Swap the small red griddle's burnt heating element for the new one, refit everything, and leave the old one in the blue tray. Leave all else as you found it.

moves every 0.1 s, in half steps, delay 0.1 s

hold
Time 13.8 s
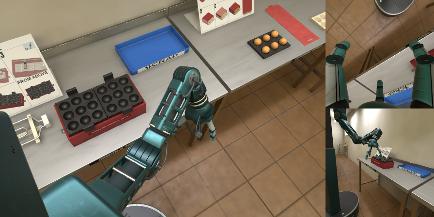C560 R537697344500600500419500559148t500416653i573542653m427542653e494659299

Rt500498499i502501499m498501499
Rt500491495i508505495m492505495
Rt500482489i515509490m485509490
Rt500479486i519511487m481511487
Rt500484487i515509488m485509488
hold
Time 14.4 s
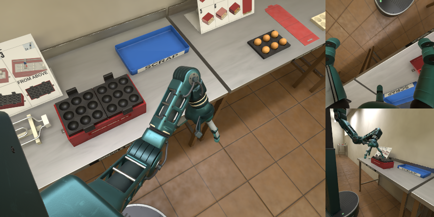C560 R537697344500600500419500559148t500397641i588551643m412551643e494659299

hold
hold
Ri502501499m498501499
B503500496
B510500485
B521499470
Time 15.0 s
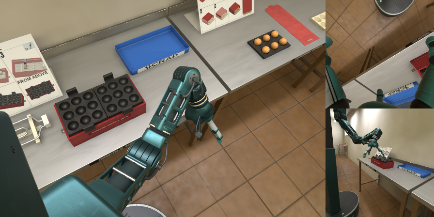C560 R538697344500600500419500559148t500391635i595555637m405555637e494659299

R498500501 B531499455
B540498443
B547497433
B552497426
B554496425
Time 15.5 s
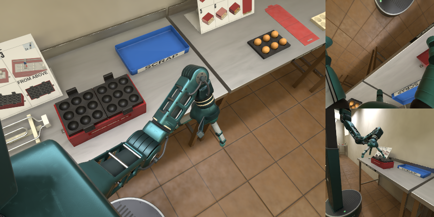C560 R543696343500600500430500572148t500391635i595555637m405555637e492659306

B553496425
B550497428
B545497437
B539498445
B530498457
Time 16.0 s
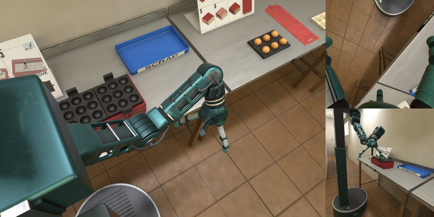C560 R550697342500600500451500587148t500391635i595555637m405555637e492659319

B520499473
B509499488
R500500497
hold
hold
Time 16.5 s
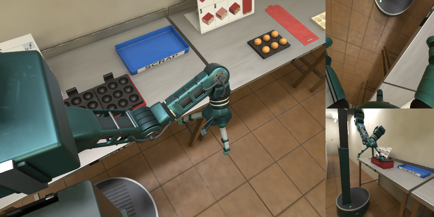C560 R553697342500600500459500591148t500391635i595555637m405555637e492659324

hold
hold
R486502511499490498500 B500500500
R472504520496476498500
R454506532493462495500
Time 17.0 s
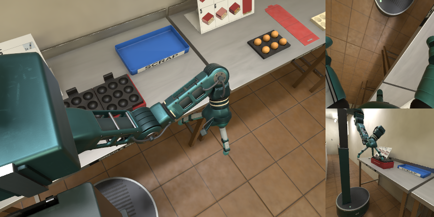C560 R552697342500600500457500590148t500391635i595555637m405555637e491660324

R440506544492454494500t500503503i497498502m503498502
R423504555491446492500t500503502i496498503m504498503
R414502562490442490500t500507505i491495507m509495507
R408500562491444489500t500504504i497498502m503498502
R407498557493448488500t500502501i498499501m502499501
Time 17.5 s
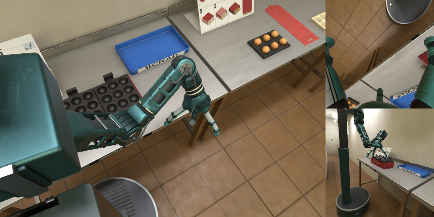C560 R536698354508599494424510564148t500395637i591553640m409553640e475670326

R408496554496450488500t500507503i490494505m510494505
R407494557496450488500t500503503i499499500m501499500
R407494557496452488500t500501502i498499501m502499501
R405494557496452488500t500501503i498499503m502499503
R406494556498454488500t500504503i497498503m503498503
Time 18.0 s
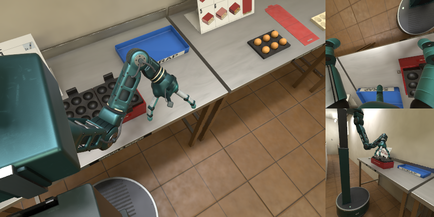C560 R512697368522597495405523523148t500400642i585549643m415549643e457677324

R408494554500454490500t500505504i495497504m505497504
R408496554501452489500t500506504i495497504m505497504
R408496554501452489500i495497504m505497504
R409494553503452487500t500504503i495497503m505497503
R414494552504454489500t500504502i497498502m503498502
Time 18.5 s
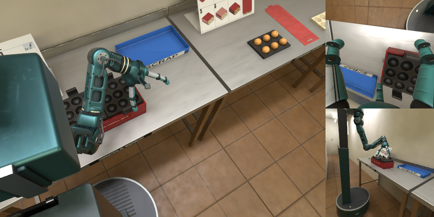C560 R488695383533594506408534482148t500407647i580546649m420546649e444680320

R423498547504460492500t500504503
R436502539505468493500t500502500i495497502m505497502
R456510525503478495500t500501500i499500500m501500500
R473514514503486497500t500501500
R488510507
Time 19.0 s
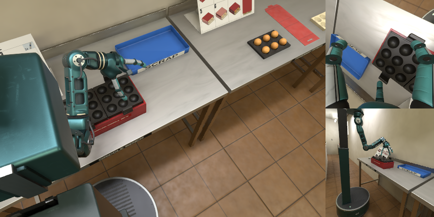C560 R470695394537591520421542455148t500411650i574543651m426543651e438682316

R497504503501496502500
hold
R500500500500500500500
hold
hold
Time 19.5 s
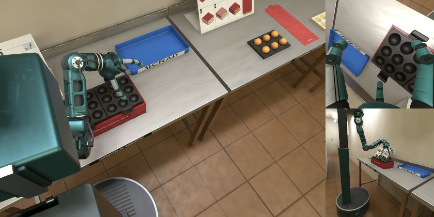C560 R468696395536591522423542453148t500412650i576544650m424544650e438682315

hold
R502510499
R503522497
R505534496
R505540496
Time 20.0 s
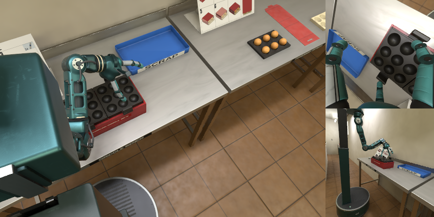C560 R468699394536591522422542453148t500412650i576544650m424544650e438682314

R502538499
R500532497t500497498i503502498m497502498
R500526500
R500522500t500498499
R500516500t500494496i506503496m494503496
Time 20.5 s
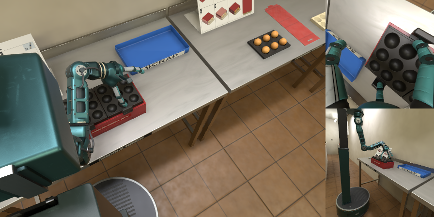C560 R469708394536591522422542453148t500409648i578545649m422545649e439683311

Rt500489492i510506492m490506492
R500504500t500484488i515509489m485509489
Rt500487490i513507491m486508490
Ri515509489m483510488
Ri517510488m481511486
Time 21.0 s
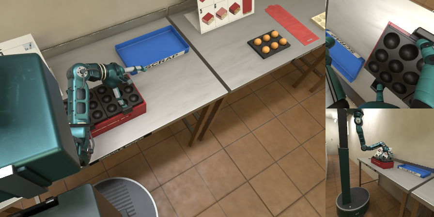C560 R469709394536591522422542453148t500393637i582548646m418547646e439683310

Ri519511485m479512483
Ri521512483m477513481
Ri523514480m475515478
Ri525515477m473516475
Ri528516475m471517472
R498500501i530517471m469518467
R500492500i532518466m467519463
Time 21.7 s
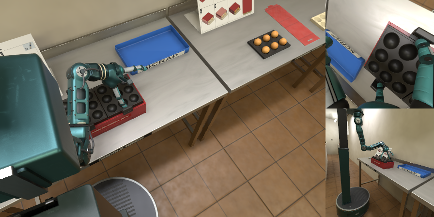C560 R469709394536591522422542453148t500392635i582547649m419547650e439683310

R500480500i533519463m465520459
R500466500i535520459m466519461
R498456501m468519462
R499460498i534520460m469518464
R499470498i533519462m470517466
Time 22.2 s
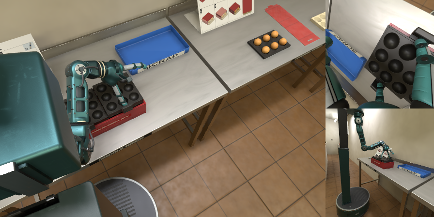C560 R469705394537590522423543453148t500392635i582547649m419547650e439683311

R500482500498502501500i532519463m471516467
Ri531518464m473516468
Ri530517465m474515469
Ri528516467m475514470
Ri526515469m476514471
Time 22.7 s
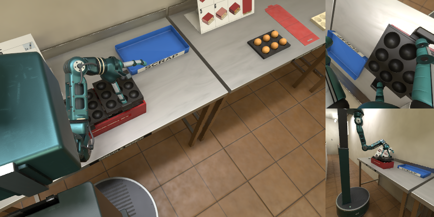C560 R469702394537590522423543454148t500392635i583548648m420546651e438683313

Ri525514470m475514470
Ri523513471m475514471
Ri521512473m476514471
Ri521512473m476514471
Ri521512473m476514472
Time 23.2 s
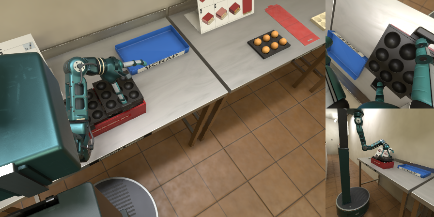C560 R469702394537590522423543454148t500391635i583548649m420546651e438683313

Ri522513472m477513472
R506490501i522513472m477513472
R517486505i522513472m477513472
R533486512i522513472m477513472
R545492517i522513472m477513472
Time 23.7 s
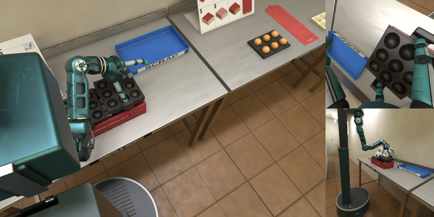C560 R471701395537590522423543454148t500391635i582547650m419546650e439683313

R557496523i522513472m477513472
R569500524i522513472m477513472
R581498530i522513472m477513472
R589494533i522513472m477513472
R596490538i522513472m477513472
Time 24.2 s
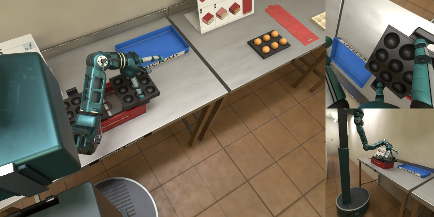C560 R489702402537590521423543454148t500391635i582547650m419547650e444681319

R601492539i522513472m477513472
R599506536i522513472m477513472
R588528529i522513472m477513472
R566548521500498503500i522513472m477513472
R547558513i522513472m477513472
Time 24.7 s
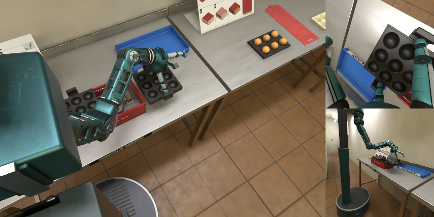C560 R513706412537590521422543454148t500391635i582547650m419547650e454675330

R526560507501498502500i522513472m477513472
R514556501i522513472m477513472
R506544501i522513472m477513472
R502536499i522513472m477513472
R498528501i522513472m477513472
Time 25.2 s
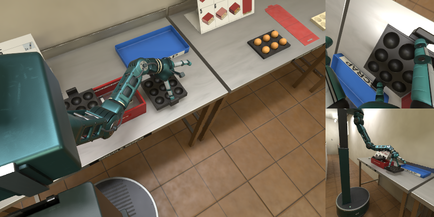C560 R519722414537590522423543453148t500391635i582547650m419547650e458673332

R497526500i522513472m477513472
R497518500i522513472m477513472
R497514497t500504504i514508483m486508483
Rt500510508i498499498m501499497
Rt500515511i495497500m504498499
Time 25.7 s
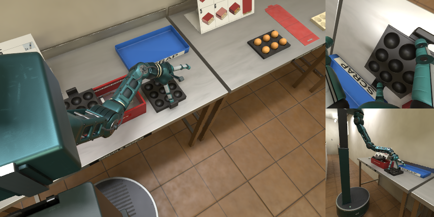C560 R519728414537590523423543453148t500393637i582547648m419547648e458672332

R497500497t500515511i496498503m503498503
R499500498t500511508m502499502
Rt500503502i498499502m502499502
Rt500503502i498499502m502499502
Rt500502500i494497503m506497503
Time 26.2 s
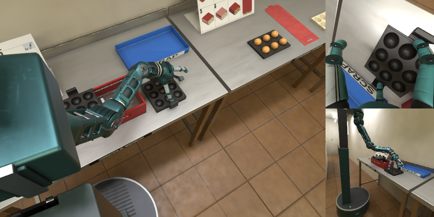C560 R519727414536591522423543453148t500410649i578545649m422545649e458672333

Rt500499500i499499501m501500501
Rt500501500
R499488498m499501499
R499470498
R489450496
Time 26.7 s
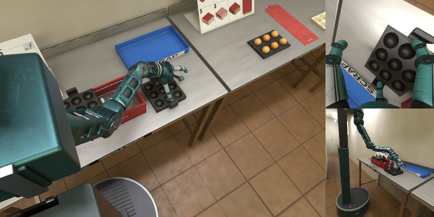C560 R519726413536591522423542453148t500412650i576544651m424544650e458672332

R474438487
R446442475
R418454463
R402464456
R400470453
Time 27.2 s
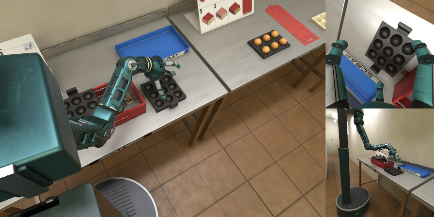C560 R507712408536590523423543453148t500412650i576544651m424544650e453677326

R398474451
R397474452
R398472454
R398474454
R398474454
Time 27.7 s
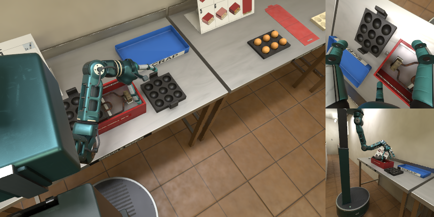C560 R480705395536590523423543453148t500412650i576544651m424544650e442683313

R397474452
R398474454498502501500
R398474454
R398476454
R398478454
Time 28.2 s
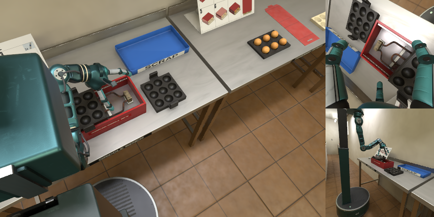C560 R454698382536590522423543453148t500412650i576544651m424544650e436684306

R406482458
R418486463
R440496474
R461506483
R481510492
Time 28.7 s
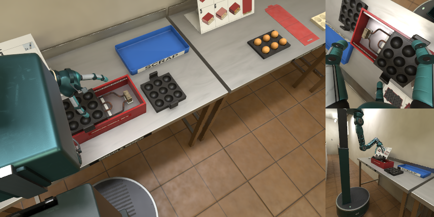C560 R434695373536590522423543453148t500412650i576544651m424544650e431684304

R493504498
hold
R498500501
hold
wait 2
R500512500
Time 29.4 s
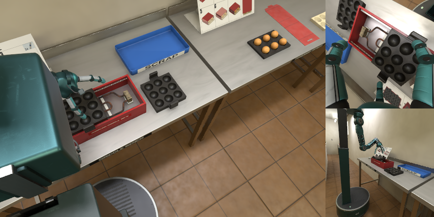C560 R432696372536591522422542453148t500412650i576544651m424544650e430684304

R500524500
R500536500
R500540500
R500538500
R500532500t500498499i502501498m498501499
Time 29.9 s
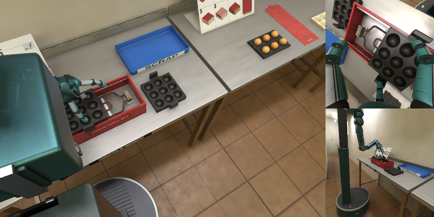C560 R432703372536591522422542453148t500412650i576544651m424544650e432684302

R500528500t500497499
R500524500t500498499
R500516500t500494496i506503496m494503496
R500508500t500489492i510506492m490506492
Rt500483488i515508490m485509490
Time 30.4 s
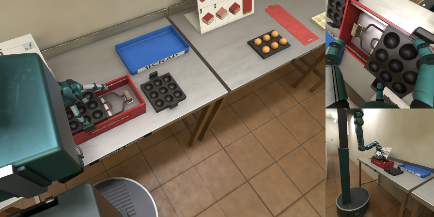C560 R432709372536591522422542453148t500407647i580546648m420546648e434685300

Rt500486489i513507491m485509489
Rt500492493i514508490m483510487
Ri516509488m481511485
Ri518511485m478512482
Ri520512483m476514480
Ri522513481m474515477
Ri524514479m472516475
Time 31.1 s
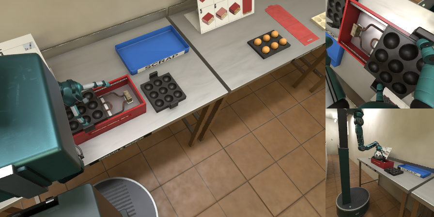C560 R433710372536591522422542453148t500392635i583548646m419547646e434685300

R498500501500500500500i527515476m470517471
R498500501i529517473m468518466
R498492501i531518470m467519462
R500482500i533519464m465520459
R500466500i535520461m466519461
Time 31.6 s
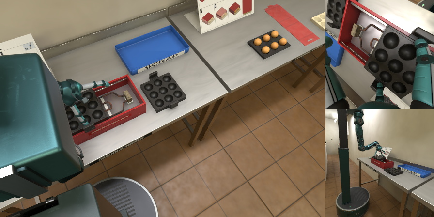C560 R432709372536591521422542453148t500392635i581547649m419547650e433685300

R498456501i536521457m468519462
R497460500i535520458m469518464
R499472498i534520459m470517465
R500484497i534519461m471517467
Ri533519462m473516468
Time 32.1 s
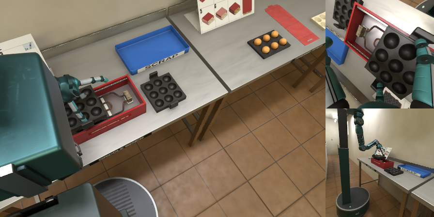C560 R432702372537590522423543453148t500392635i582547649m419547650e432685302

Ri531518464m474515469
Ri530517465m475515470
Ri528516467m475514471
Ri526515468m475514470
Ri524514470m475514471
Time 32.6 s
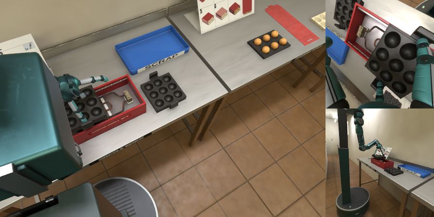C560 R432702372537590522423543454148t500392635i584548648m421545651e432684302

Ri522513472m475514471
Ri521512473m475514471
Ri521512473m476514471
Ri521512473m476514472
R500490503i521512472m477513472
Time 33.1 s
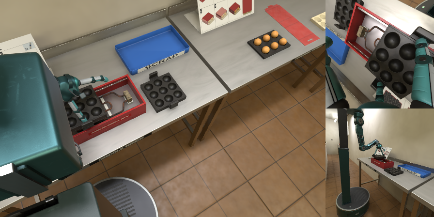C560 R433702372537590522423543454148t500392635i583548649m420546651e432684302

R499484514498498501500i522513472m477513472
R497480528500496503500i522513472m477513472
R495484545500492503500i522513472m477513472
R495490558500490503500i522513472m477513472
R494496572498488501500i522513472m477513472
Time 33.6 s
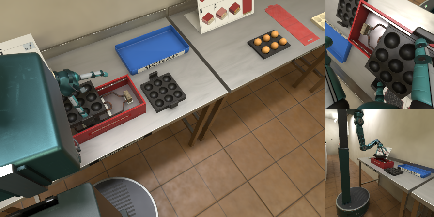C560 R432699378537590523424543451148t500392635i582548649m420546651e430684306

R494498585500486503500i522513472m477513472
R493498596500484503500i522513472m477513472
R492496604500482503500i522513472m477513472
R487496608500480503500i522513472m477513472
R483498609500480503500i522513472m477513472
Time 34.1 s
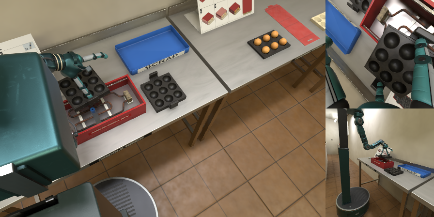C560 R430700401534590527431543442148t500392635i582547649m420546651e426679320

R476502610500480503500i522513472m477513472
R471510604501478504500i522513472m477513472
R467522596501476504500i522513472m477513472
R468538575500472503500i522513472m477513472
R475552549500472503500i522513472m477513472
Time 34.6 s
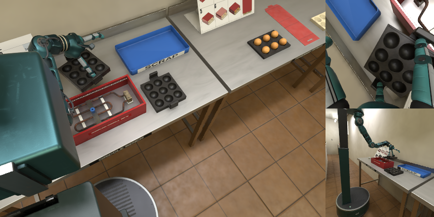C560 R424705429528590532443543430148t500392635i582547649m420546651e422670337

R485560523500476503500i522513472m477513472
R492556506501482504500i522513472m477513472
R494546499501488504500i522513472m477513472
R497538497500494503500i522513472m477513472
R499532498i522513472m477513472
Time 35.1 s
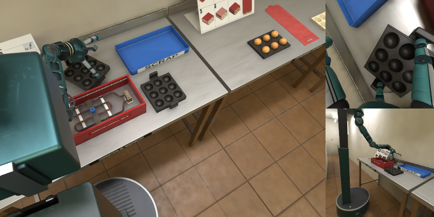C560 R420720436521590537456543421148t500392635i582547649m420546651e423669338

R499528498i522513472m477513472
R499522498i522513472m477513472
R497514497i522513472m477513472
R499506498t500506506i499499497m500500496
Rt500512510i496497500m503499499
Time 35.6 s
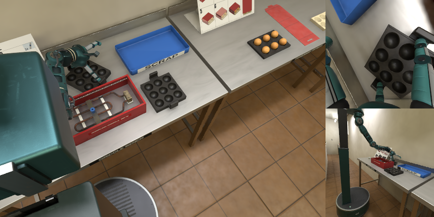C560 R420728436521590538457543421148t500392635i582547649m420546651e422668340

R500502497t500514511i494497501m503498500
R500500497t500514510
Rt500502501i494496503m506497503
Rt500507502i485491506m515491506
Rt500502501i500500501m501500500
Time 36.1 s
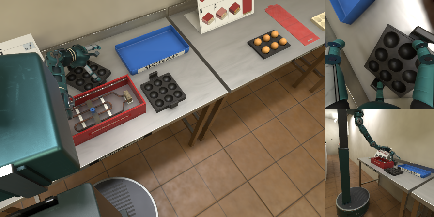C560 R420728436520591537456542421148t500408648i576544650m423544650e422668340

Rt500504503i504502499
Rt500499500i505503498m495503498
R500492500t500502501i503502498m496502498
R500476500
R500462500
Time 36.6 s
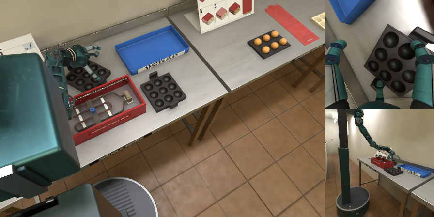C560 R420727436520591537456542420148t500410649i575543651m425543651e422668340

R500460500
R500470500
hold
hold
R500500500
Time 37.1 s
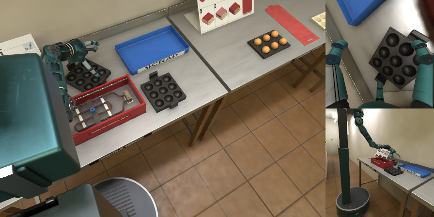C560 R420720436520591537456542421148t500412650i576544650m424544650e423669339

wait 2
Rt500501501i499500501m501500501
Rt500502502i498499501m502499501
Rt500503502i497498502m503498502
Rt500503502
hold
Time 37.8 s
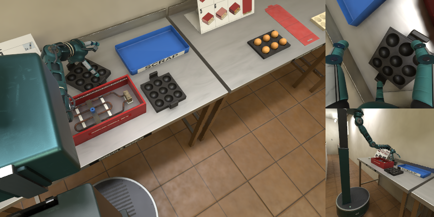C560 R420720436520591537456542420148t500414651i575543651m425543651e423669339

hold
hold
hold
R503492485498498501500
R506484467494496502500t500503500i497498500m503498500
R511474447489496506500t500503501i496498502m504498502
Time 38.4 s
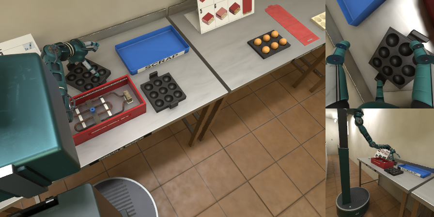C560 R420719435520591537457542420148t500416653i573542652m427542652e423670337

R513468433487496506500t500509502i488493504m512493504
R517470419484494508500t500503500i497498500m503498500
R518476411481492508500t500507499i494497499m506496499
R520484404481492508500t500507498i496498497m504497497
R522494400481492508500t500508499i494496498m507496498
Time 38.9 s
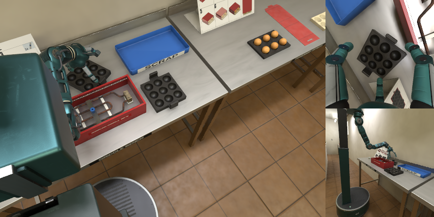C560 R424712417513596527459530414135t500423653i565537654m435537654e429678325

R523500399481492508500t500508499i492495499m508495499
R523502399481494508500t500508500i490494500m510494500
R523502399481494508500t500507500i489494500m511494500
R525502400481494508500t500507500i489494500m511494500
R522504410482494507500t500506500i490494500m511494500
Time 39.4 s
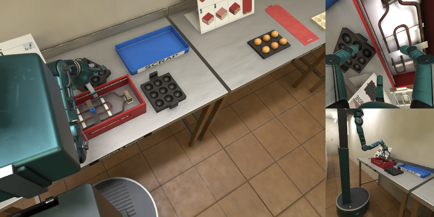C560 R429711390505599512463513408106t500436652i552530652m448530652e435684309

R518508424484494505500t500507500i490494500m511494500
R511514447487496503500t500508500i490494500m511494500
R506518469491498502500t500509500i490494500m510494500
R503512487t500509500i490494500m510494500
Rt500511500i496497500m504498500
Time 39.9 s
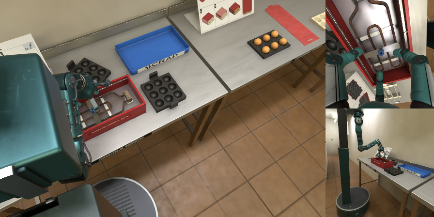C560 R433714373500600501467501405075t500447652i538522652m464521652e439685298

Rt500512500i496497500m504498500
R500500500t500512500i497498500
Rt500503500i493496499m506496499
Rt500509497i484491495m515491495
Rt500501500i499500500m501500500
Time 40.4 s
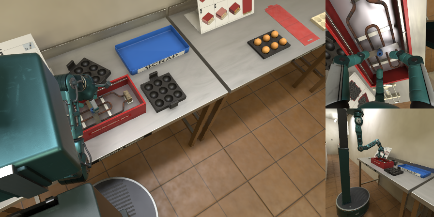C560 R434714373500600500467500405054t500463652i530517652m470517652e439685297

Rt500508498i494497498m506497498
Rt500499502i508505503m492505503
hold
R500502500
R500514500t500499500
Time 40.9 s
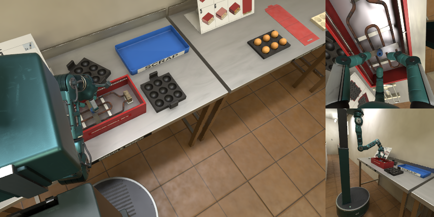C560 R434714373500600500467500405047t500466652i527516652m473515652e439685297

R501526502
R500536503
R498540501500498500500t500501500i499500500
R500536500
R500528500t500502500i499499500m501499500
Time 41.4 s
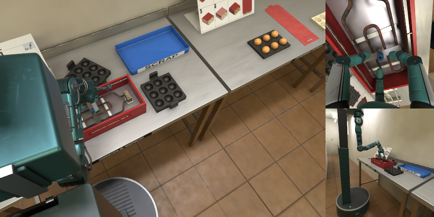C560 R433721373500600500468500405052t500466652i529517653m471517653e439686295

R500522500t500503499i495497498m505497498
R500518500t500502500i497498500m502499500
R500512500t500507500i493496500m506496500
Rt500511501i491495501m509495501
Rt500511500i490494500m510494500
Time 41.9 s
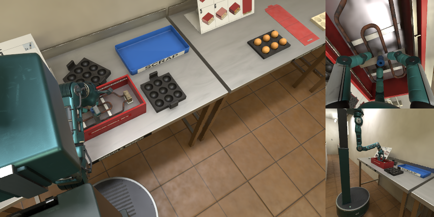C560 R433727373500600500468500405043t500470652i525515652m474515652e440686294

Rt500512500i489493500m511494500
Rt500505498i492495497m507496497
Rt500513494i484491491m516491491
Rt500519490i475486483m524486484
Ri475486484m524486485
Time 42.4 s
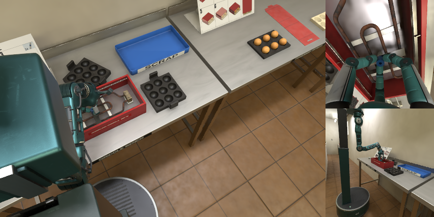C560 R434727373500600500468500405015t500484651i514508652m486508651e440686294

Rt500515493i478487486m521488487
Rt500512494i481489489m518490489
Ri482490489m518490489
Rt500511495i482490490m517490490
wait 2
R500496500t500510495i483491490m516491491
R500490500i484491491m515492492
R498482501m516492491
R498474501t500511494i482490489m518491489
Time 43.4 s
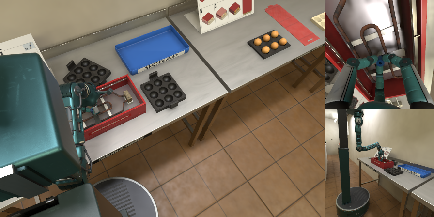C560 R434727373500600500468500405014t500486651i514508652m487508652e440686293

R500468500t500509496i486492492m514493492
R502464499t500508496i486493492m514493492
R500462500i486493492m514493492
R500466500t500510495i484492491m516492491
R500480500t500511494i482491490m517491490
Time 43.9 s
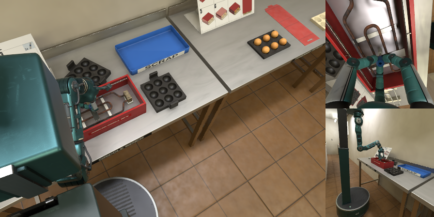C560 R434718373500600500468500405014t500486651i514508652m487508651e439685296

Rt500513493i481490488m519490488
R499500498i481490488m519490488
Ri481490488m519490488
R499498498i480490488m520490488
R491490489i480490488m520490488
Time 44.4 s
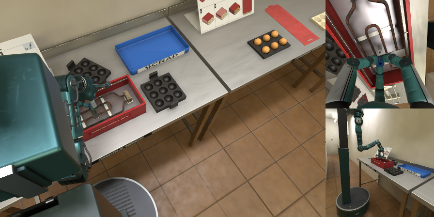C560 R433716373500600500468500405013t500486651i513508652m487508651e439685297

R481484477i480490488m520490488
R466484458i480490488m520490488
R452490441i480490488m520490488
R438492427499498498500i480490488m520490488
R432494419i480491488m520490488
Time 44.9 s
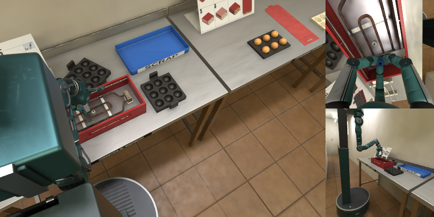C560 R427713365500600500468500405013t500486651i513508652m487508651e439686292

R429498416500498500500i480491488m520490488
R429504416i480491488m520490488
R431518415i480491488m520490488
R436532415i480491488m520490488
R447552419i480491488m520490488
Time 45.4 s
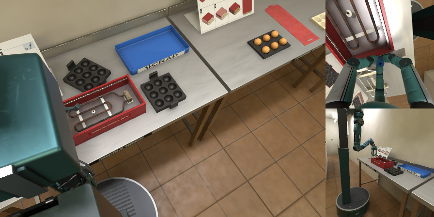C560 R409713344501600501469502405013t500486651i513508652m487508651e446685285

R456568427497500503500i480491488m520490488
R469576440i480491488m520490488
R479574455i480491489m520490488
R489564473i480491488m520490487
R494552487i480491488m520490487
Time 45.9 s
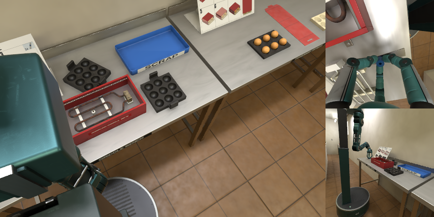C560 R399730327501600501469501405013t500486651i513508652m487508651e454684285

R499540496i480492489m520490488
R500532497i480492489m520490488
R500520500i480492488m520490487
R500508500t500510495i485494492m516493491
R500500500t500503499i495498498m506497498
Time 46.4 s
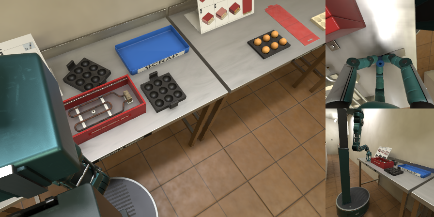C560 R399740325500600500469500405013t500486651i513508652m487508651e455684285

R500498500t500499500i501500500m499500500
R500496500t500499500
R500496500t500498500i501501500m499501500
Rt500498500i502501500m498501500
Rt500494500i505503500m495503500
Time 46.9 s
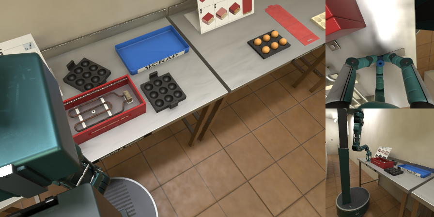C560 R399739325500600500469500405017t500484652i515509652m485509652e455684285

Rt500491500i508505500m492505500
Rt500491501m493504500
hold
R500496500
R500482500
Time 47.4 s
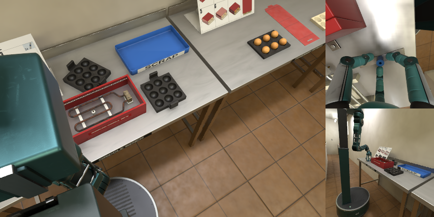C560 R399739325500600500469500405036t500474652i523513652m477513652e455684285

R501464502
R504444505500502500500
R509428511500504500500t500499500
R523420525502508499500
R540422542502514499500t500498500i501501500m499501500
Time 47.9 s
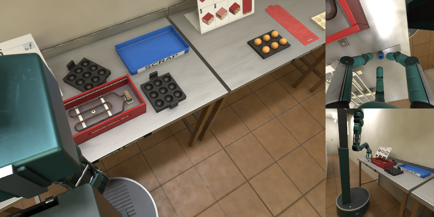C560 R400728326500600500468500405038t500473652i524514652m476514652e454684285

R555434558502520499500
R563450568502522499500t500498500i502501500m498501500
R572470573500522497500
R575484576499522498500t500498500i502501500m498501500
R579498578502524499500
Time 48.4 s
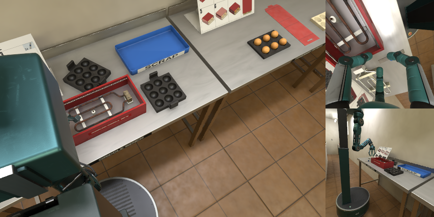C560 R413713340500600500453500412042t500471652i525515652m475515652e447685283

R579506578502524499500t500498500i502501500m498501500
R579512578502522499500
R579510578502522499500t500498500i502501500m498501500
R579508578503524497500
R579504578502524496500t500498500i502501500m498501500
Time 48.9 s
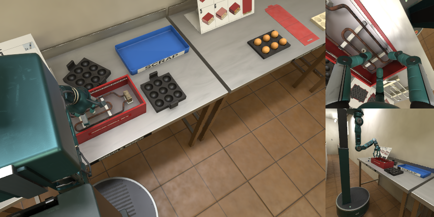C560 R434714360500600500436500423047t500468653i527516652m472516652e440686290

R579498578503522495500
R579496578503522495500t500498500
R576494577505522496500t500499500
R573494574505522496500
R566496565505520493500
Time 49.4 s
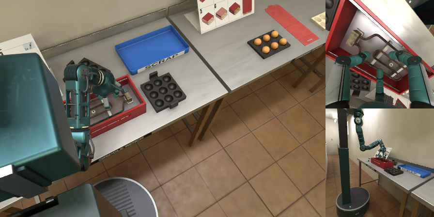C560 R454713380502600501422503437051t500466653i529517652m471517652e440684308

R554502554503516495500
R536508538502512496500
R522512524503508497500
R510508510
R503504503
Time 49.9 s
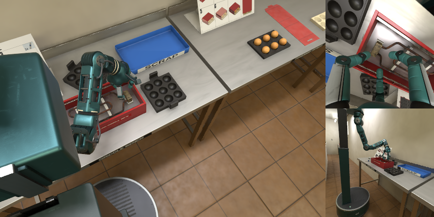C560 R466714392506600503415506448051t500466653i529517652m471517652e443680320

hold
hold
hold
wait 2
R502514499
R502528499
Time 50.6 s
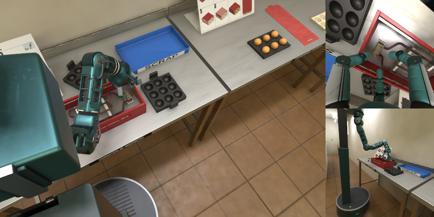C560 R466715393506600504415507448051t500466653i529517652m471517652e443680320

R500538497
R500538500
R500534500
R500526500
R500522500
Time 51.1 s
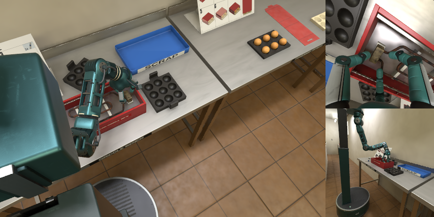C560 R467724393506600504415507448051t500466653i529517652m471517652e442681317

R500520500t500503500i498499500m502499500
R500514500t500505500i496498500m504498500
Rt500505500
R500500500t500505500i496498500m504498500
Rt500500499i496498500m504498500
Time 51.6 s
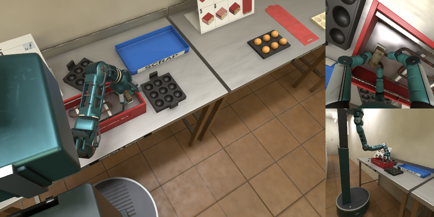C560 R467727393506600504415507449044t500469653i526515652m474515652e442682317

Rt500499500i496498500m504498500
Ri496498500m504498500
Ri496498500m504498500
Ri496498500m504498500
Ri496498500m504498500
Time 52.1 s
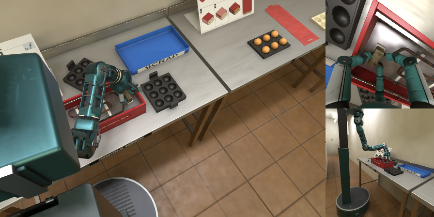C560 R467727393506600504415507448036t500468653i521512652m479512652e442682317

Ri496497500m504498500
Ri496497500m504498500
Ri496497500m504498500
Ri495497500m504498500
Ri495497500m504498500
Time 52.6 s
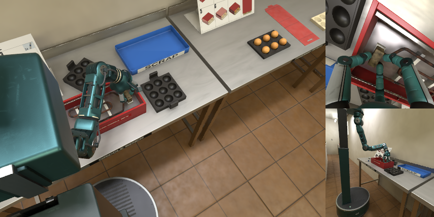C560 R467727393506600504415507448028t500468653i515509653m484509652e442682317

Ri495497500m504498500
Ri495497500m504498500
Ri495497500m504498500
R500502500i495497500m504497500
Ri494497499m505497500
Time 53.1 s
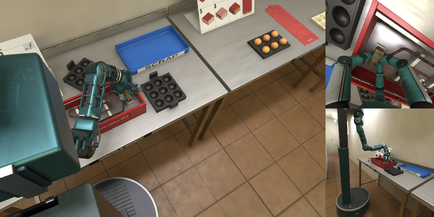C560 R467727393506600504415507449020t500468653i509505653m490506653e442682317

Rm505497500
Rm505497500
Rt500510497i488493492m510494493
Rt500519493i478487484m520489485
Rt500525489i471483475m527485476
Rm526485478
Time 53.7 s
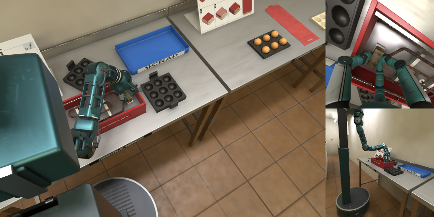C560 R466727393506600504415507448013t500470653i506504653m494504652e442682316

Rt500524490i472484477
hold
R501492502
R501486502
R501480502
R500472500
R500470500
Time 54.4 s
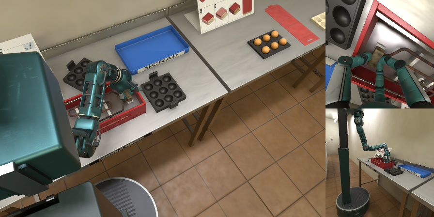C560 R466726393506600503415507448011t500470652i505503652m494503652e442682317

R500474500
R500474500
R500466500
R499454498
R499446498498500501500
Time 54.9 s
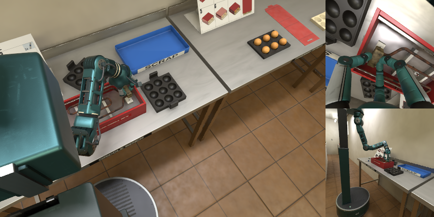C560 R467717393506600504415508449011t500471652i505503652m494503652e442681318

R499444498
R500446500
R500458500
R501470502
R500484500
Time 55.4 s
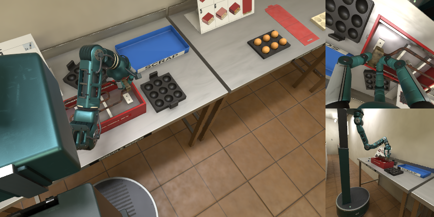C560 R467705393506600504415507448011t500471652i505503652m494503652e443679323

hold
hold
hold
R489494509498498501500
R477490519500494500500
R463488530500490500500
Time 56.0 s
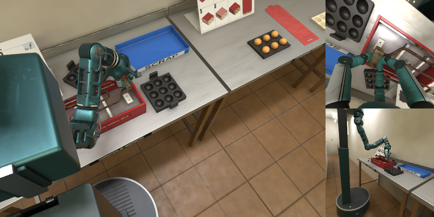C560 R466703393506600503415507448011t500471652i505503652m494503652e443679324

R453492538500488500500
R449492542498486501500
R452494539500486503500
R463494530501490502500
R474496519501494502500
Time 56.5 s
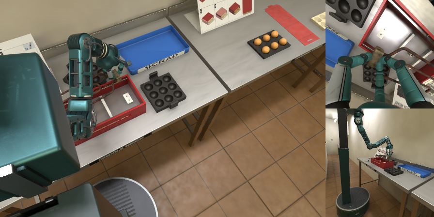C560 R454701402506600504421507439011t500471652i505503652m494503652e439675331

R486496509
hold
hold
hold
B500500498
B500500494
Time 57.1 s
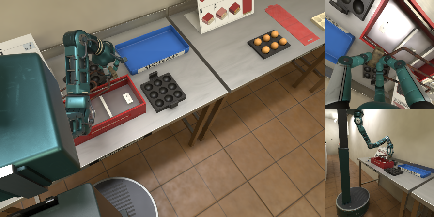C560 R451701405505600505423507437011t500471652i505503652m494503652e438675333

B500500486
B500500478
R503500500 B500500470
B500500463
B501500457
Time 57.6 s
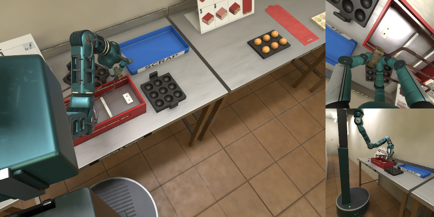C560 R459701405506600504419507442011t500471652i505503652m494503652e441675333

B501500450
B501500444
R502498499 B500500438
B500500433
B500500428
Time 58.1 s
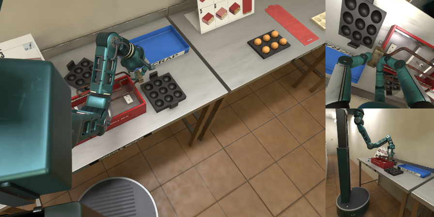C560 R483701401506600503410507457011t500471652i505503652m494503652e452675334

B501500424
B501500420
B501500417
B500500414
B500500413
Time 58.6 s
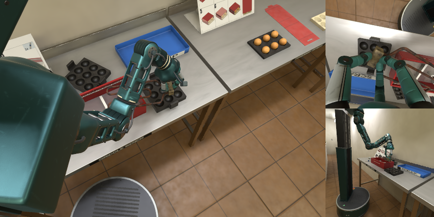C560 R517701387507600501402507484011t500471652i505503652m494503652e469675330

B501500412
B501500411
B501500411
R500500500 B500500412
B501500414
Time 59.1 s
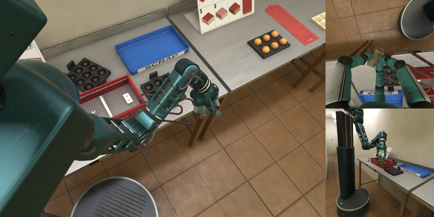C560 R549701360507600499401507515011t500471652i505503652m494503652e486675321

B501500416
B501500418
R500498500498500501500 B500500421
B500500426
R498498501 B501500431
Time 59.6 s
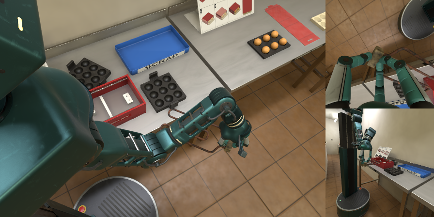C560 R570701326506600497410507544011t500471652i505503652m494503652e499675308

B501500436
B501500441
B500500447
B500500454
R498498501 B500500461
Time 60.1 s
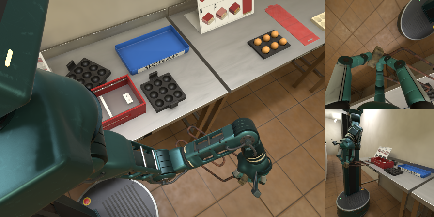C560 R579701298505600495422507563011t500471652i505503652m494503652e506674297

B500500468
R500498503 B500500476
B500500483
R500498503 B500500490
B501500498
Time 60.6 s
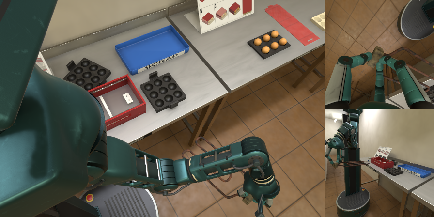C560 R581701284504600495430507571011t500471652i505503652m494503652e508674290

B504500508
B508500518
B512500528
B516501537
R501500504 B521501546
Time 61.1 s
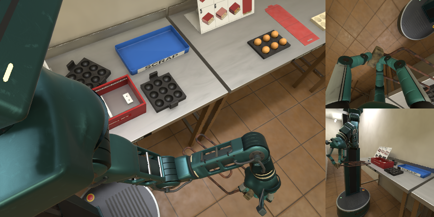C560 R583701290505600495427507568011t500471652i505503652m494503652e510674294

R501500504500498500500 B525501553
B528501560
B530502568
R500500503 B533502574
B535503577
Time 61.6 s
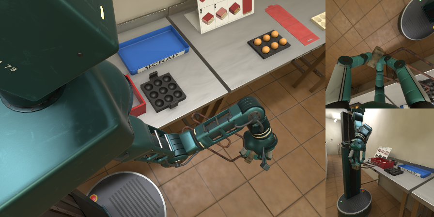C560 R588701324506600496415507552011t500471652i505503652m494503652e515675313

B537503581
B538503583
R498498501 B539503584
B539503585
B539503585
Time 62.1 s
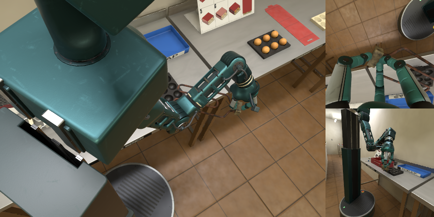C560 R582701374507600498403507525011t500471652i505503652m494503652e515675342

B538503583
B536503579
B534503575
B532502569
B530502563
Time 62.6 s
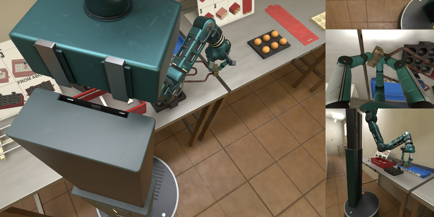C560 R562701421507600500400507495011t500471652i505503652m494503652e508674371

B526502556
R500498497501500502500 B522502550
B518501540
B515501531
R502498496 B510501522
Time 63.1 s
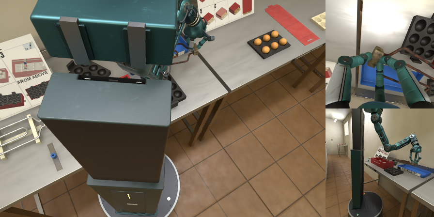C560 R541701448507600501403507476011t500471652i505503652m494503652e498675388

B506501513
R503498497
hold
hold
hold
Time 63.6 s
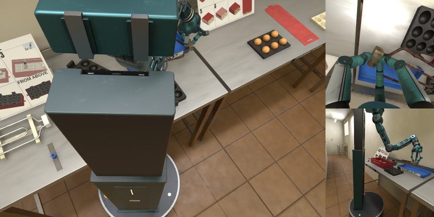C560 R537701453507600502404507472011t500471652i505503652m494503652e496675391

hold
R493504513500498500500 B500500500
R486508527500494500500
R476514543500490500500
R469516554500488503500
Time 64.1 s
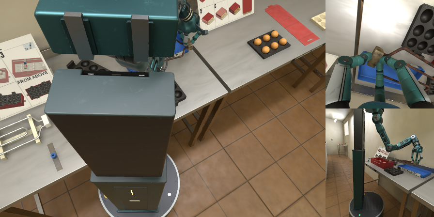C560 R536702455507600502405507470011t500471652i505503652m494503652e495674392

R463522569500484503500
R458526578500482500500
R456528579500482500500
R457526577501482502500
R463522566503484500500
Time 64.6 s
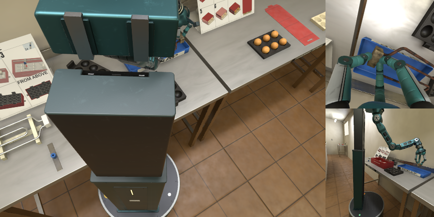C560 R526708472506600502410507458011t500471652i505503652m494503652e493669401

R470518555503488500500
R481516536501492502500
R488514523501494502500
R495510509
hold
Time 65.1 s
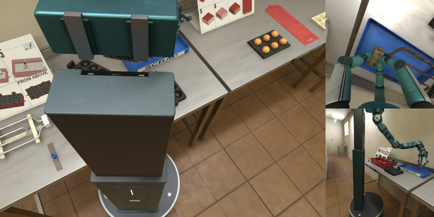C560 R519714485505600503414506449011t500471652i505503652m494503652e490663409

hold
hold
R499514498
R497530500
R496546498
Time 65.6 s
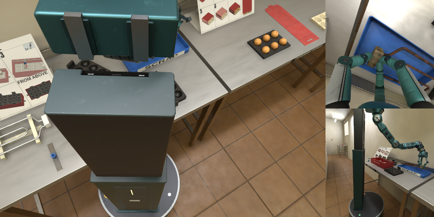C560 R519716485506600504415507448011t500471652i505503652m494503652e490663409

R497550500500498500500
R497546500
R498536501500500500500
R500530500
R500526500
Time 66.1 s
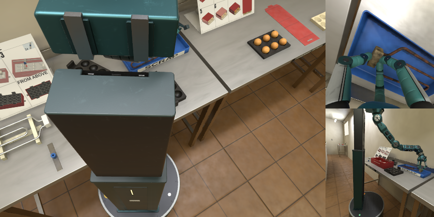C560 R518727485506600504415507448011t500471652i505503652m494503652e490663409

R500522500
R500520500t500518493i478487484m520489485
R500516500500500500500t500506498i492495496m507496496
Rt500499500i501500500m499500500
R499504498t500499500m499501500
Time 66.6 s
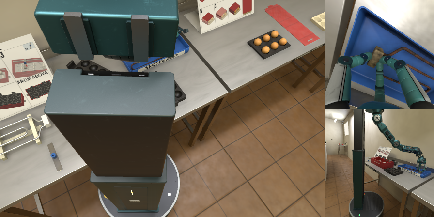C560 R518732485506600504415507448013t500470652i506503653m494503652e490662410

R500504500500500500500t500499500i502501500m499501500
Rt500499499i502501499m499501499
Rt500495499i506504499m494503499
Rt500488500i517510499m483510500
Rt500488500i523514499m477513500
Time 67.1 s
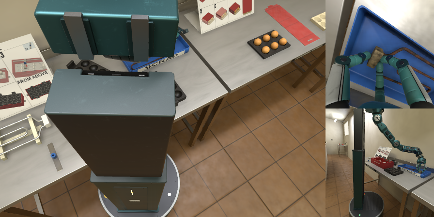C560 R518733485506600504415507448022t500465652i510506652m490506651e490662410

Rt500494501i517510501m483510501
Rt500501500m491505500
R500500500t500504500
Rt500504500
Rt500504500
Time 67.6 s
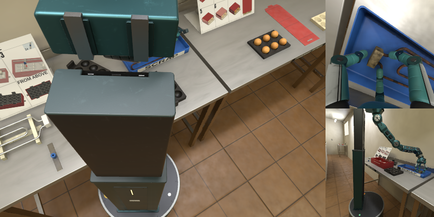C560 R518733485506600504415507448056t500459652i529517653m471517652e490662410

Rt500504500i500500499
Rt500505500
Rt500505500
R500496500i500500501
R500480500
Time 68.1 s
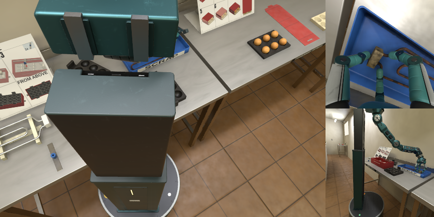C560 R518733485506600504415507448051t500466652i529517652m471517652e490662410

R496462498
R485446494
R468438490500502500500
R441444481500504500500
R415452474
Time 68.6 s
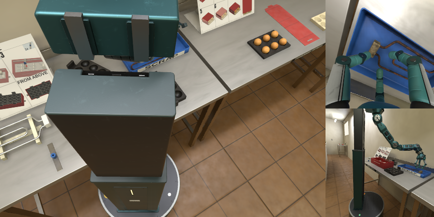C560 R514721484506600504414508449050t500467652i529517653m471517652e488665407

R401460470497504500500
R402464469497506500500
R413470473498506501500
R430478477498504501500
R449484485498504501500
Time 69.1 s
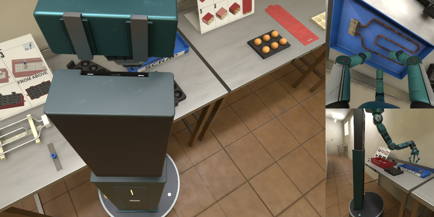C560 R491711476507600504412508452050t500467652i529517653m471517652e478670402

R466490489
R482496497
hold
R500500500
hold
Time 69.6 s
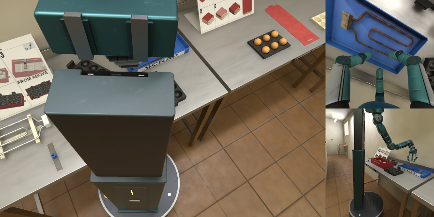C560 R484710474506600503412507453050t500467652i529517653m471517652e474670401

B500500499
B497500492
B491500480
R502500499 B485500465
B479501453
R503496495 B475501442
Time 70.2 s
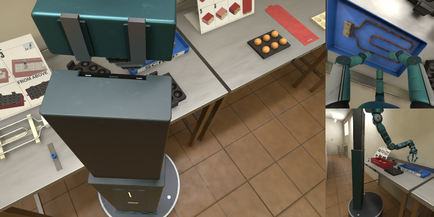C560 R492710471506600502410507458050t500467652i529517653m471517652e478670398

B471502433
R502498499 B468502427
B466502423
B466502422
B467502421
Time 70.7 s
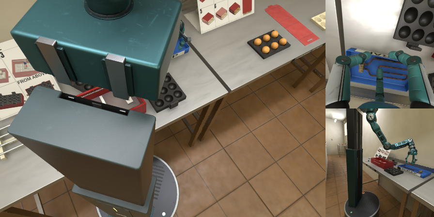C560 R524710449507600501402507481050t500467652i529517653m471517652e493670382

B468502425
B471502433
B474502442
B479501453
B485501466
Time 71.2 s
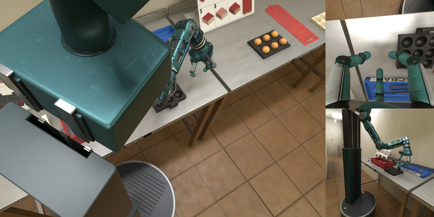C560 R551710419507600500400507507050t500467652i529517653m471517652e503670362

R498502504 B491501479
B496500492
R498502504 B497500506
B493500519
B487500531
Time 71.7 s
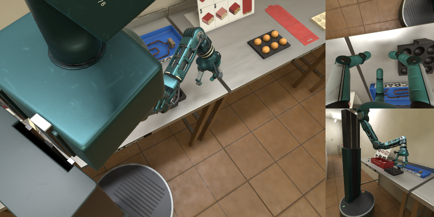C560 R555710410507600499401507513050t500467652i529517653m471517652e505670356

R496498498 B483500542
R495496497 B478499553
B474499563
R498500501 B471499570
B469498576
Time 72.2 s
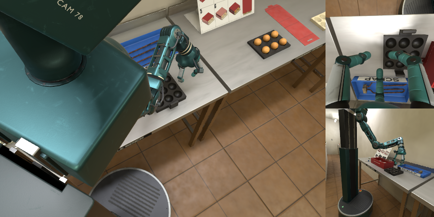C560 R531710414507600500400507497050t500467652i529517653m471517652e490670352

B467498583
R499498498 B466497586
R497498497 B465497586
B465497584
R502500499 B467497580
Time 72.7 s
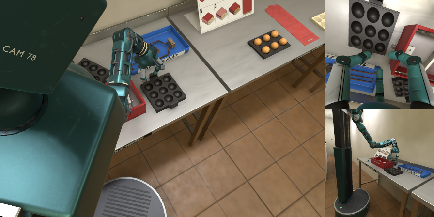C560 R487710411507600502405507469050t500467652i529517653m471517652e465670340

B469498576
B471498569
B474498561
B478498553
R503500500 B483499540
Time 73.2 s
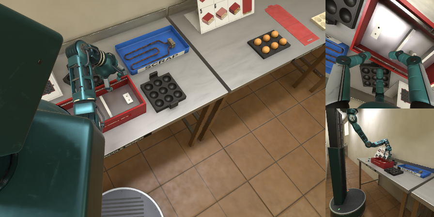C560 R450710397506600504416507446050t500467652i529517653m471517652e447670324

B487499528
R504502505500500500500 B492499517
R504502505
hold
hold
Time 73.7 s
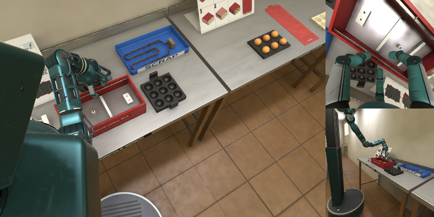C560 R438710390506600505422507438050t500467652i529517653m471517652e441670316

hold
hold
R485500491 B500500500
R467502485
R447504476
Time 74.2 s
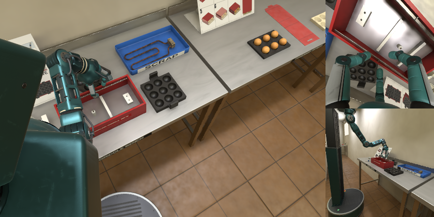C560 R437710390506600504422507438050t500467652i529517653m471517652e441670316

R432506470500502500500
R417506462
R406506458500502500500t500499500
R402506456500502500500
R402508456500504500500
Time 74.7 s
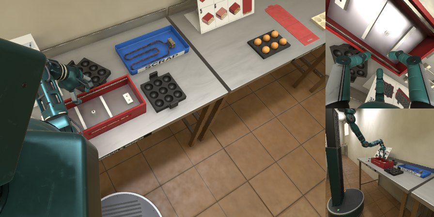C560 R419711381506600505421508439050t500467652i529517653m471517652e433670312

R401510457
R401510457i501500499
R405512456500502500500
R411514451500506503500
R427516451498510501500
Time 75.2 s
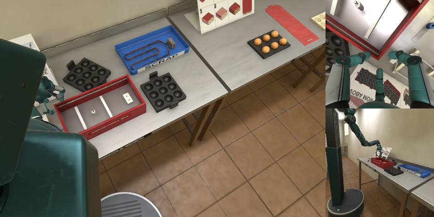C560 R394714370507600505420508441051t500466652i529517652m471517652e420666309

R443516456498512501500
R464518468498510501500
R481520480498508501500
R492512491
hold
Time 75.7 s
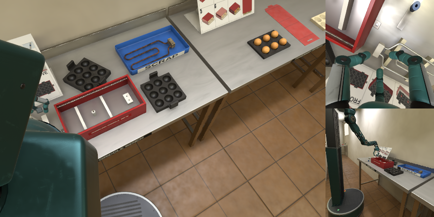C560 R381718360506600504415507448051t500466652i530517652m471517652e413663306

R500500500
hold
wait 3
R501514502
R500528503
R500538503
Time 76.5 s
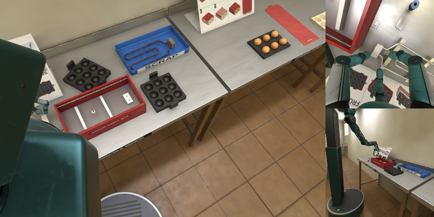C560 R380720359506600504414507449051t500466652i530517652m471517652e413663306

R500540503
R501536502
R500528500
R500524500
R500520500t500502500i498499500m501499500
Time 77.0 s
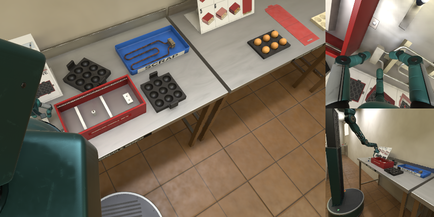C560 R380729360506600503414507449051t500466652i530517652m471517652e412662307

R500512500t500505500i497498500m503498500
R500506500
Rt500505500i497498500m503498500
Rt500499500i497498500m503498500
Ri497498501m503498501
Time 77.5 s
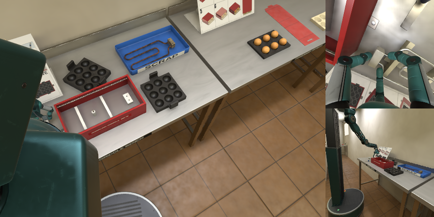C560 R381732360506600504414507449044t500470652i527515652m474515652e411661308

Rt500498500i497498501m503498501
Ri496498500m504498500
Ri495497500m505497500
Ri499499500m505497500
Rm504497500
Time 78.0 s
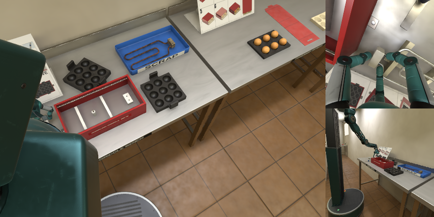C560 R380732360506600504414507449038t500468653i522513653m478512653e411661308

Rm506497499
Rm506496499
hold
Rm506497499
Rm505497500
hold
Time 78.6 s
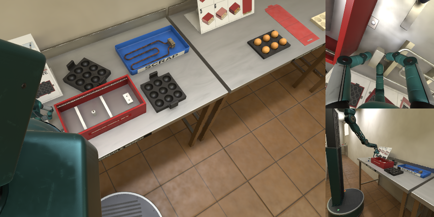C560 R381732360506600503414507449033t500469652i523513653m485509652e411661308

Rm504498500
R500502500m505497500
Rm505497500
Rm506497499
Rm507496499
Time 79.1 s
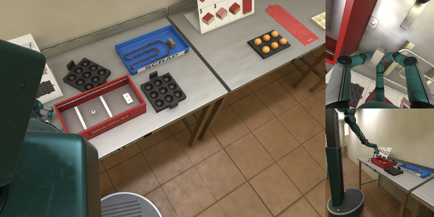C560 R381732360506600504415507449030t500469652i522513653m490506654e411661308

Rt500506498i491495496m509495494
Rt500507498i490494496m510494493
Rt500509498i489494496m510494493
Rt500510497
Rt500511496i495497497m508495495
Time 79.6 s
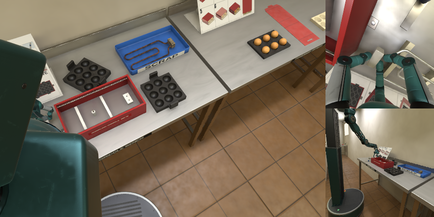C560 R381733360506600503415507449019t500469652i515508650m495503651e411661308

Rt500512496i496497497m509494494
hold
Ri498499499m509494494
Ri499499500
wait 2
Rt500514495i496498498m511492493
Rt500517494i494496497m514491491
Rt500518493i493496496m515490490
Rm515490489
Rm515490490
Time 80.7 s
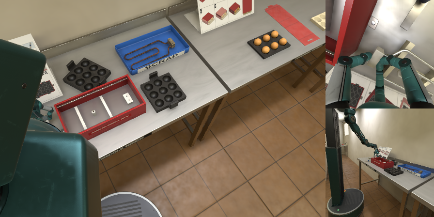C560 R381732360506600504414507449013t500470652i507504646m495503652e411661308

Rm514490490
Rm514490490
Rm514490490
R500498500m514490490
R500486500m514490490
R500472500m514490490
R500458500m513490490
R500454500m513490490
R500458500m513490490
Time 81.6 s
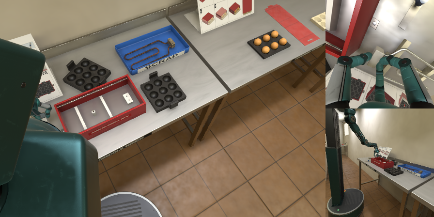C560 R380726360506600504414507449013t500471652i507504647m495503652e412662307

R500470500t500520492i492495494m516489488
R500484500t500522491i489493492m518487486
R500494500t500524489i487492490m521486483
Rm520486483
Rm520486484
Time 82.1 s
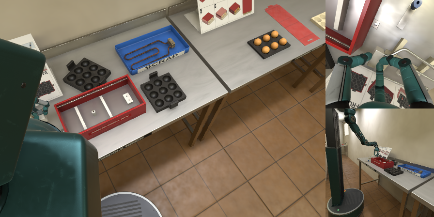C560 R380721360506600504415507449012t500471652i507504646m495503652e412663306

R501496502m520486484
R504482505500496503500i487492490m520486484
R510466510501494502500i487492490m520486484
R525452518501488502500i487492490m520486484
R544446526504484502500i487491490m519486485
R568448527504484502500i487491490m519486485
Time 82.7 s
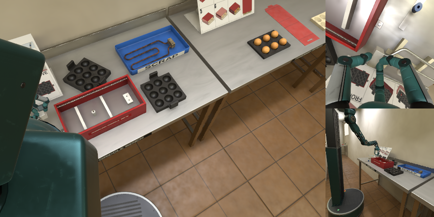C560 R383715362506600505417507445012t500471652i507504646m495503652e414664306

R587456522503488500500i487491490m519486485
R603472512503494500500i487491490m519486485
R608486503502500499500i487491490m519486485
R610494496500506500500i487491490m519486485
R609494494499508498500i487491489m519486485
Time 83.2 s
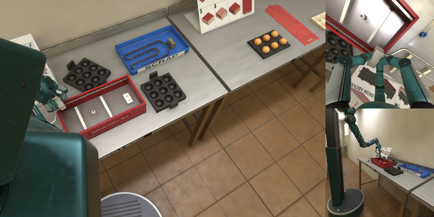C560 R405706367504600508422509438012t500471652i507504646m495503652e428673303

R610496490499508498500i487491489m518486485
R608494490497510500500i487491489m518486485
R609492489497512500500i487491489m518486485
R608490487496512498500i487490489m518486485
R607492483496514498500i487490489m518486485
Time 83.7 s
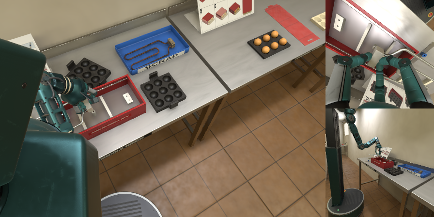C560 R433704365505600507417508445012t500471652i507504646m495503652e442679299

R603494481496516501500i487490489m518486486
R590494481497514500500i487490489m518486486
R574494483497512500500i487490489m518486486
R554492487499510498500i487490489m517486486
R536494491500508500500i487490489m517486486
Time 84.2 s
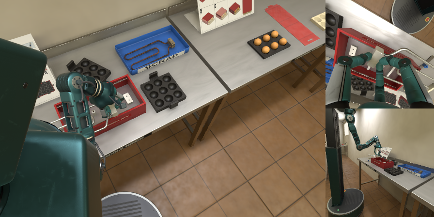C560 R458703360506600503411507455012t500471652i507504646m495503652e451681296

R516496495500506500500i487490488m517486486
R506500498i487490488m517486486
R500500500i487489488m517486486
Ri487489488m517486486
Ri487489488m517486486 B501500501
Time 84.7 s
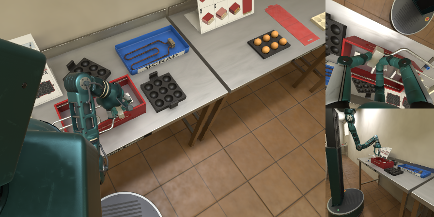C560 R463702359506600503409507459012t500471652i507504646m495503652e453681295

Ri487489488m517486486 B509500509
Ri487489488m516486486 B524500523
Ri487489488m516486487 B540501539
R494504512i487489488m516486487 B551502550
R493504513497498500500i487489488m516486487 B554503554
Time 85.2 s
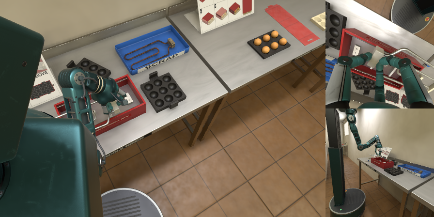C560 R456702366506600504412507454012t500471652i507504646m495503652e448681303

Ri487489488m516486487 B549502548
Ri487489488m516486487 B537501536
Ri487489488m516486487 B521501520
R507494487i487489488m515486488
Ri487488488m515487488
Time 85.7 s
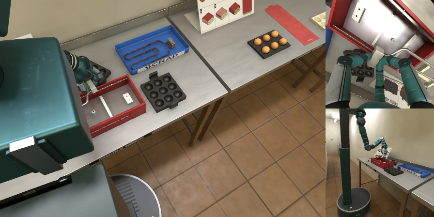C560 R431703387506600504420507440012t500471652i507504646m495503652e435681322

R506496495i487488488m515487488
Ri487488488m515487488
Ri487488487m515487488
Ri487488487m515487488
Ri487488487m515487488
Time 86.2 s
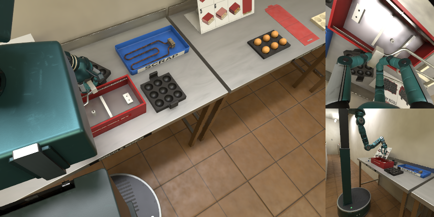C560 R432702386506600504420507441012t500471652i507504646m495503652e435681321

Ri487488487m515487488
Ri487488487m514487488
Ri487488487m514487488
R503498503i487488487m514487489
R517494505i487488487m514487489
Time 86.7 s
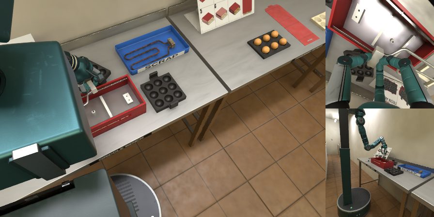C560 R432702386506600504420507441012t500471652i507504646m495503652e435681321

R535488508i487488487m514487489
R557488510500502500500i487488487m514487489
R578490514i487488487m514487489
R596494517500504500500i487488487m514487489
R603498519500506500500i487488487m514487489
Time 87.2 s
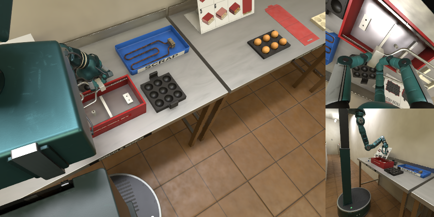C560 R443700388506600504419507441012t500471652i507504646m495503652e438681323

R600506519500506500500i487488487m514487489
R587516515500506500500i487487487m514487489
R556532509i487487487m514487489
R524544504i487487487m514487489
R506554501i487487487m514487489
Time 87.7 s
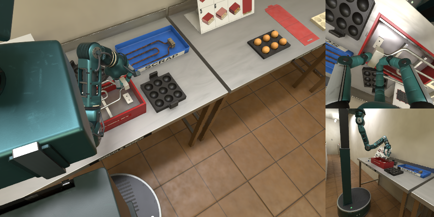C560 R466704393506600504417507445012t500471652i506504646m495503652e446681324

R500556500i487487487m514487489
R499556498i487487487m514487489
R499552498i487487487m514487489
R500544500i487487486m514487489
R500532500i487487486m514487489
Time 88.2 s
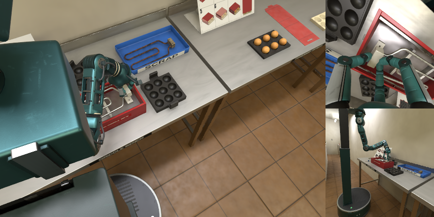C560 R466718393506600503417507445012t500471652i506504646m495503652e446683319

R500516500i487487486m514487489
Ri487487486m514487489
Ri487487487m514487489
Ri487487487m514487489
Ri487487486m514487489
Ri487487486m514487489
Ri487487486m514487489
Ri487487487m513487490
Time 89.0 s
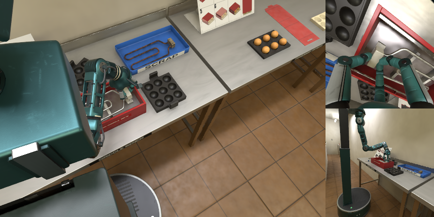C560 R466722393506600504417507445012t500471652i506504645m495503652e446683317

Ri487487487m513487490
Ri487486487m513487490
R499502498i487486486m513487489
R495508497504502505500i487486486m513487489
R492512494507502505500i487486487m513487490
R495510494i487486487m513487490
R497508497i487486487m513487490
R500508500i487486487m513487490
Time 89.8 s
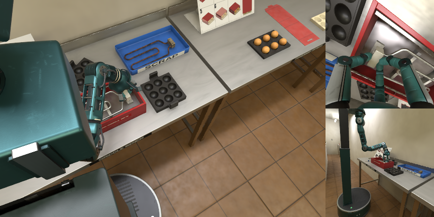C560 R465724392504600507416507446012t500471652i506504645m495503652e445684315

R501510502i487486487m513487490
R501512502i487486487m513488490
R501514502i487486487m513488490
Ri487486487m513488490
R501514502i487486487m513488490
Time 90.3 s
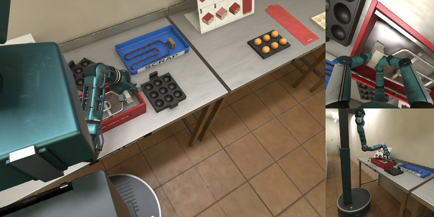C560 R465725392504600507416508446012t500471652i506504645m495503652e445684314

Rt500525489i487486487m513488490
Ri487486487m512488490
Ri487486487m512488490
R503508500i487486487m512488490
R501504502i487486487m512488490
Ri488486487m512488491
R500504503i487486487m512488491
Ri487486487m512488491
R498504501i487486487m512488491
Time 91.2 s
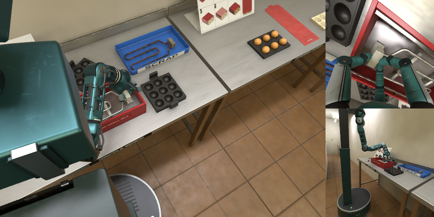C560 R465725392504600507416507446012t500471652i506504645m495503652e445684315

R497504500i488486487m512488491
Ri488486487m512488491
R499504498i488486487m512488491
R499504496i488485487m512488491
R500504497t500525488i488485487m512488491
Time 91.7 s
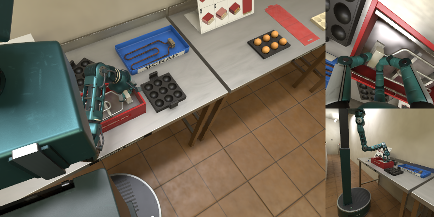C560 R465725392504600507416507446012t500471652i506504645m495503652e445684314

R503504497i488485487m512488491
Ri488485487m512488491
R503504500i488485487m512488491
Ri488485487m512488491
R501504502i488485487m512488491
R501504502500500500500i488485487m512488491
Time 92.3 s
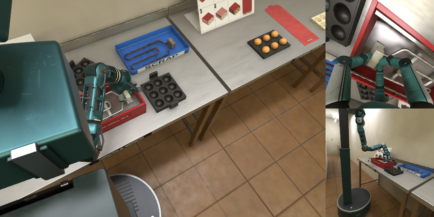C560 R465725392504600507416507446012t500471651i506504645m495503652e445684314

R500506500i488485487m512488491
R500510500i488485487m512488491
R501514502i488485487m512488491
Ri488485487m512488491
Ri488485487m512488491
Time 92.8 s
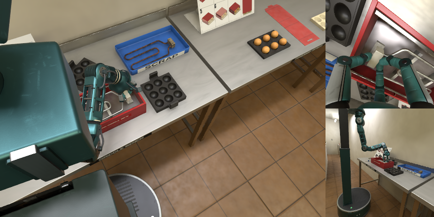C560 R465725392504600508416508446012t500471651i506504645m495503652e445684314

Ri488485488m512488491
Ri488485488m512488491
Ri488485488m512488491
R504508502i488485488m512488491
R504504502i488485488m512488491
R504504505i488485488m512488491
R501504504i488485488m512488491
R497502503i488485487m512488491
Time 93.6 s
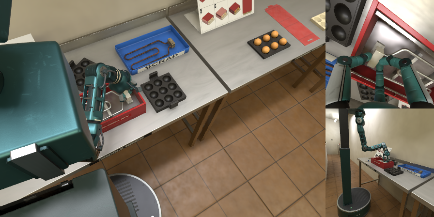C560 R466725392504600507416507446012t500471651i506504645m495503652e445684314

R494500502i488485488m512488491
R493500501i488485488m512488491
R492500499i488485488m512488491
Rt501526488i489494493m514485488
R492500496t501526488m514485488
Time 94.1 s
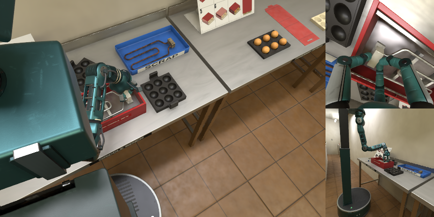C560 R466726392504600507416507446012t500470651i506504645m495503652e445684315

R491500495t501526488m514485488
R492500494t501526488m514485488
Rt501526488m514485489
R494500492m514485488
R497500493m514485488
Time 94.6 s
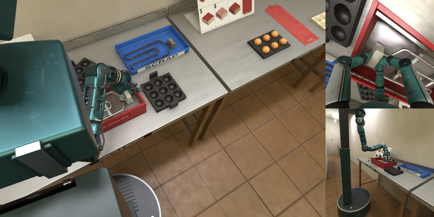C560 R466726392504600507416507446012t500470651i506504645m495503652e445684314

Rm514485488
R498500494m514485488
R499500496t501526487m514485488
R500500497t501526487i489493492m514485488
Rt501526487m514485488
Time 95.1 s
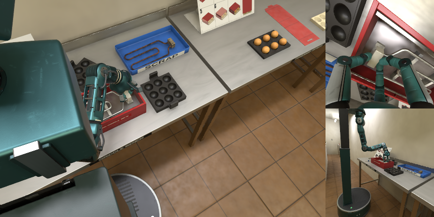C560 R466726392504600507416507446012t500470651i506504645m495503652e446684314

R500500500t501526488i489493492m514485488
R498500501t501526488i488493492m514485488
R497500500t501526488m514485488
R494500499t501526487m514485488
R496504498t501526487i488492491m514485488
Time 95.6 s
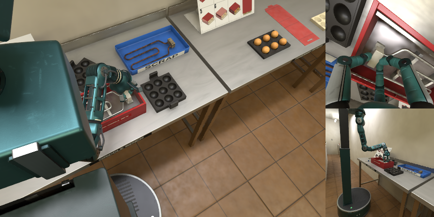C560 R466726392504600507416507446012t500470651i506504645m495503652e446684314

R496508498t501526487i488492491m513485488
R496508498i488492491m513485488
Rt501526488i489493493m514485488
Rt501526488m514485489
Rt501526487m514485488
R496504498t501526487m514485488
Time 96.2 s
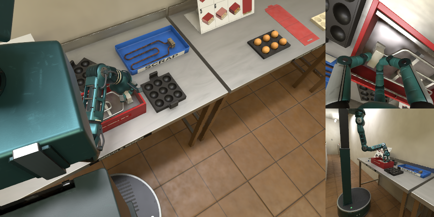C560 R466726392504600507416507446011t500470651i506504645m495503652e445684314

R499510498t501526487m514485488
R500516500m514485488
R500518500t501526487m514485488
R500514500t501526487m514485488
R500514500t501526487m513485488
R498516501m513485488
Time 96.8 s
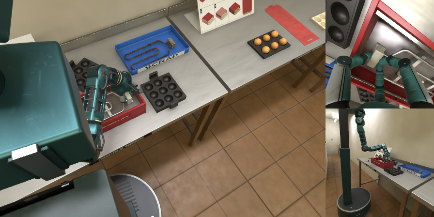C560 R466728392504600507416507446011t500470651i506504645m495503651e446684314

Rt501526488m513485489
Rt501526488m513485489
Rt501526488m513485489
Rt501526488m513485490
Rt501526488m513485490
R498506501t501526488m513485489
R500500500t501526488m513485489
R500498500t501526488m513485489
R500496500t501526488m513484489
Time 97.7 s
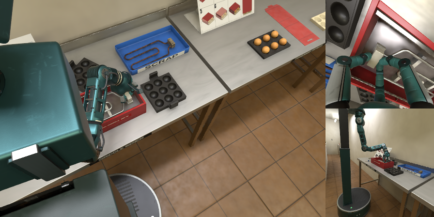C560 R466728392504600507416507446012t500470651i506503645m495503651e446684314

Rt501526488m513484489
Rt501526488m513484488
R498496501t501526488m513484488
Rt501526488m513484488
Rt501519492i492495494m511490492
R500500500t500506498i498499498m503497498
R499502498t500499500i501500500m499500500
R497500500t500499500i501501500m499501500
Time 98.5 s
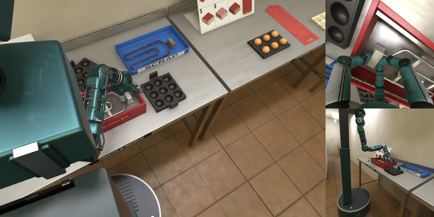C560 R466728392504600507416507446012t500470651i506504646m495503652e446684314

R497498500t500499500i502501501m498501500
R496494498t500499500m498501500
R495488497t500494500i509505503m493504500
R495474497t500490500i516509504m485509500
R497460497t500489500i517510505m482511500
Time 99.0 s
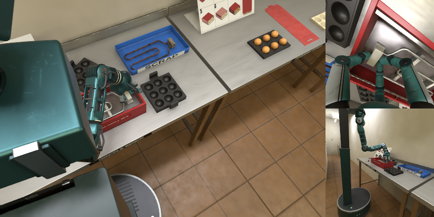C560 R466727392504600507416507446020t500465652i509505647m492505652e445684314

R499440498t500496500i513508503m483510500
R491434492498496501500t500502500i508504502
R465452467498486501500t500505500
R438478440496476501500t500505500i502501501
R424496423494472502500t500505501
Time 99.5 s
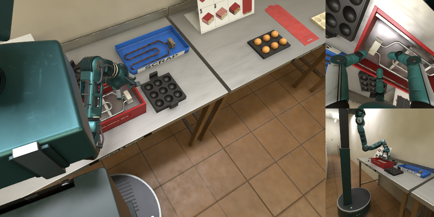C560 R463714390503600507418507443053t500459652i527516652m472516652e445684314

R420502421494472502500t500502501i502501501
R421506422494470502500t500504500
R421508425493470503500t500503499i497498499m504498499
R421506425493472503500t500506498i492495497m508495498
R420504423494472502500t500502499i498499499m501499500
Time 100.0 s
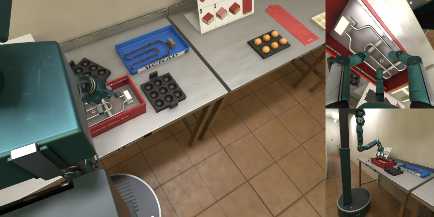C560 R443713369501600503436503424051t500465652i529517653m471517652e445686297

R420500423496472501500t500500501i503502501m497502501
R420498423497472503500
R420498423497474503500t500499501
R420500423497474503500
R421504425498474501500
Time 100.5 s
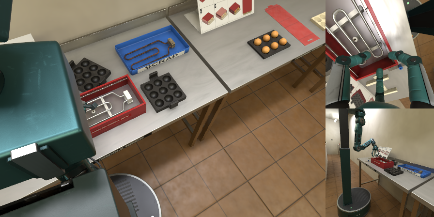C560 R422713350501600501456501410050t500466653i529516652m471516652e452685288

R423512424498474501500
R428526424498474501500
R435540429497476503500
R450550445497480503500
R464552462498486501500
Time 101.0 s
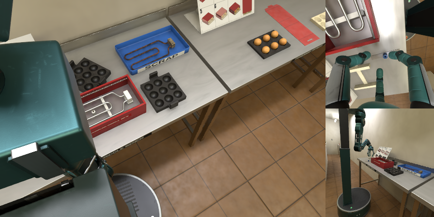C560 R404718330500600501478501403051t500466653i529517652m471517652e457685292

R481546480
R491534492498498501500
R497518497
hold
hold
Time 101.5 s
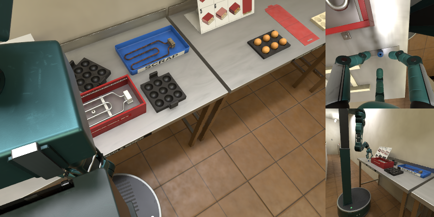C560 R399727325500600500484500401051t500466653i529517652m471517652e459684293

R500500500
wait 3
R500518500500498500500
R498536501500496500500
R498544501500496500500
R498538501t500501500
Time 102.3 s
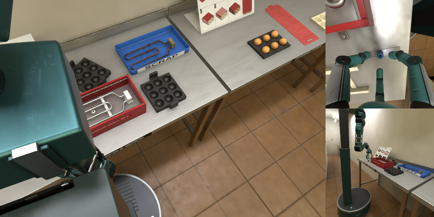C560 R399731325500600500485500401051t500466653i529517652m471517652e460684293

R500532500t500504499i495497499m504498499
R500524500t500503500i498499500m501499500
R500514500t500507500i494496500m506497500
R500506500t500511500i491495500m509495500
R500502500t500512500i490494500m509495500
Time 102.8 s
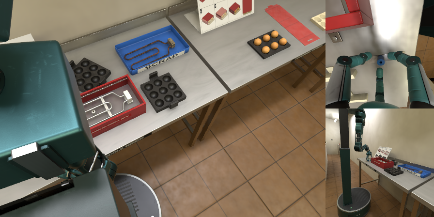C560 R399739325500600500486500401044t500470652i526515652m473515652e460684293

Rt500512500i490494500m510494500
Rt500505500i496498500m508495500
Rt500504500i496497500m504498500
Rt500501500i499499500
Rt500504498i494496497m504497497
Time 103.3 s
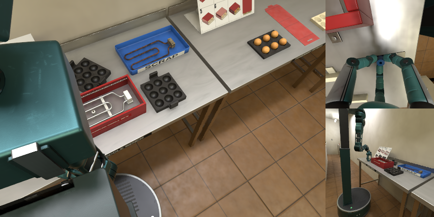C560 R399739325500600500486500401017t500484652i516509653m485509653e461684293

Rt500508496i489493494m510494495
Rm510494495
Rt500507497i489494494m510494495
Rt500507497i488493494
Rm510494494
Rt500508496i488493493m511494494
hold
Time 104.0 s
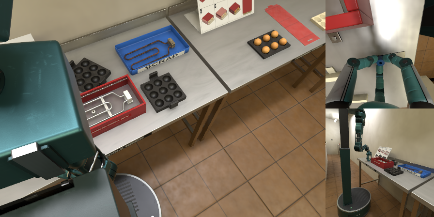C560 R399739325500600500486500401014t500486651i514508652m486508652e461684293

Ri487493493
R500498500m512493494
R500486500t500509496i486492493
R500472497i486492492m512493493
R500460497m513493493
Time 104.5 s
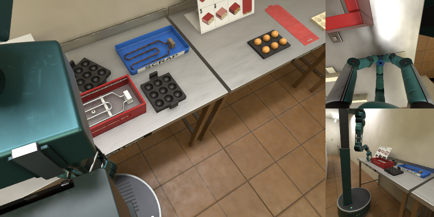C560 R399738325500600500486500401014t500486651i514508652m486508652e461684293

R499454498t500509495
R500460500t500510495i484491491m514492492
R500470500
R500484500
hold
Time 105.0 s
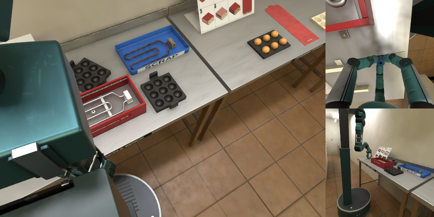C560 R399728325500600500486500401013t500487651i514508652m486508651e459684293

hold
hold
R505484506
R511468514
R526456528498502501500
R538450544496502501500
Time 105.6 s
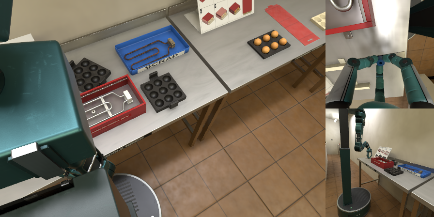C560 R400724326500600500486500401013t500487651i514508652m486508651e459684293

R550448562496504501500
R556452575
R560466583500502500500
R563478588
R566490591502502499500
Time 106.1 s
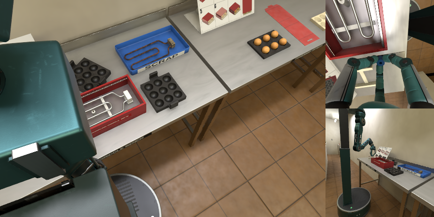C560 R412713342498600497484496401013t500487651i514508652m486508651e454685288

R568498589503502497500
R565502589503502497500
R561504587505502496500
R549510579
R536518563503502497500
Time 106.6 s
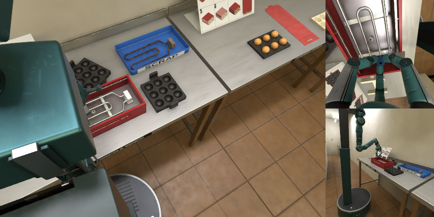C560 R429712365499600498482498402013t500487651i514508652m486508651e445686294

R519526536
R506528511
R499520498
hold
Rm515493492
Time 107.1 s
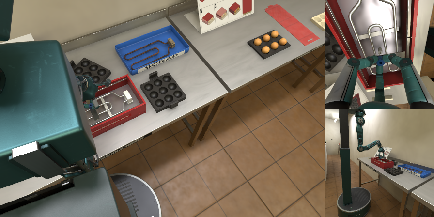C560 R434717373500600499481499402013t500487651i514508652m486508651e444686298

Rm515493492
Rm515493491
Rm515493491
Ri484492491m515493492
Ri483491490m514493492
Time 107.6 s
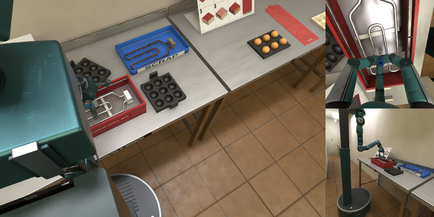C560 R433718373500600499481499402013t500487651i514508652m487508651e444686298

Ri483491490m514493492
Ri483492490m514493492
R500502500i484492490m514493492
R500510500500496500500i484492490m515493492
R500520500499492498500i484492491m515493492
R500522500i484492491m515494492
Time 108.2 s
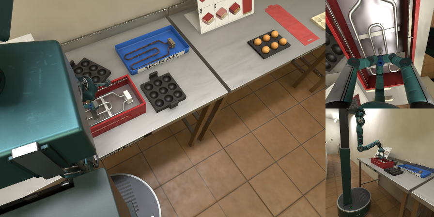C560 R433718373500600499482499402013t500487651i514508652m487508651e444686297

R500520500i484492491m515494492
R500514500i484492491m515494492
R500510500i484492491m515494492
R500508500i484492491m515494492
R500508500i484492491m515494492
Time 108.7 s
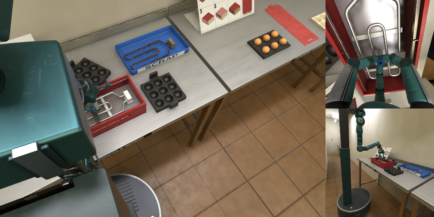C560 R433723373501600498485499401013t500487651i514508652m487508651e445686296

R500508500i484492491m515494492
R500508500i484492491m515494492
R500506500i484492491m515494492
Ri484492491m515494492
Ri484492491m515494492
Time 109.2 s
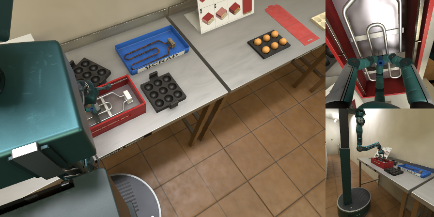C560 R433725373501600498485499401013t500487651i514508652m487508651e445686295

Ri484492491m515494492
Ri484492491m515494492
R500504500i484492491m515494492
R500508500i484492491m515494492
R500510500i484492491m515494492
R500508500i484492491m515494492
Ri484492491m515494492
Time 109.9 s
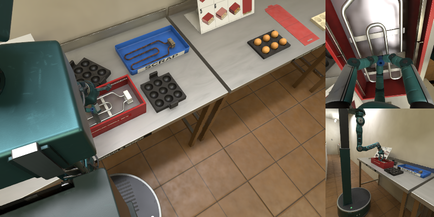C560 R433726373501600499485499401013t500487651i514508652m487508651e445686295

R500506500i484492491m515494492
Ri484492491m515494492
Ri484492491m515494492
Ri484492491m515494492
Ri484492491m515494492
Ri484492491m515494492
R500502500i484492491m515494492
R500500500i484492491m515495492
R500498500i483492491m515495492
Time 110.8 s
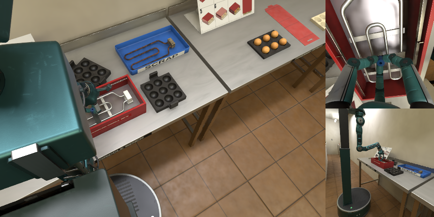C560 R433727373501600499485499401013t500487651i514508652m487508651e445686295

R500496500i483492491m515495492
Ri483492491m515495492
R500496500i483492491m515495492
Ri483492491m515495492
Ri483492491m515495492
Rt500507496i487494493m512496494
R500500500t500502499i495498498m504499498
R500502500t500499500i501500500m499500500
Rt500499500i501501500
R500498500t500498500i502501500m499501500
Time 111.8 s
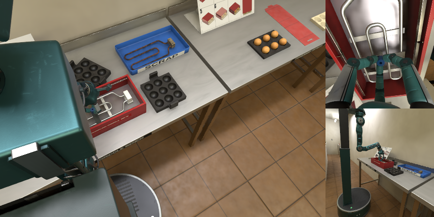C560 R433726373501600499485499401015t500486651i515509652m486508651e445686295

R500494500t500498500i502501500m498501500
R500488500t500493500i505503500m495503500
R500476500t500490501i507504500m492505501
R500462500t500491501m494504501
R500450500t500494501
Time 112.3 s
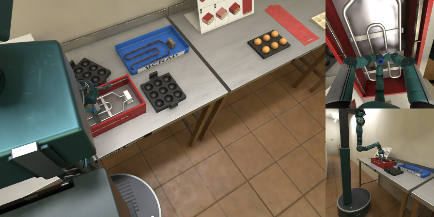C560 R433724373501600499484499401027t500479652i520511652m481511652e445686295

R500442500m498501500
R500450500
R500464500
R500482500
R500492500
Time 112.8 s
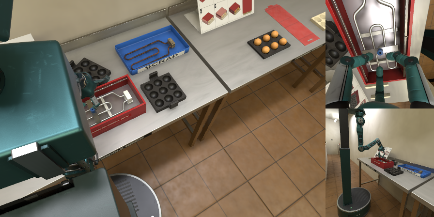C560 R434712373501600499485499401037t500473653i523514652m477513652e444686300

hold
hold
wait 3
Rt500495501i504502501m496502501
Rt500475504i522512504m478512504
Rt500448499i547527499m453527499
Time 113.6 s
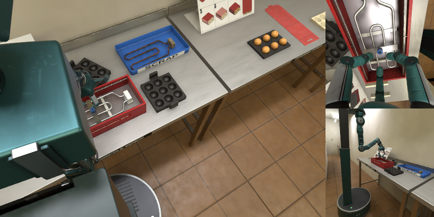C560 R434711373501600499485499401039t500472653i524514653m476514652e444686301

Rt500433487i559534489m441534488
Rt500448484i552530481m450529483
Rt500467483m468518483
Rt500485490
Rt500493494
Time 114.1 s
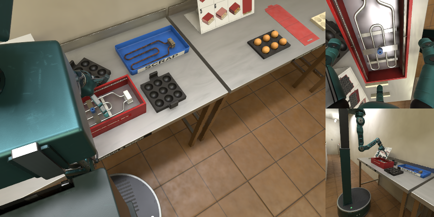C560 R434711373501600499485499401148t500399641i589552642m411551642e444686301

Ri502501498
Rt500499498
hold
R498498507502502499500
R495492522504504499500
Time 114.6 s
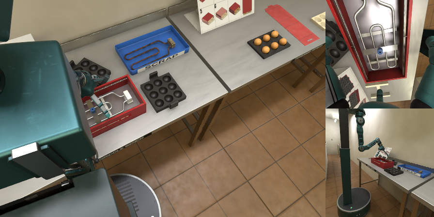C560 R434711373501600499484499401148t500391635i594554638m406554637e444686301

R490488542509506498500t500503502i498499502m502499502
R488488561512508498500t500506504i494497505m506497505
R483492578516512497500t500506505i495497503m505497503
R479498592520514496500
R477504599522516495500t500502502i494497503m506497503
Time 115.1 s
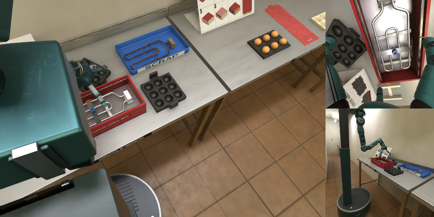C560 R430708388503600508477509403148t500397639i589551641m411552641e441685309

R480506602521516494500t500503503i497498502m503498502
R478506603521516494500t500509506i495497504m506497504
R478506603522516492500t500510507i496498504m504497504
R478508603522516492500t500511508i492495507m508495507
R478510600522516492500t500499500i497498502m503498502
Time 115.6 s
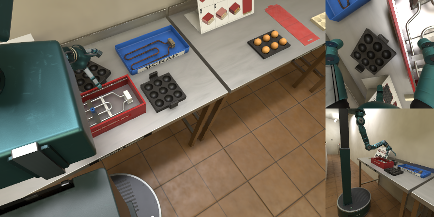C560 R425710415511596525464527411148t500406647i584548645m417548645e435680324

R479512592521514494500t500504501i490494505m510494505
R482514579516512495500t500501500i496498502m504498502
R487516557512508496500t500503502
R492520535507506497500t500501502
R497518515506502498500t500501500i498499501m502499501
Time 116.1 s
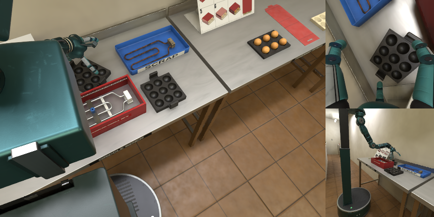C560 R420713435519591536457540419148t500410649i576544650m424544650e427673339

R499508506t500507502i489494504m510494504
R500502500t500503501i499499501m501499501
Rt500500501i503501499m498501499
Rm494503498
hold
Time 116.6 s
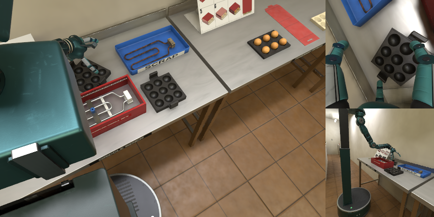C560 R420715436520591537457542420148t500413651i574543651m426543651e426672340

hold
hold
R503512500
R504524502500502500500
R504536505
R501540504500502500500
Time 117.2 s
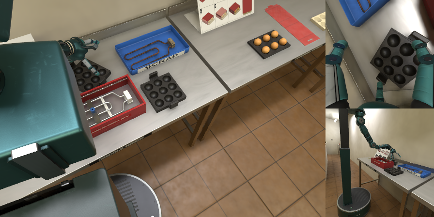C560 R421718437520591537456542421148t500412651i576544650m423544650e427672340

R501538502
R500530500t500499499
R500526500t500497498i502501499m498501499
R500524500t500499500i501500500m500500499
R502516499t500494496i505503496m495503496
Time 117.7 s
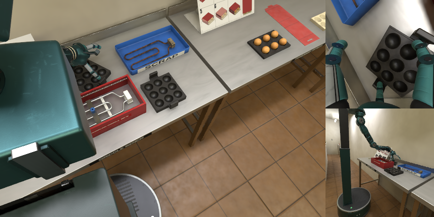C560 R421727437521591537456542421148t500411650i577544650m423545650e426670342

R500508500t500490493i509505493m491505493
Rt500485488i514508489m486508489
Rt500485488i514508490m486508490
Rt500491492i513508491m484509489
Ri516509489m482511487
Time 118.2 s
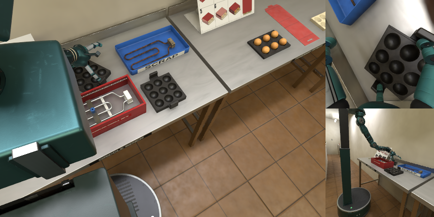C560 R421729437521591537456542421148t500394637i583548645m419547646e426670342

Rt500499499i518510487m479512485
Ri520511484m477513482
Ri522513482m475514479
Ri524514479m473515475
Ri526515476m471517472
R498498501i528516473m469518469
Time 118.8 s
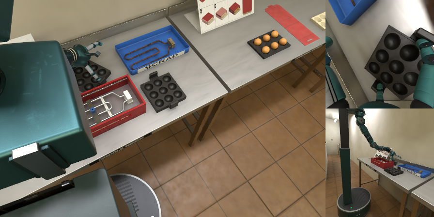C560 R421729437521591537456542421148t500392635i582548647m418547648e426670342

R500488500i530518470m468519465
R500474500i533519465m466520461
R500456503i535520461m465520459
R498444501i535520459m466519461
R500450497i535520460m468518463
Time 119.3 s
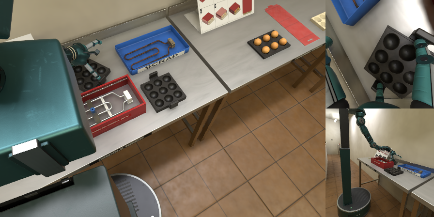C560 R421725437521590537456543421148t500392635i581547650m418547649e426671341

R500462497i534520461m469518464
R500478500i533519462m470517465
Ri532518463m471517466
Ri531518465m472516468
Ri529517466m473515468
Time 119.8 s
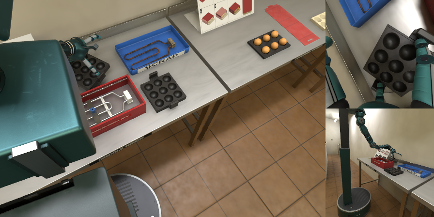C560 R421718437521590538456543421148t500392635i582547649m419547650e426671340

Ri528516467m474515469
Ri526515469m475514470
Ri524514470m476514471
Ri523513472m476514471
Ri521512473m476514471
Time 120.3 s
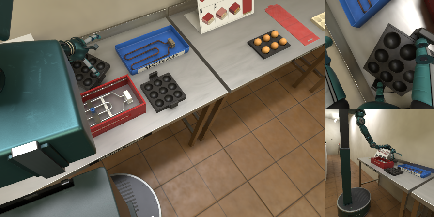C560 R421718437521590538456543421148t500392635i583548649m420546651e426671340

Ri522512472m476514471
Ri522513472m477513472
R499488496i522513472m477513472
R499476496i522513472m477513472
R499462496498502501500i522513472m477513472
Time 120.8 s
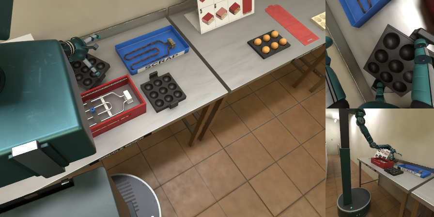C560 R421718437521590538456543421148t500392635i582547650m419547650e426671340

R502450493498506501500i522513472m477513472
R504440486498508501500i522513472m477513472
R508432475498514501500i522513472m477513472
R513434459498518501500i522513472m477513472
R518446436498520501500i523513472m477513472
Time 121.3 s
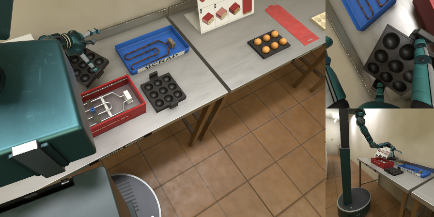C560 R422706435523590537452543424148t500392635i581547650m419547650e426671340

R523464417497522500500i523513472m478513472
R527482406497522500500i523513472m478513472
R526494402497520500500i523513472m478513472
R527500400497518500500i523513472m478513472
R525498400497518500500i522513472m478513472
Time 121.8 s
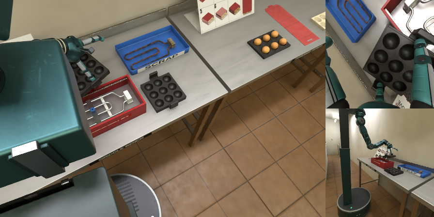C560 R428699415529590532439543434148t500392635i581547650m419547650e428677329

R520496401497518503500i522513472m478513472
R513494402497518503500i522513472m478513472
R507492404497518500500i522513472m478513472
R502492411497518500500i522513472m478513472
R498494422497518500500i522513472m477513472
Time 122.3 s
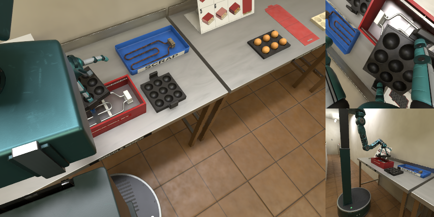C560 R432698390533590528430543443148t500392635i581547650m419547650e433683315

R497496433497516500500i522513472m478513472
R496498441497514500500i522513472m478513472
R496500454498510501500i522513472m478513472
R498504468497508503500i522513472m478513472
R499506483i522513472m478513472
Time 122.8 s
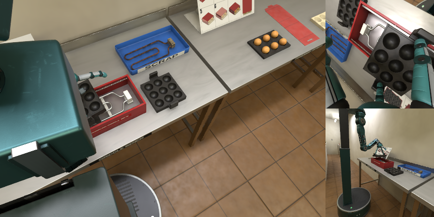C560 R432698374536590524423543453148t500392635i581547650m419547650e435684307

R500504490i522513472m478513472
R500498497498500501500i522513472m478513472
Ri522513472m478513472
Ri522513472m478513472
Ri522513472m478513472
Ri522513472m478513472
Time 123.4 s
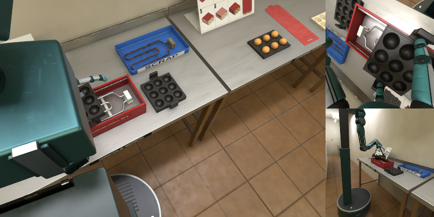C560 R432700372537590522423543454148t500392635i581547650m419547650e436685306

Ri522513472m478513472
Ri522513472m478513472
Ri522513472m478513472
Ri522513472m478513472
Ri522513472m478513472
Ri522513472m478513472
Ri522513472m478513472
Ri522513472m478513472
Ri522513472m478513472
Ri522513472m478513472
R502500499503500503500i522513472m478513472
R504506499508500506500i522513472m478513472
R503512497i522513472m478513472
R502516496i522513472m478513472
R503510495i522513472m478513472
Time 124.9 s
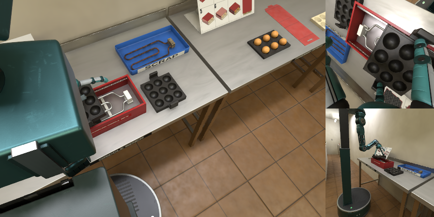C560 R432702372535590526422543456148t500392635i581547650m419547650e438685304

R504502492i522513472m477513472
R502498493496500501500i522513472m477513472
R499500496492500499500i522513472m478513472
R494500499492500499500i522513472m478513472
R489500496494500499500i522513472m478513472
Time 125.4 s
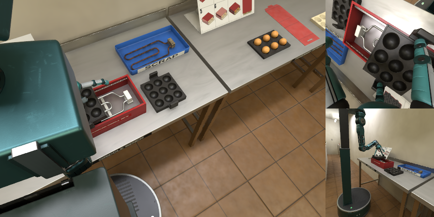C560 R433705371536590524422543455148t500392635i581547650m419547650e438685304

R489502496i522513472m478513472
R495508497i522513472m478513472
R500516500i522513472m478513472
R501518502i522513472m478513472
R500512500i522513472m478513472
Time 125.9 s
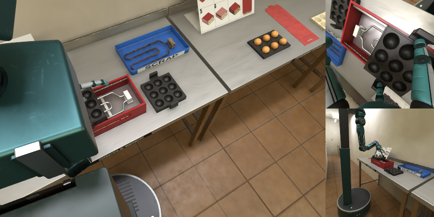C560 R432707372537590522422543454148t500392635i581547650m419547650e438685304

R499506498t500503503i509505487m491505487
Rt500509508i498499498m502499498
R499502498t500514511i496497500m504498500
Rt500514510i496498503m504498503
R500496500t500512508
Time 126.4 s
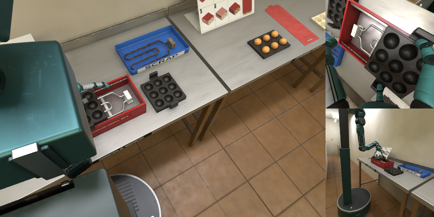C560 R433709372537591522422542454148t500399642i581547647m419547647e439685304

Rt500504503i497499502m502499502
Rt500502501m502499501
R500498500i499500500m501499500
R500498500t500503501i494497503m507496503
Rt500500501i500500501m500500501
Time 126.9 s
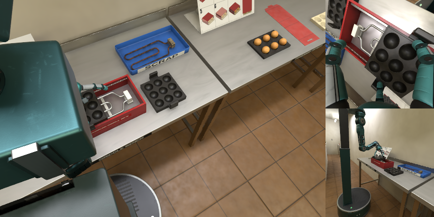C560 R433708372536591522422542454148t500410649i577544650m423544650e438685304

Rt500501501i498499501m501499501
Rt500501501i502501499m498501499
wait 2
R500486500
R500468500
R513454507
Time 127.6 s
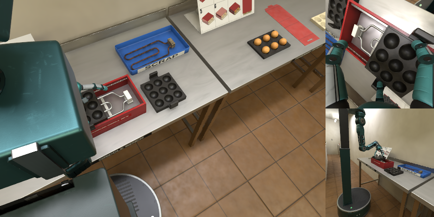C560 R433707372536591521422542454148t500412650i576544650m424544650e438685304

R534454516
R562470529500498500500
R585492541
R600508547502498499500
R604514549502498499500
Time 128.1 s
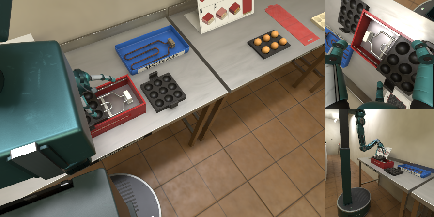C560 R444699377536591522422542453148t500412650i576544650m424544650e439685306

R603516548
R602516549
R602516549
R602518549
R602518549
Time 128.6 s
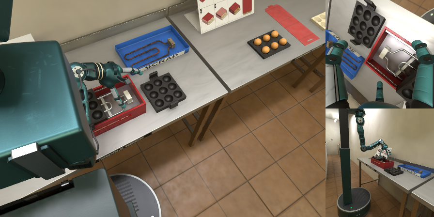C560 R470703390535591522423542452148t500412650i576544650m424544650e443685309

R602518549502502499500
R602518549
R602518549502500499500
R602520549
R600520547
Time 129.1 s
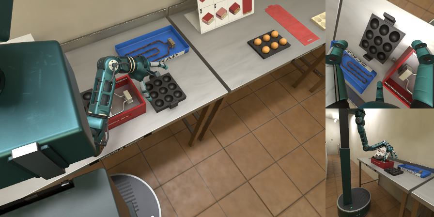C560 R496707403536591521422542453148t500412650i576544650m424544650e449682320

R588522542
R573522536
R551524525
R531522516
R513516507
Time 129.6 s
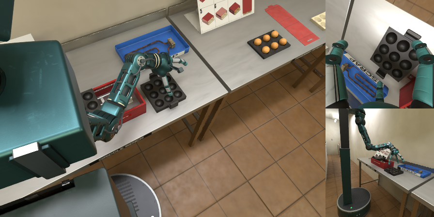C560 R517713413536591522422542453148t500412650i576544650m424544650e459677331

hold
hold
hold
hold
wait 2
R500512500
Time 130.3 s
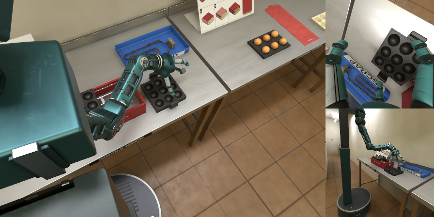C560 R519715414536591522423542453148t500412650i576544650m424544650e459677332

R500526500
R499538498
R499540498
R499538498
R500532500t500498499i502501499m498501499
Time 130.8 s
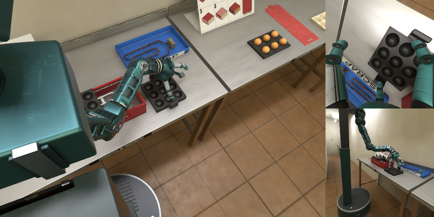C560 R519723414536591522423542453148t500412650i576544650m424544650e459677332

R498528501t500497498m497502498
R500524500t500498499m498501499
R500516500t500494496i506503496m494503496
Rt500489492i510506492m490506492
R500502500t500484488i515508489m485508489
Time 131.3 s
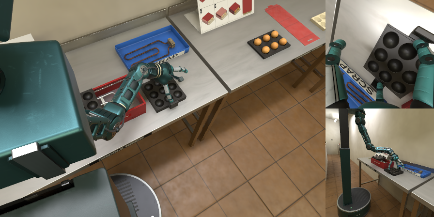C560 R519729414536591522423542453148t500407648i580546648m420546648e459677332

Rt500486489i513508490m486508490
Rt500492493i514508489m484509488
Ri517510487m481511486
Ri519511485m479512484
Ri521512483m477513481
Ri523513481m475514479
Ri525514479m473516476
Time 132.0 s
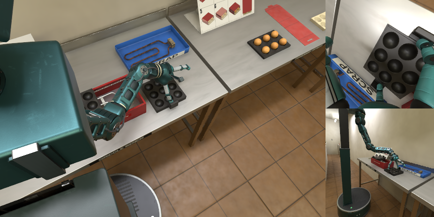C560 R519729414536591522423542453148t500392635i582548646m418547646e459677332

Ri527516476m471517473
R498498501i529516472m469518469
R501490502i531518467m467519464
R500474503i533519464m465520460
R500456503i535520460m464521457
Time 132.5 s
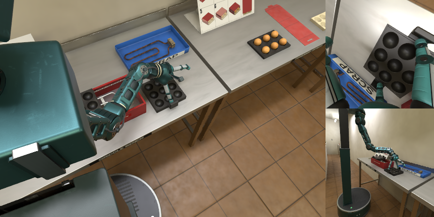C560 R519728414536591522423542453148t500392635i581547649m419547649e459677332

R498444501i535520459m465520459
R499450496i534520460m466519460
R500462497i533519462m467519462
R499478498i532518463m468518463
R498488501i531518464m469518464
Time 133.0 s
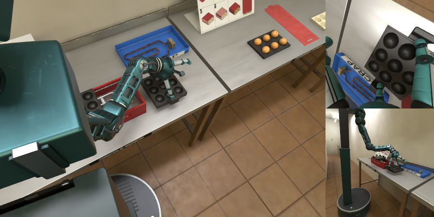C560 R519718414537590522423543453148t500392635i581547650m418547649e459677331

Ri530517466m471517466
Ri528516467m472516467
Ri527516468m473516468
Ri526515469m474515469
R499494498i524514470m476514470
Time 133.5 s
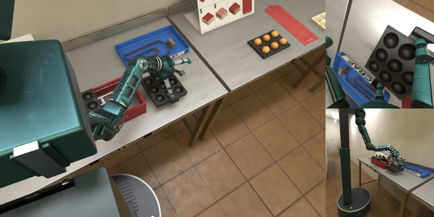C560 R519718414537590523423543453148t500392635i581547650m419547650e459677331

Ri523513472m477513472
Ri523513472m477513472
Ri523513471m477513471
Ri523513471m477513471
R497484497i523513471m477513471
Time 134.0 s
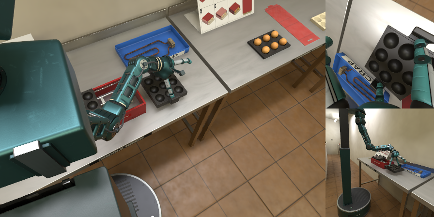C560 R519718414537590523423543453148t500392635i581547650m419547650e459677331

R495470497i523513471m477513471
R488456494i523513471m477513471
R478446492i523513471m477513471
R463442486i523513471m477513471
R448440480498502501500i523513472m477513472
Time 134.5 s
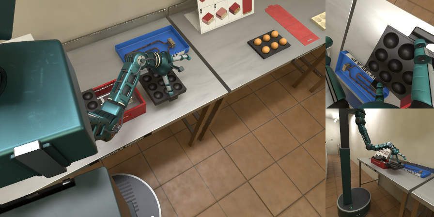C560 R516710413537590523423543453148t500392635i581547650m419547650e458677331

R432450473i523513472m477513472
R418458469i523513472m477513472
R407474462i523513472m477513472
R403480460i523513472m477513472
R405486459i523513472m477513472
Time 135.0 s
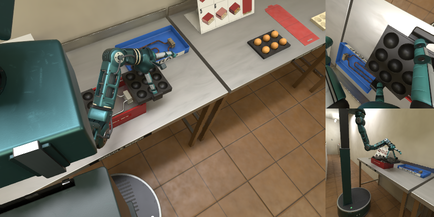C560 R497700406537590522423543453148t500392635i581547650m419547650e451680325

R409484461i523513472m477513472
R417486464i523513472m477513472
R425486468i523513472m477513472
R437490474i523513472m477513472
R448492478i523513472m477513472
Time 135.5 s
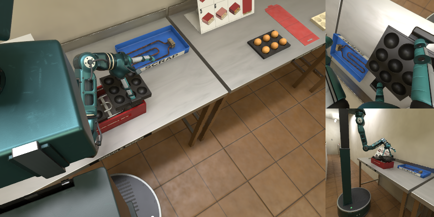C560 R476698397537590523423544454148t500392635i581547650m419547650e444683317

R462498482i523513472m477513472
R474504487i523513472m477513472
R487504493i523513472m477513472
Ri523513472m477513472
Ri523513472m477513472
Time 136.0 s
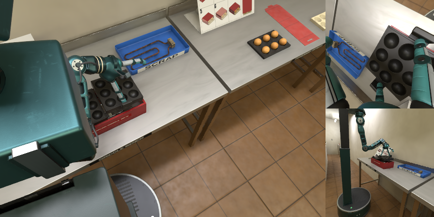C560 R468699394537590522423543454148t500392635i581547650m419547650e442684314

Ri523513472m477513472
Ri523513472m477513472
Ri523513472m477513472
Ri523513472m477513472
Ri523513472m477513472
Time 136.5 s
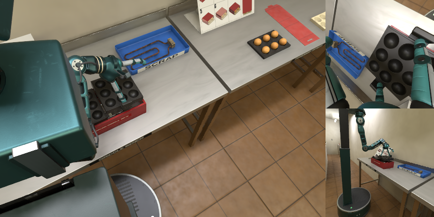C560 R468699394537590522423543454148t500392635i581547650m419547650e442684314

Ri523513472m477513472
Ri523513472m477513472
Ri523513472m477513472
Ri523513472m477513472
Ri523513472m477513472
Ri523513472m477513472
Ri523513472m477513472
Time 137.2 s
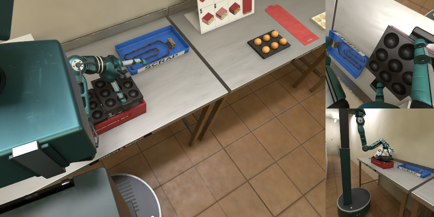C560 R468699394537590522423543454148t500392635i581547650m419547650e442684314

Ri523513472m477513472
Ri523513472m477513472
R497504497501500504500i523513472m477513472
R497520497506500508500i523513472m477513472
R499526496i523513472m477513472
R499522496503500503500i523513472m477513472
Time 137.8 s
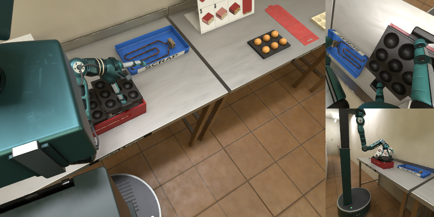C560 R468702394535590525422543455148t500392635i581547650m419547650e442684312

R501510494i522513472m477513472
R502502490i522513472m477513472
R504498492496500501500i522513472m477513472
R500500497492500499500i522513472m477513472
R500500503i523513472m478513472
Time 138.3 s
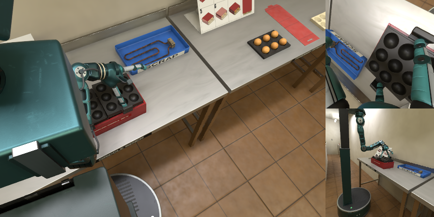C560 R469705393535590524422543455148t500392635i581547650m418547650e443685309

R505498506i523513472m478513472
R504500505498500501500i523513472m478513472
R501504502i523513472m478513472
R496508498i523513472m478513472
R495510497i523513472m478513472
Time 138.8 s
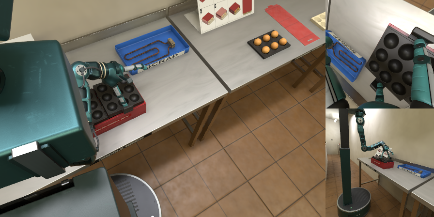C560 R469707394537590522422543454148t500392635i581547650m418547650e443684311

R495510497i523513472m478513472
R497506497t500502502i514508483m487508483
R497502497t500508507i499499498m502499498
R497500497t500513511i496498500m504498500
R497496497t500513511i496498503m503498503
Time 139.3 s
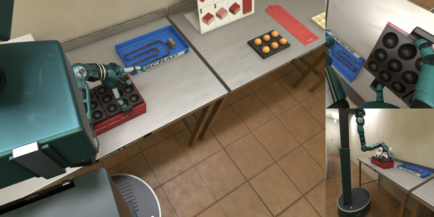C560 R468709393536590522422543454148t500396639i581547646m418547646e443684310

R499496498t500513509i496498503m503498503
Rt500506504m503498503
R500498500t500505502i498499501m503498502
Ri495497503m506497503
Rt500499499i499500500m501499500
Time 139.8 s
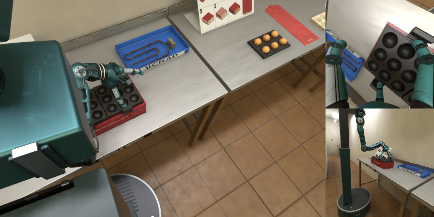C560 R468708393536591522422542454148t500411650i577544650m423545650e443685310

Rt500499500i498499501m502499501
Rt500501501i502501499m498501499
Rt500502501
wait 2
R500488500
R500470500
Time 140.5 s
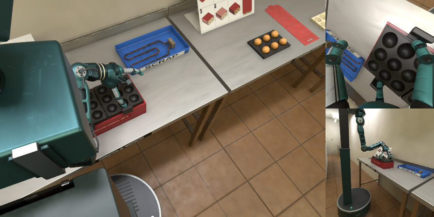C560 R468708393536591522422542453148t500412650i576544650m424544650e443685310

R500448500
R500432500
R501424502
R500428500
R500442500
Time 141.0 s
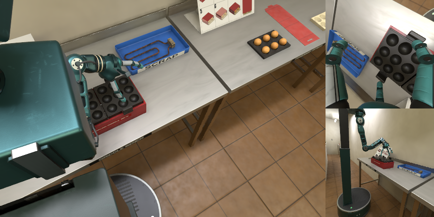C560 R468695393536591522422542453148t500412650i576544650m424544650e442683316

R500456500
R500476500
R500490500
hold
hold
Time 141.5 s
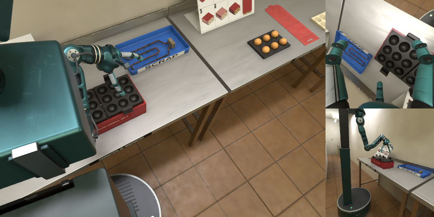C560 R468685393536591522422542453148t500412650i576544650m424544650e441682321

hold
hold
hold
hold
hold
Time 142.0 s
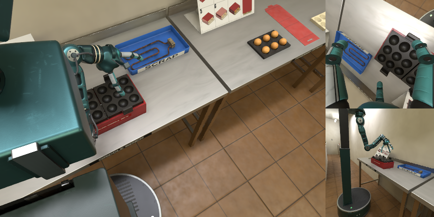C560 R468685393536591522422542453148t500412650i576544650m424544650e441682321

hold
hold
hold
hold
hold
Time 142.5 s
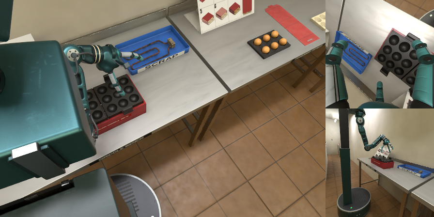C560 R468685393536591522422542453148t500412650i576544650m424544650e441682321

done
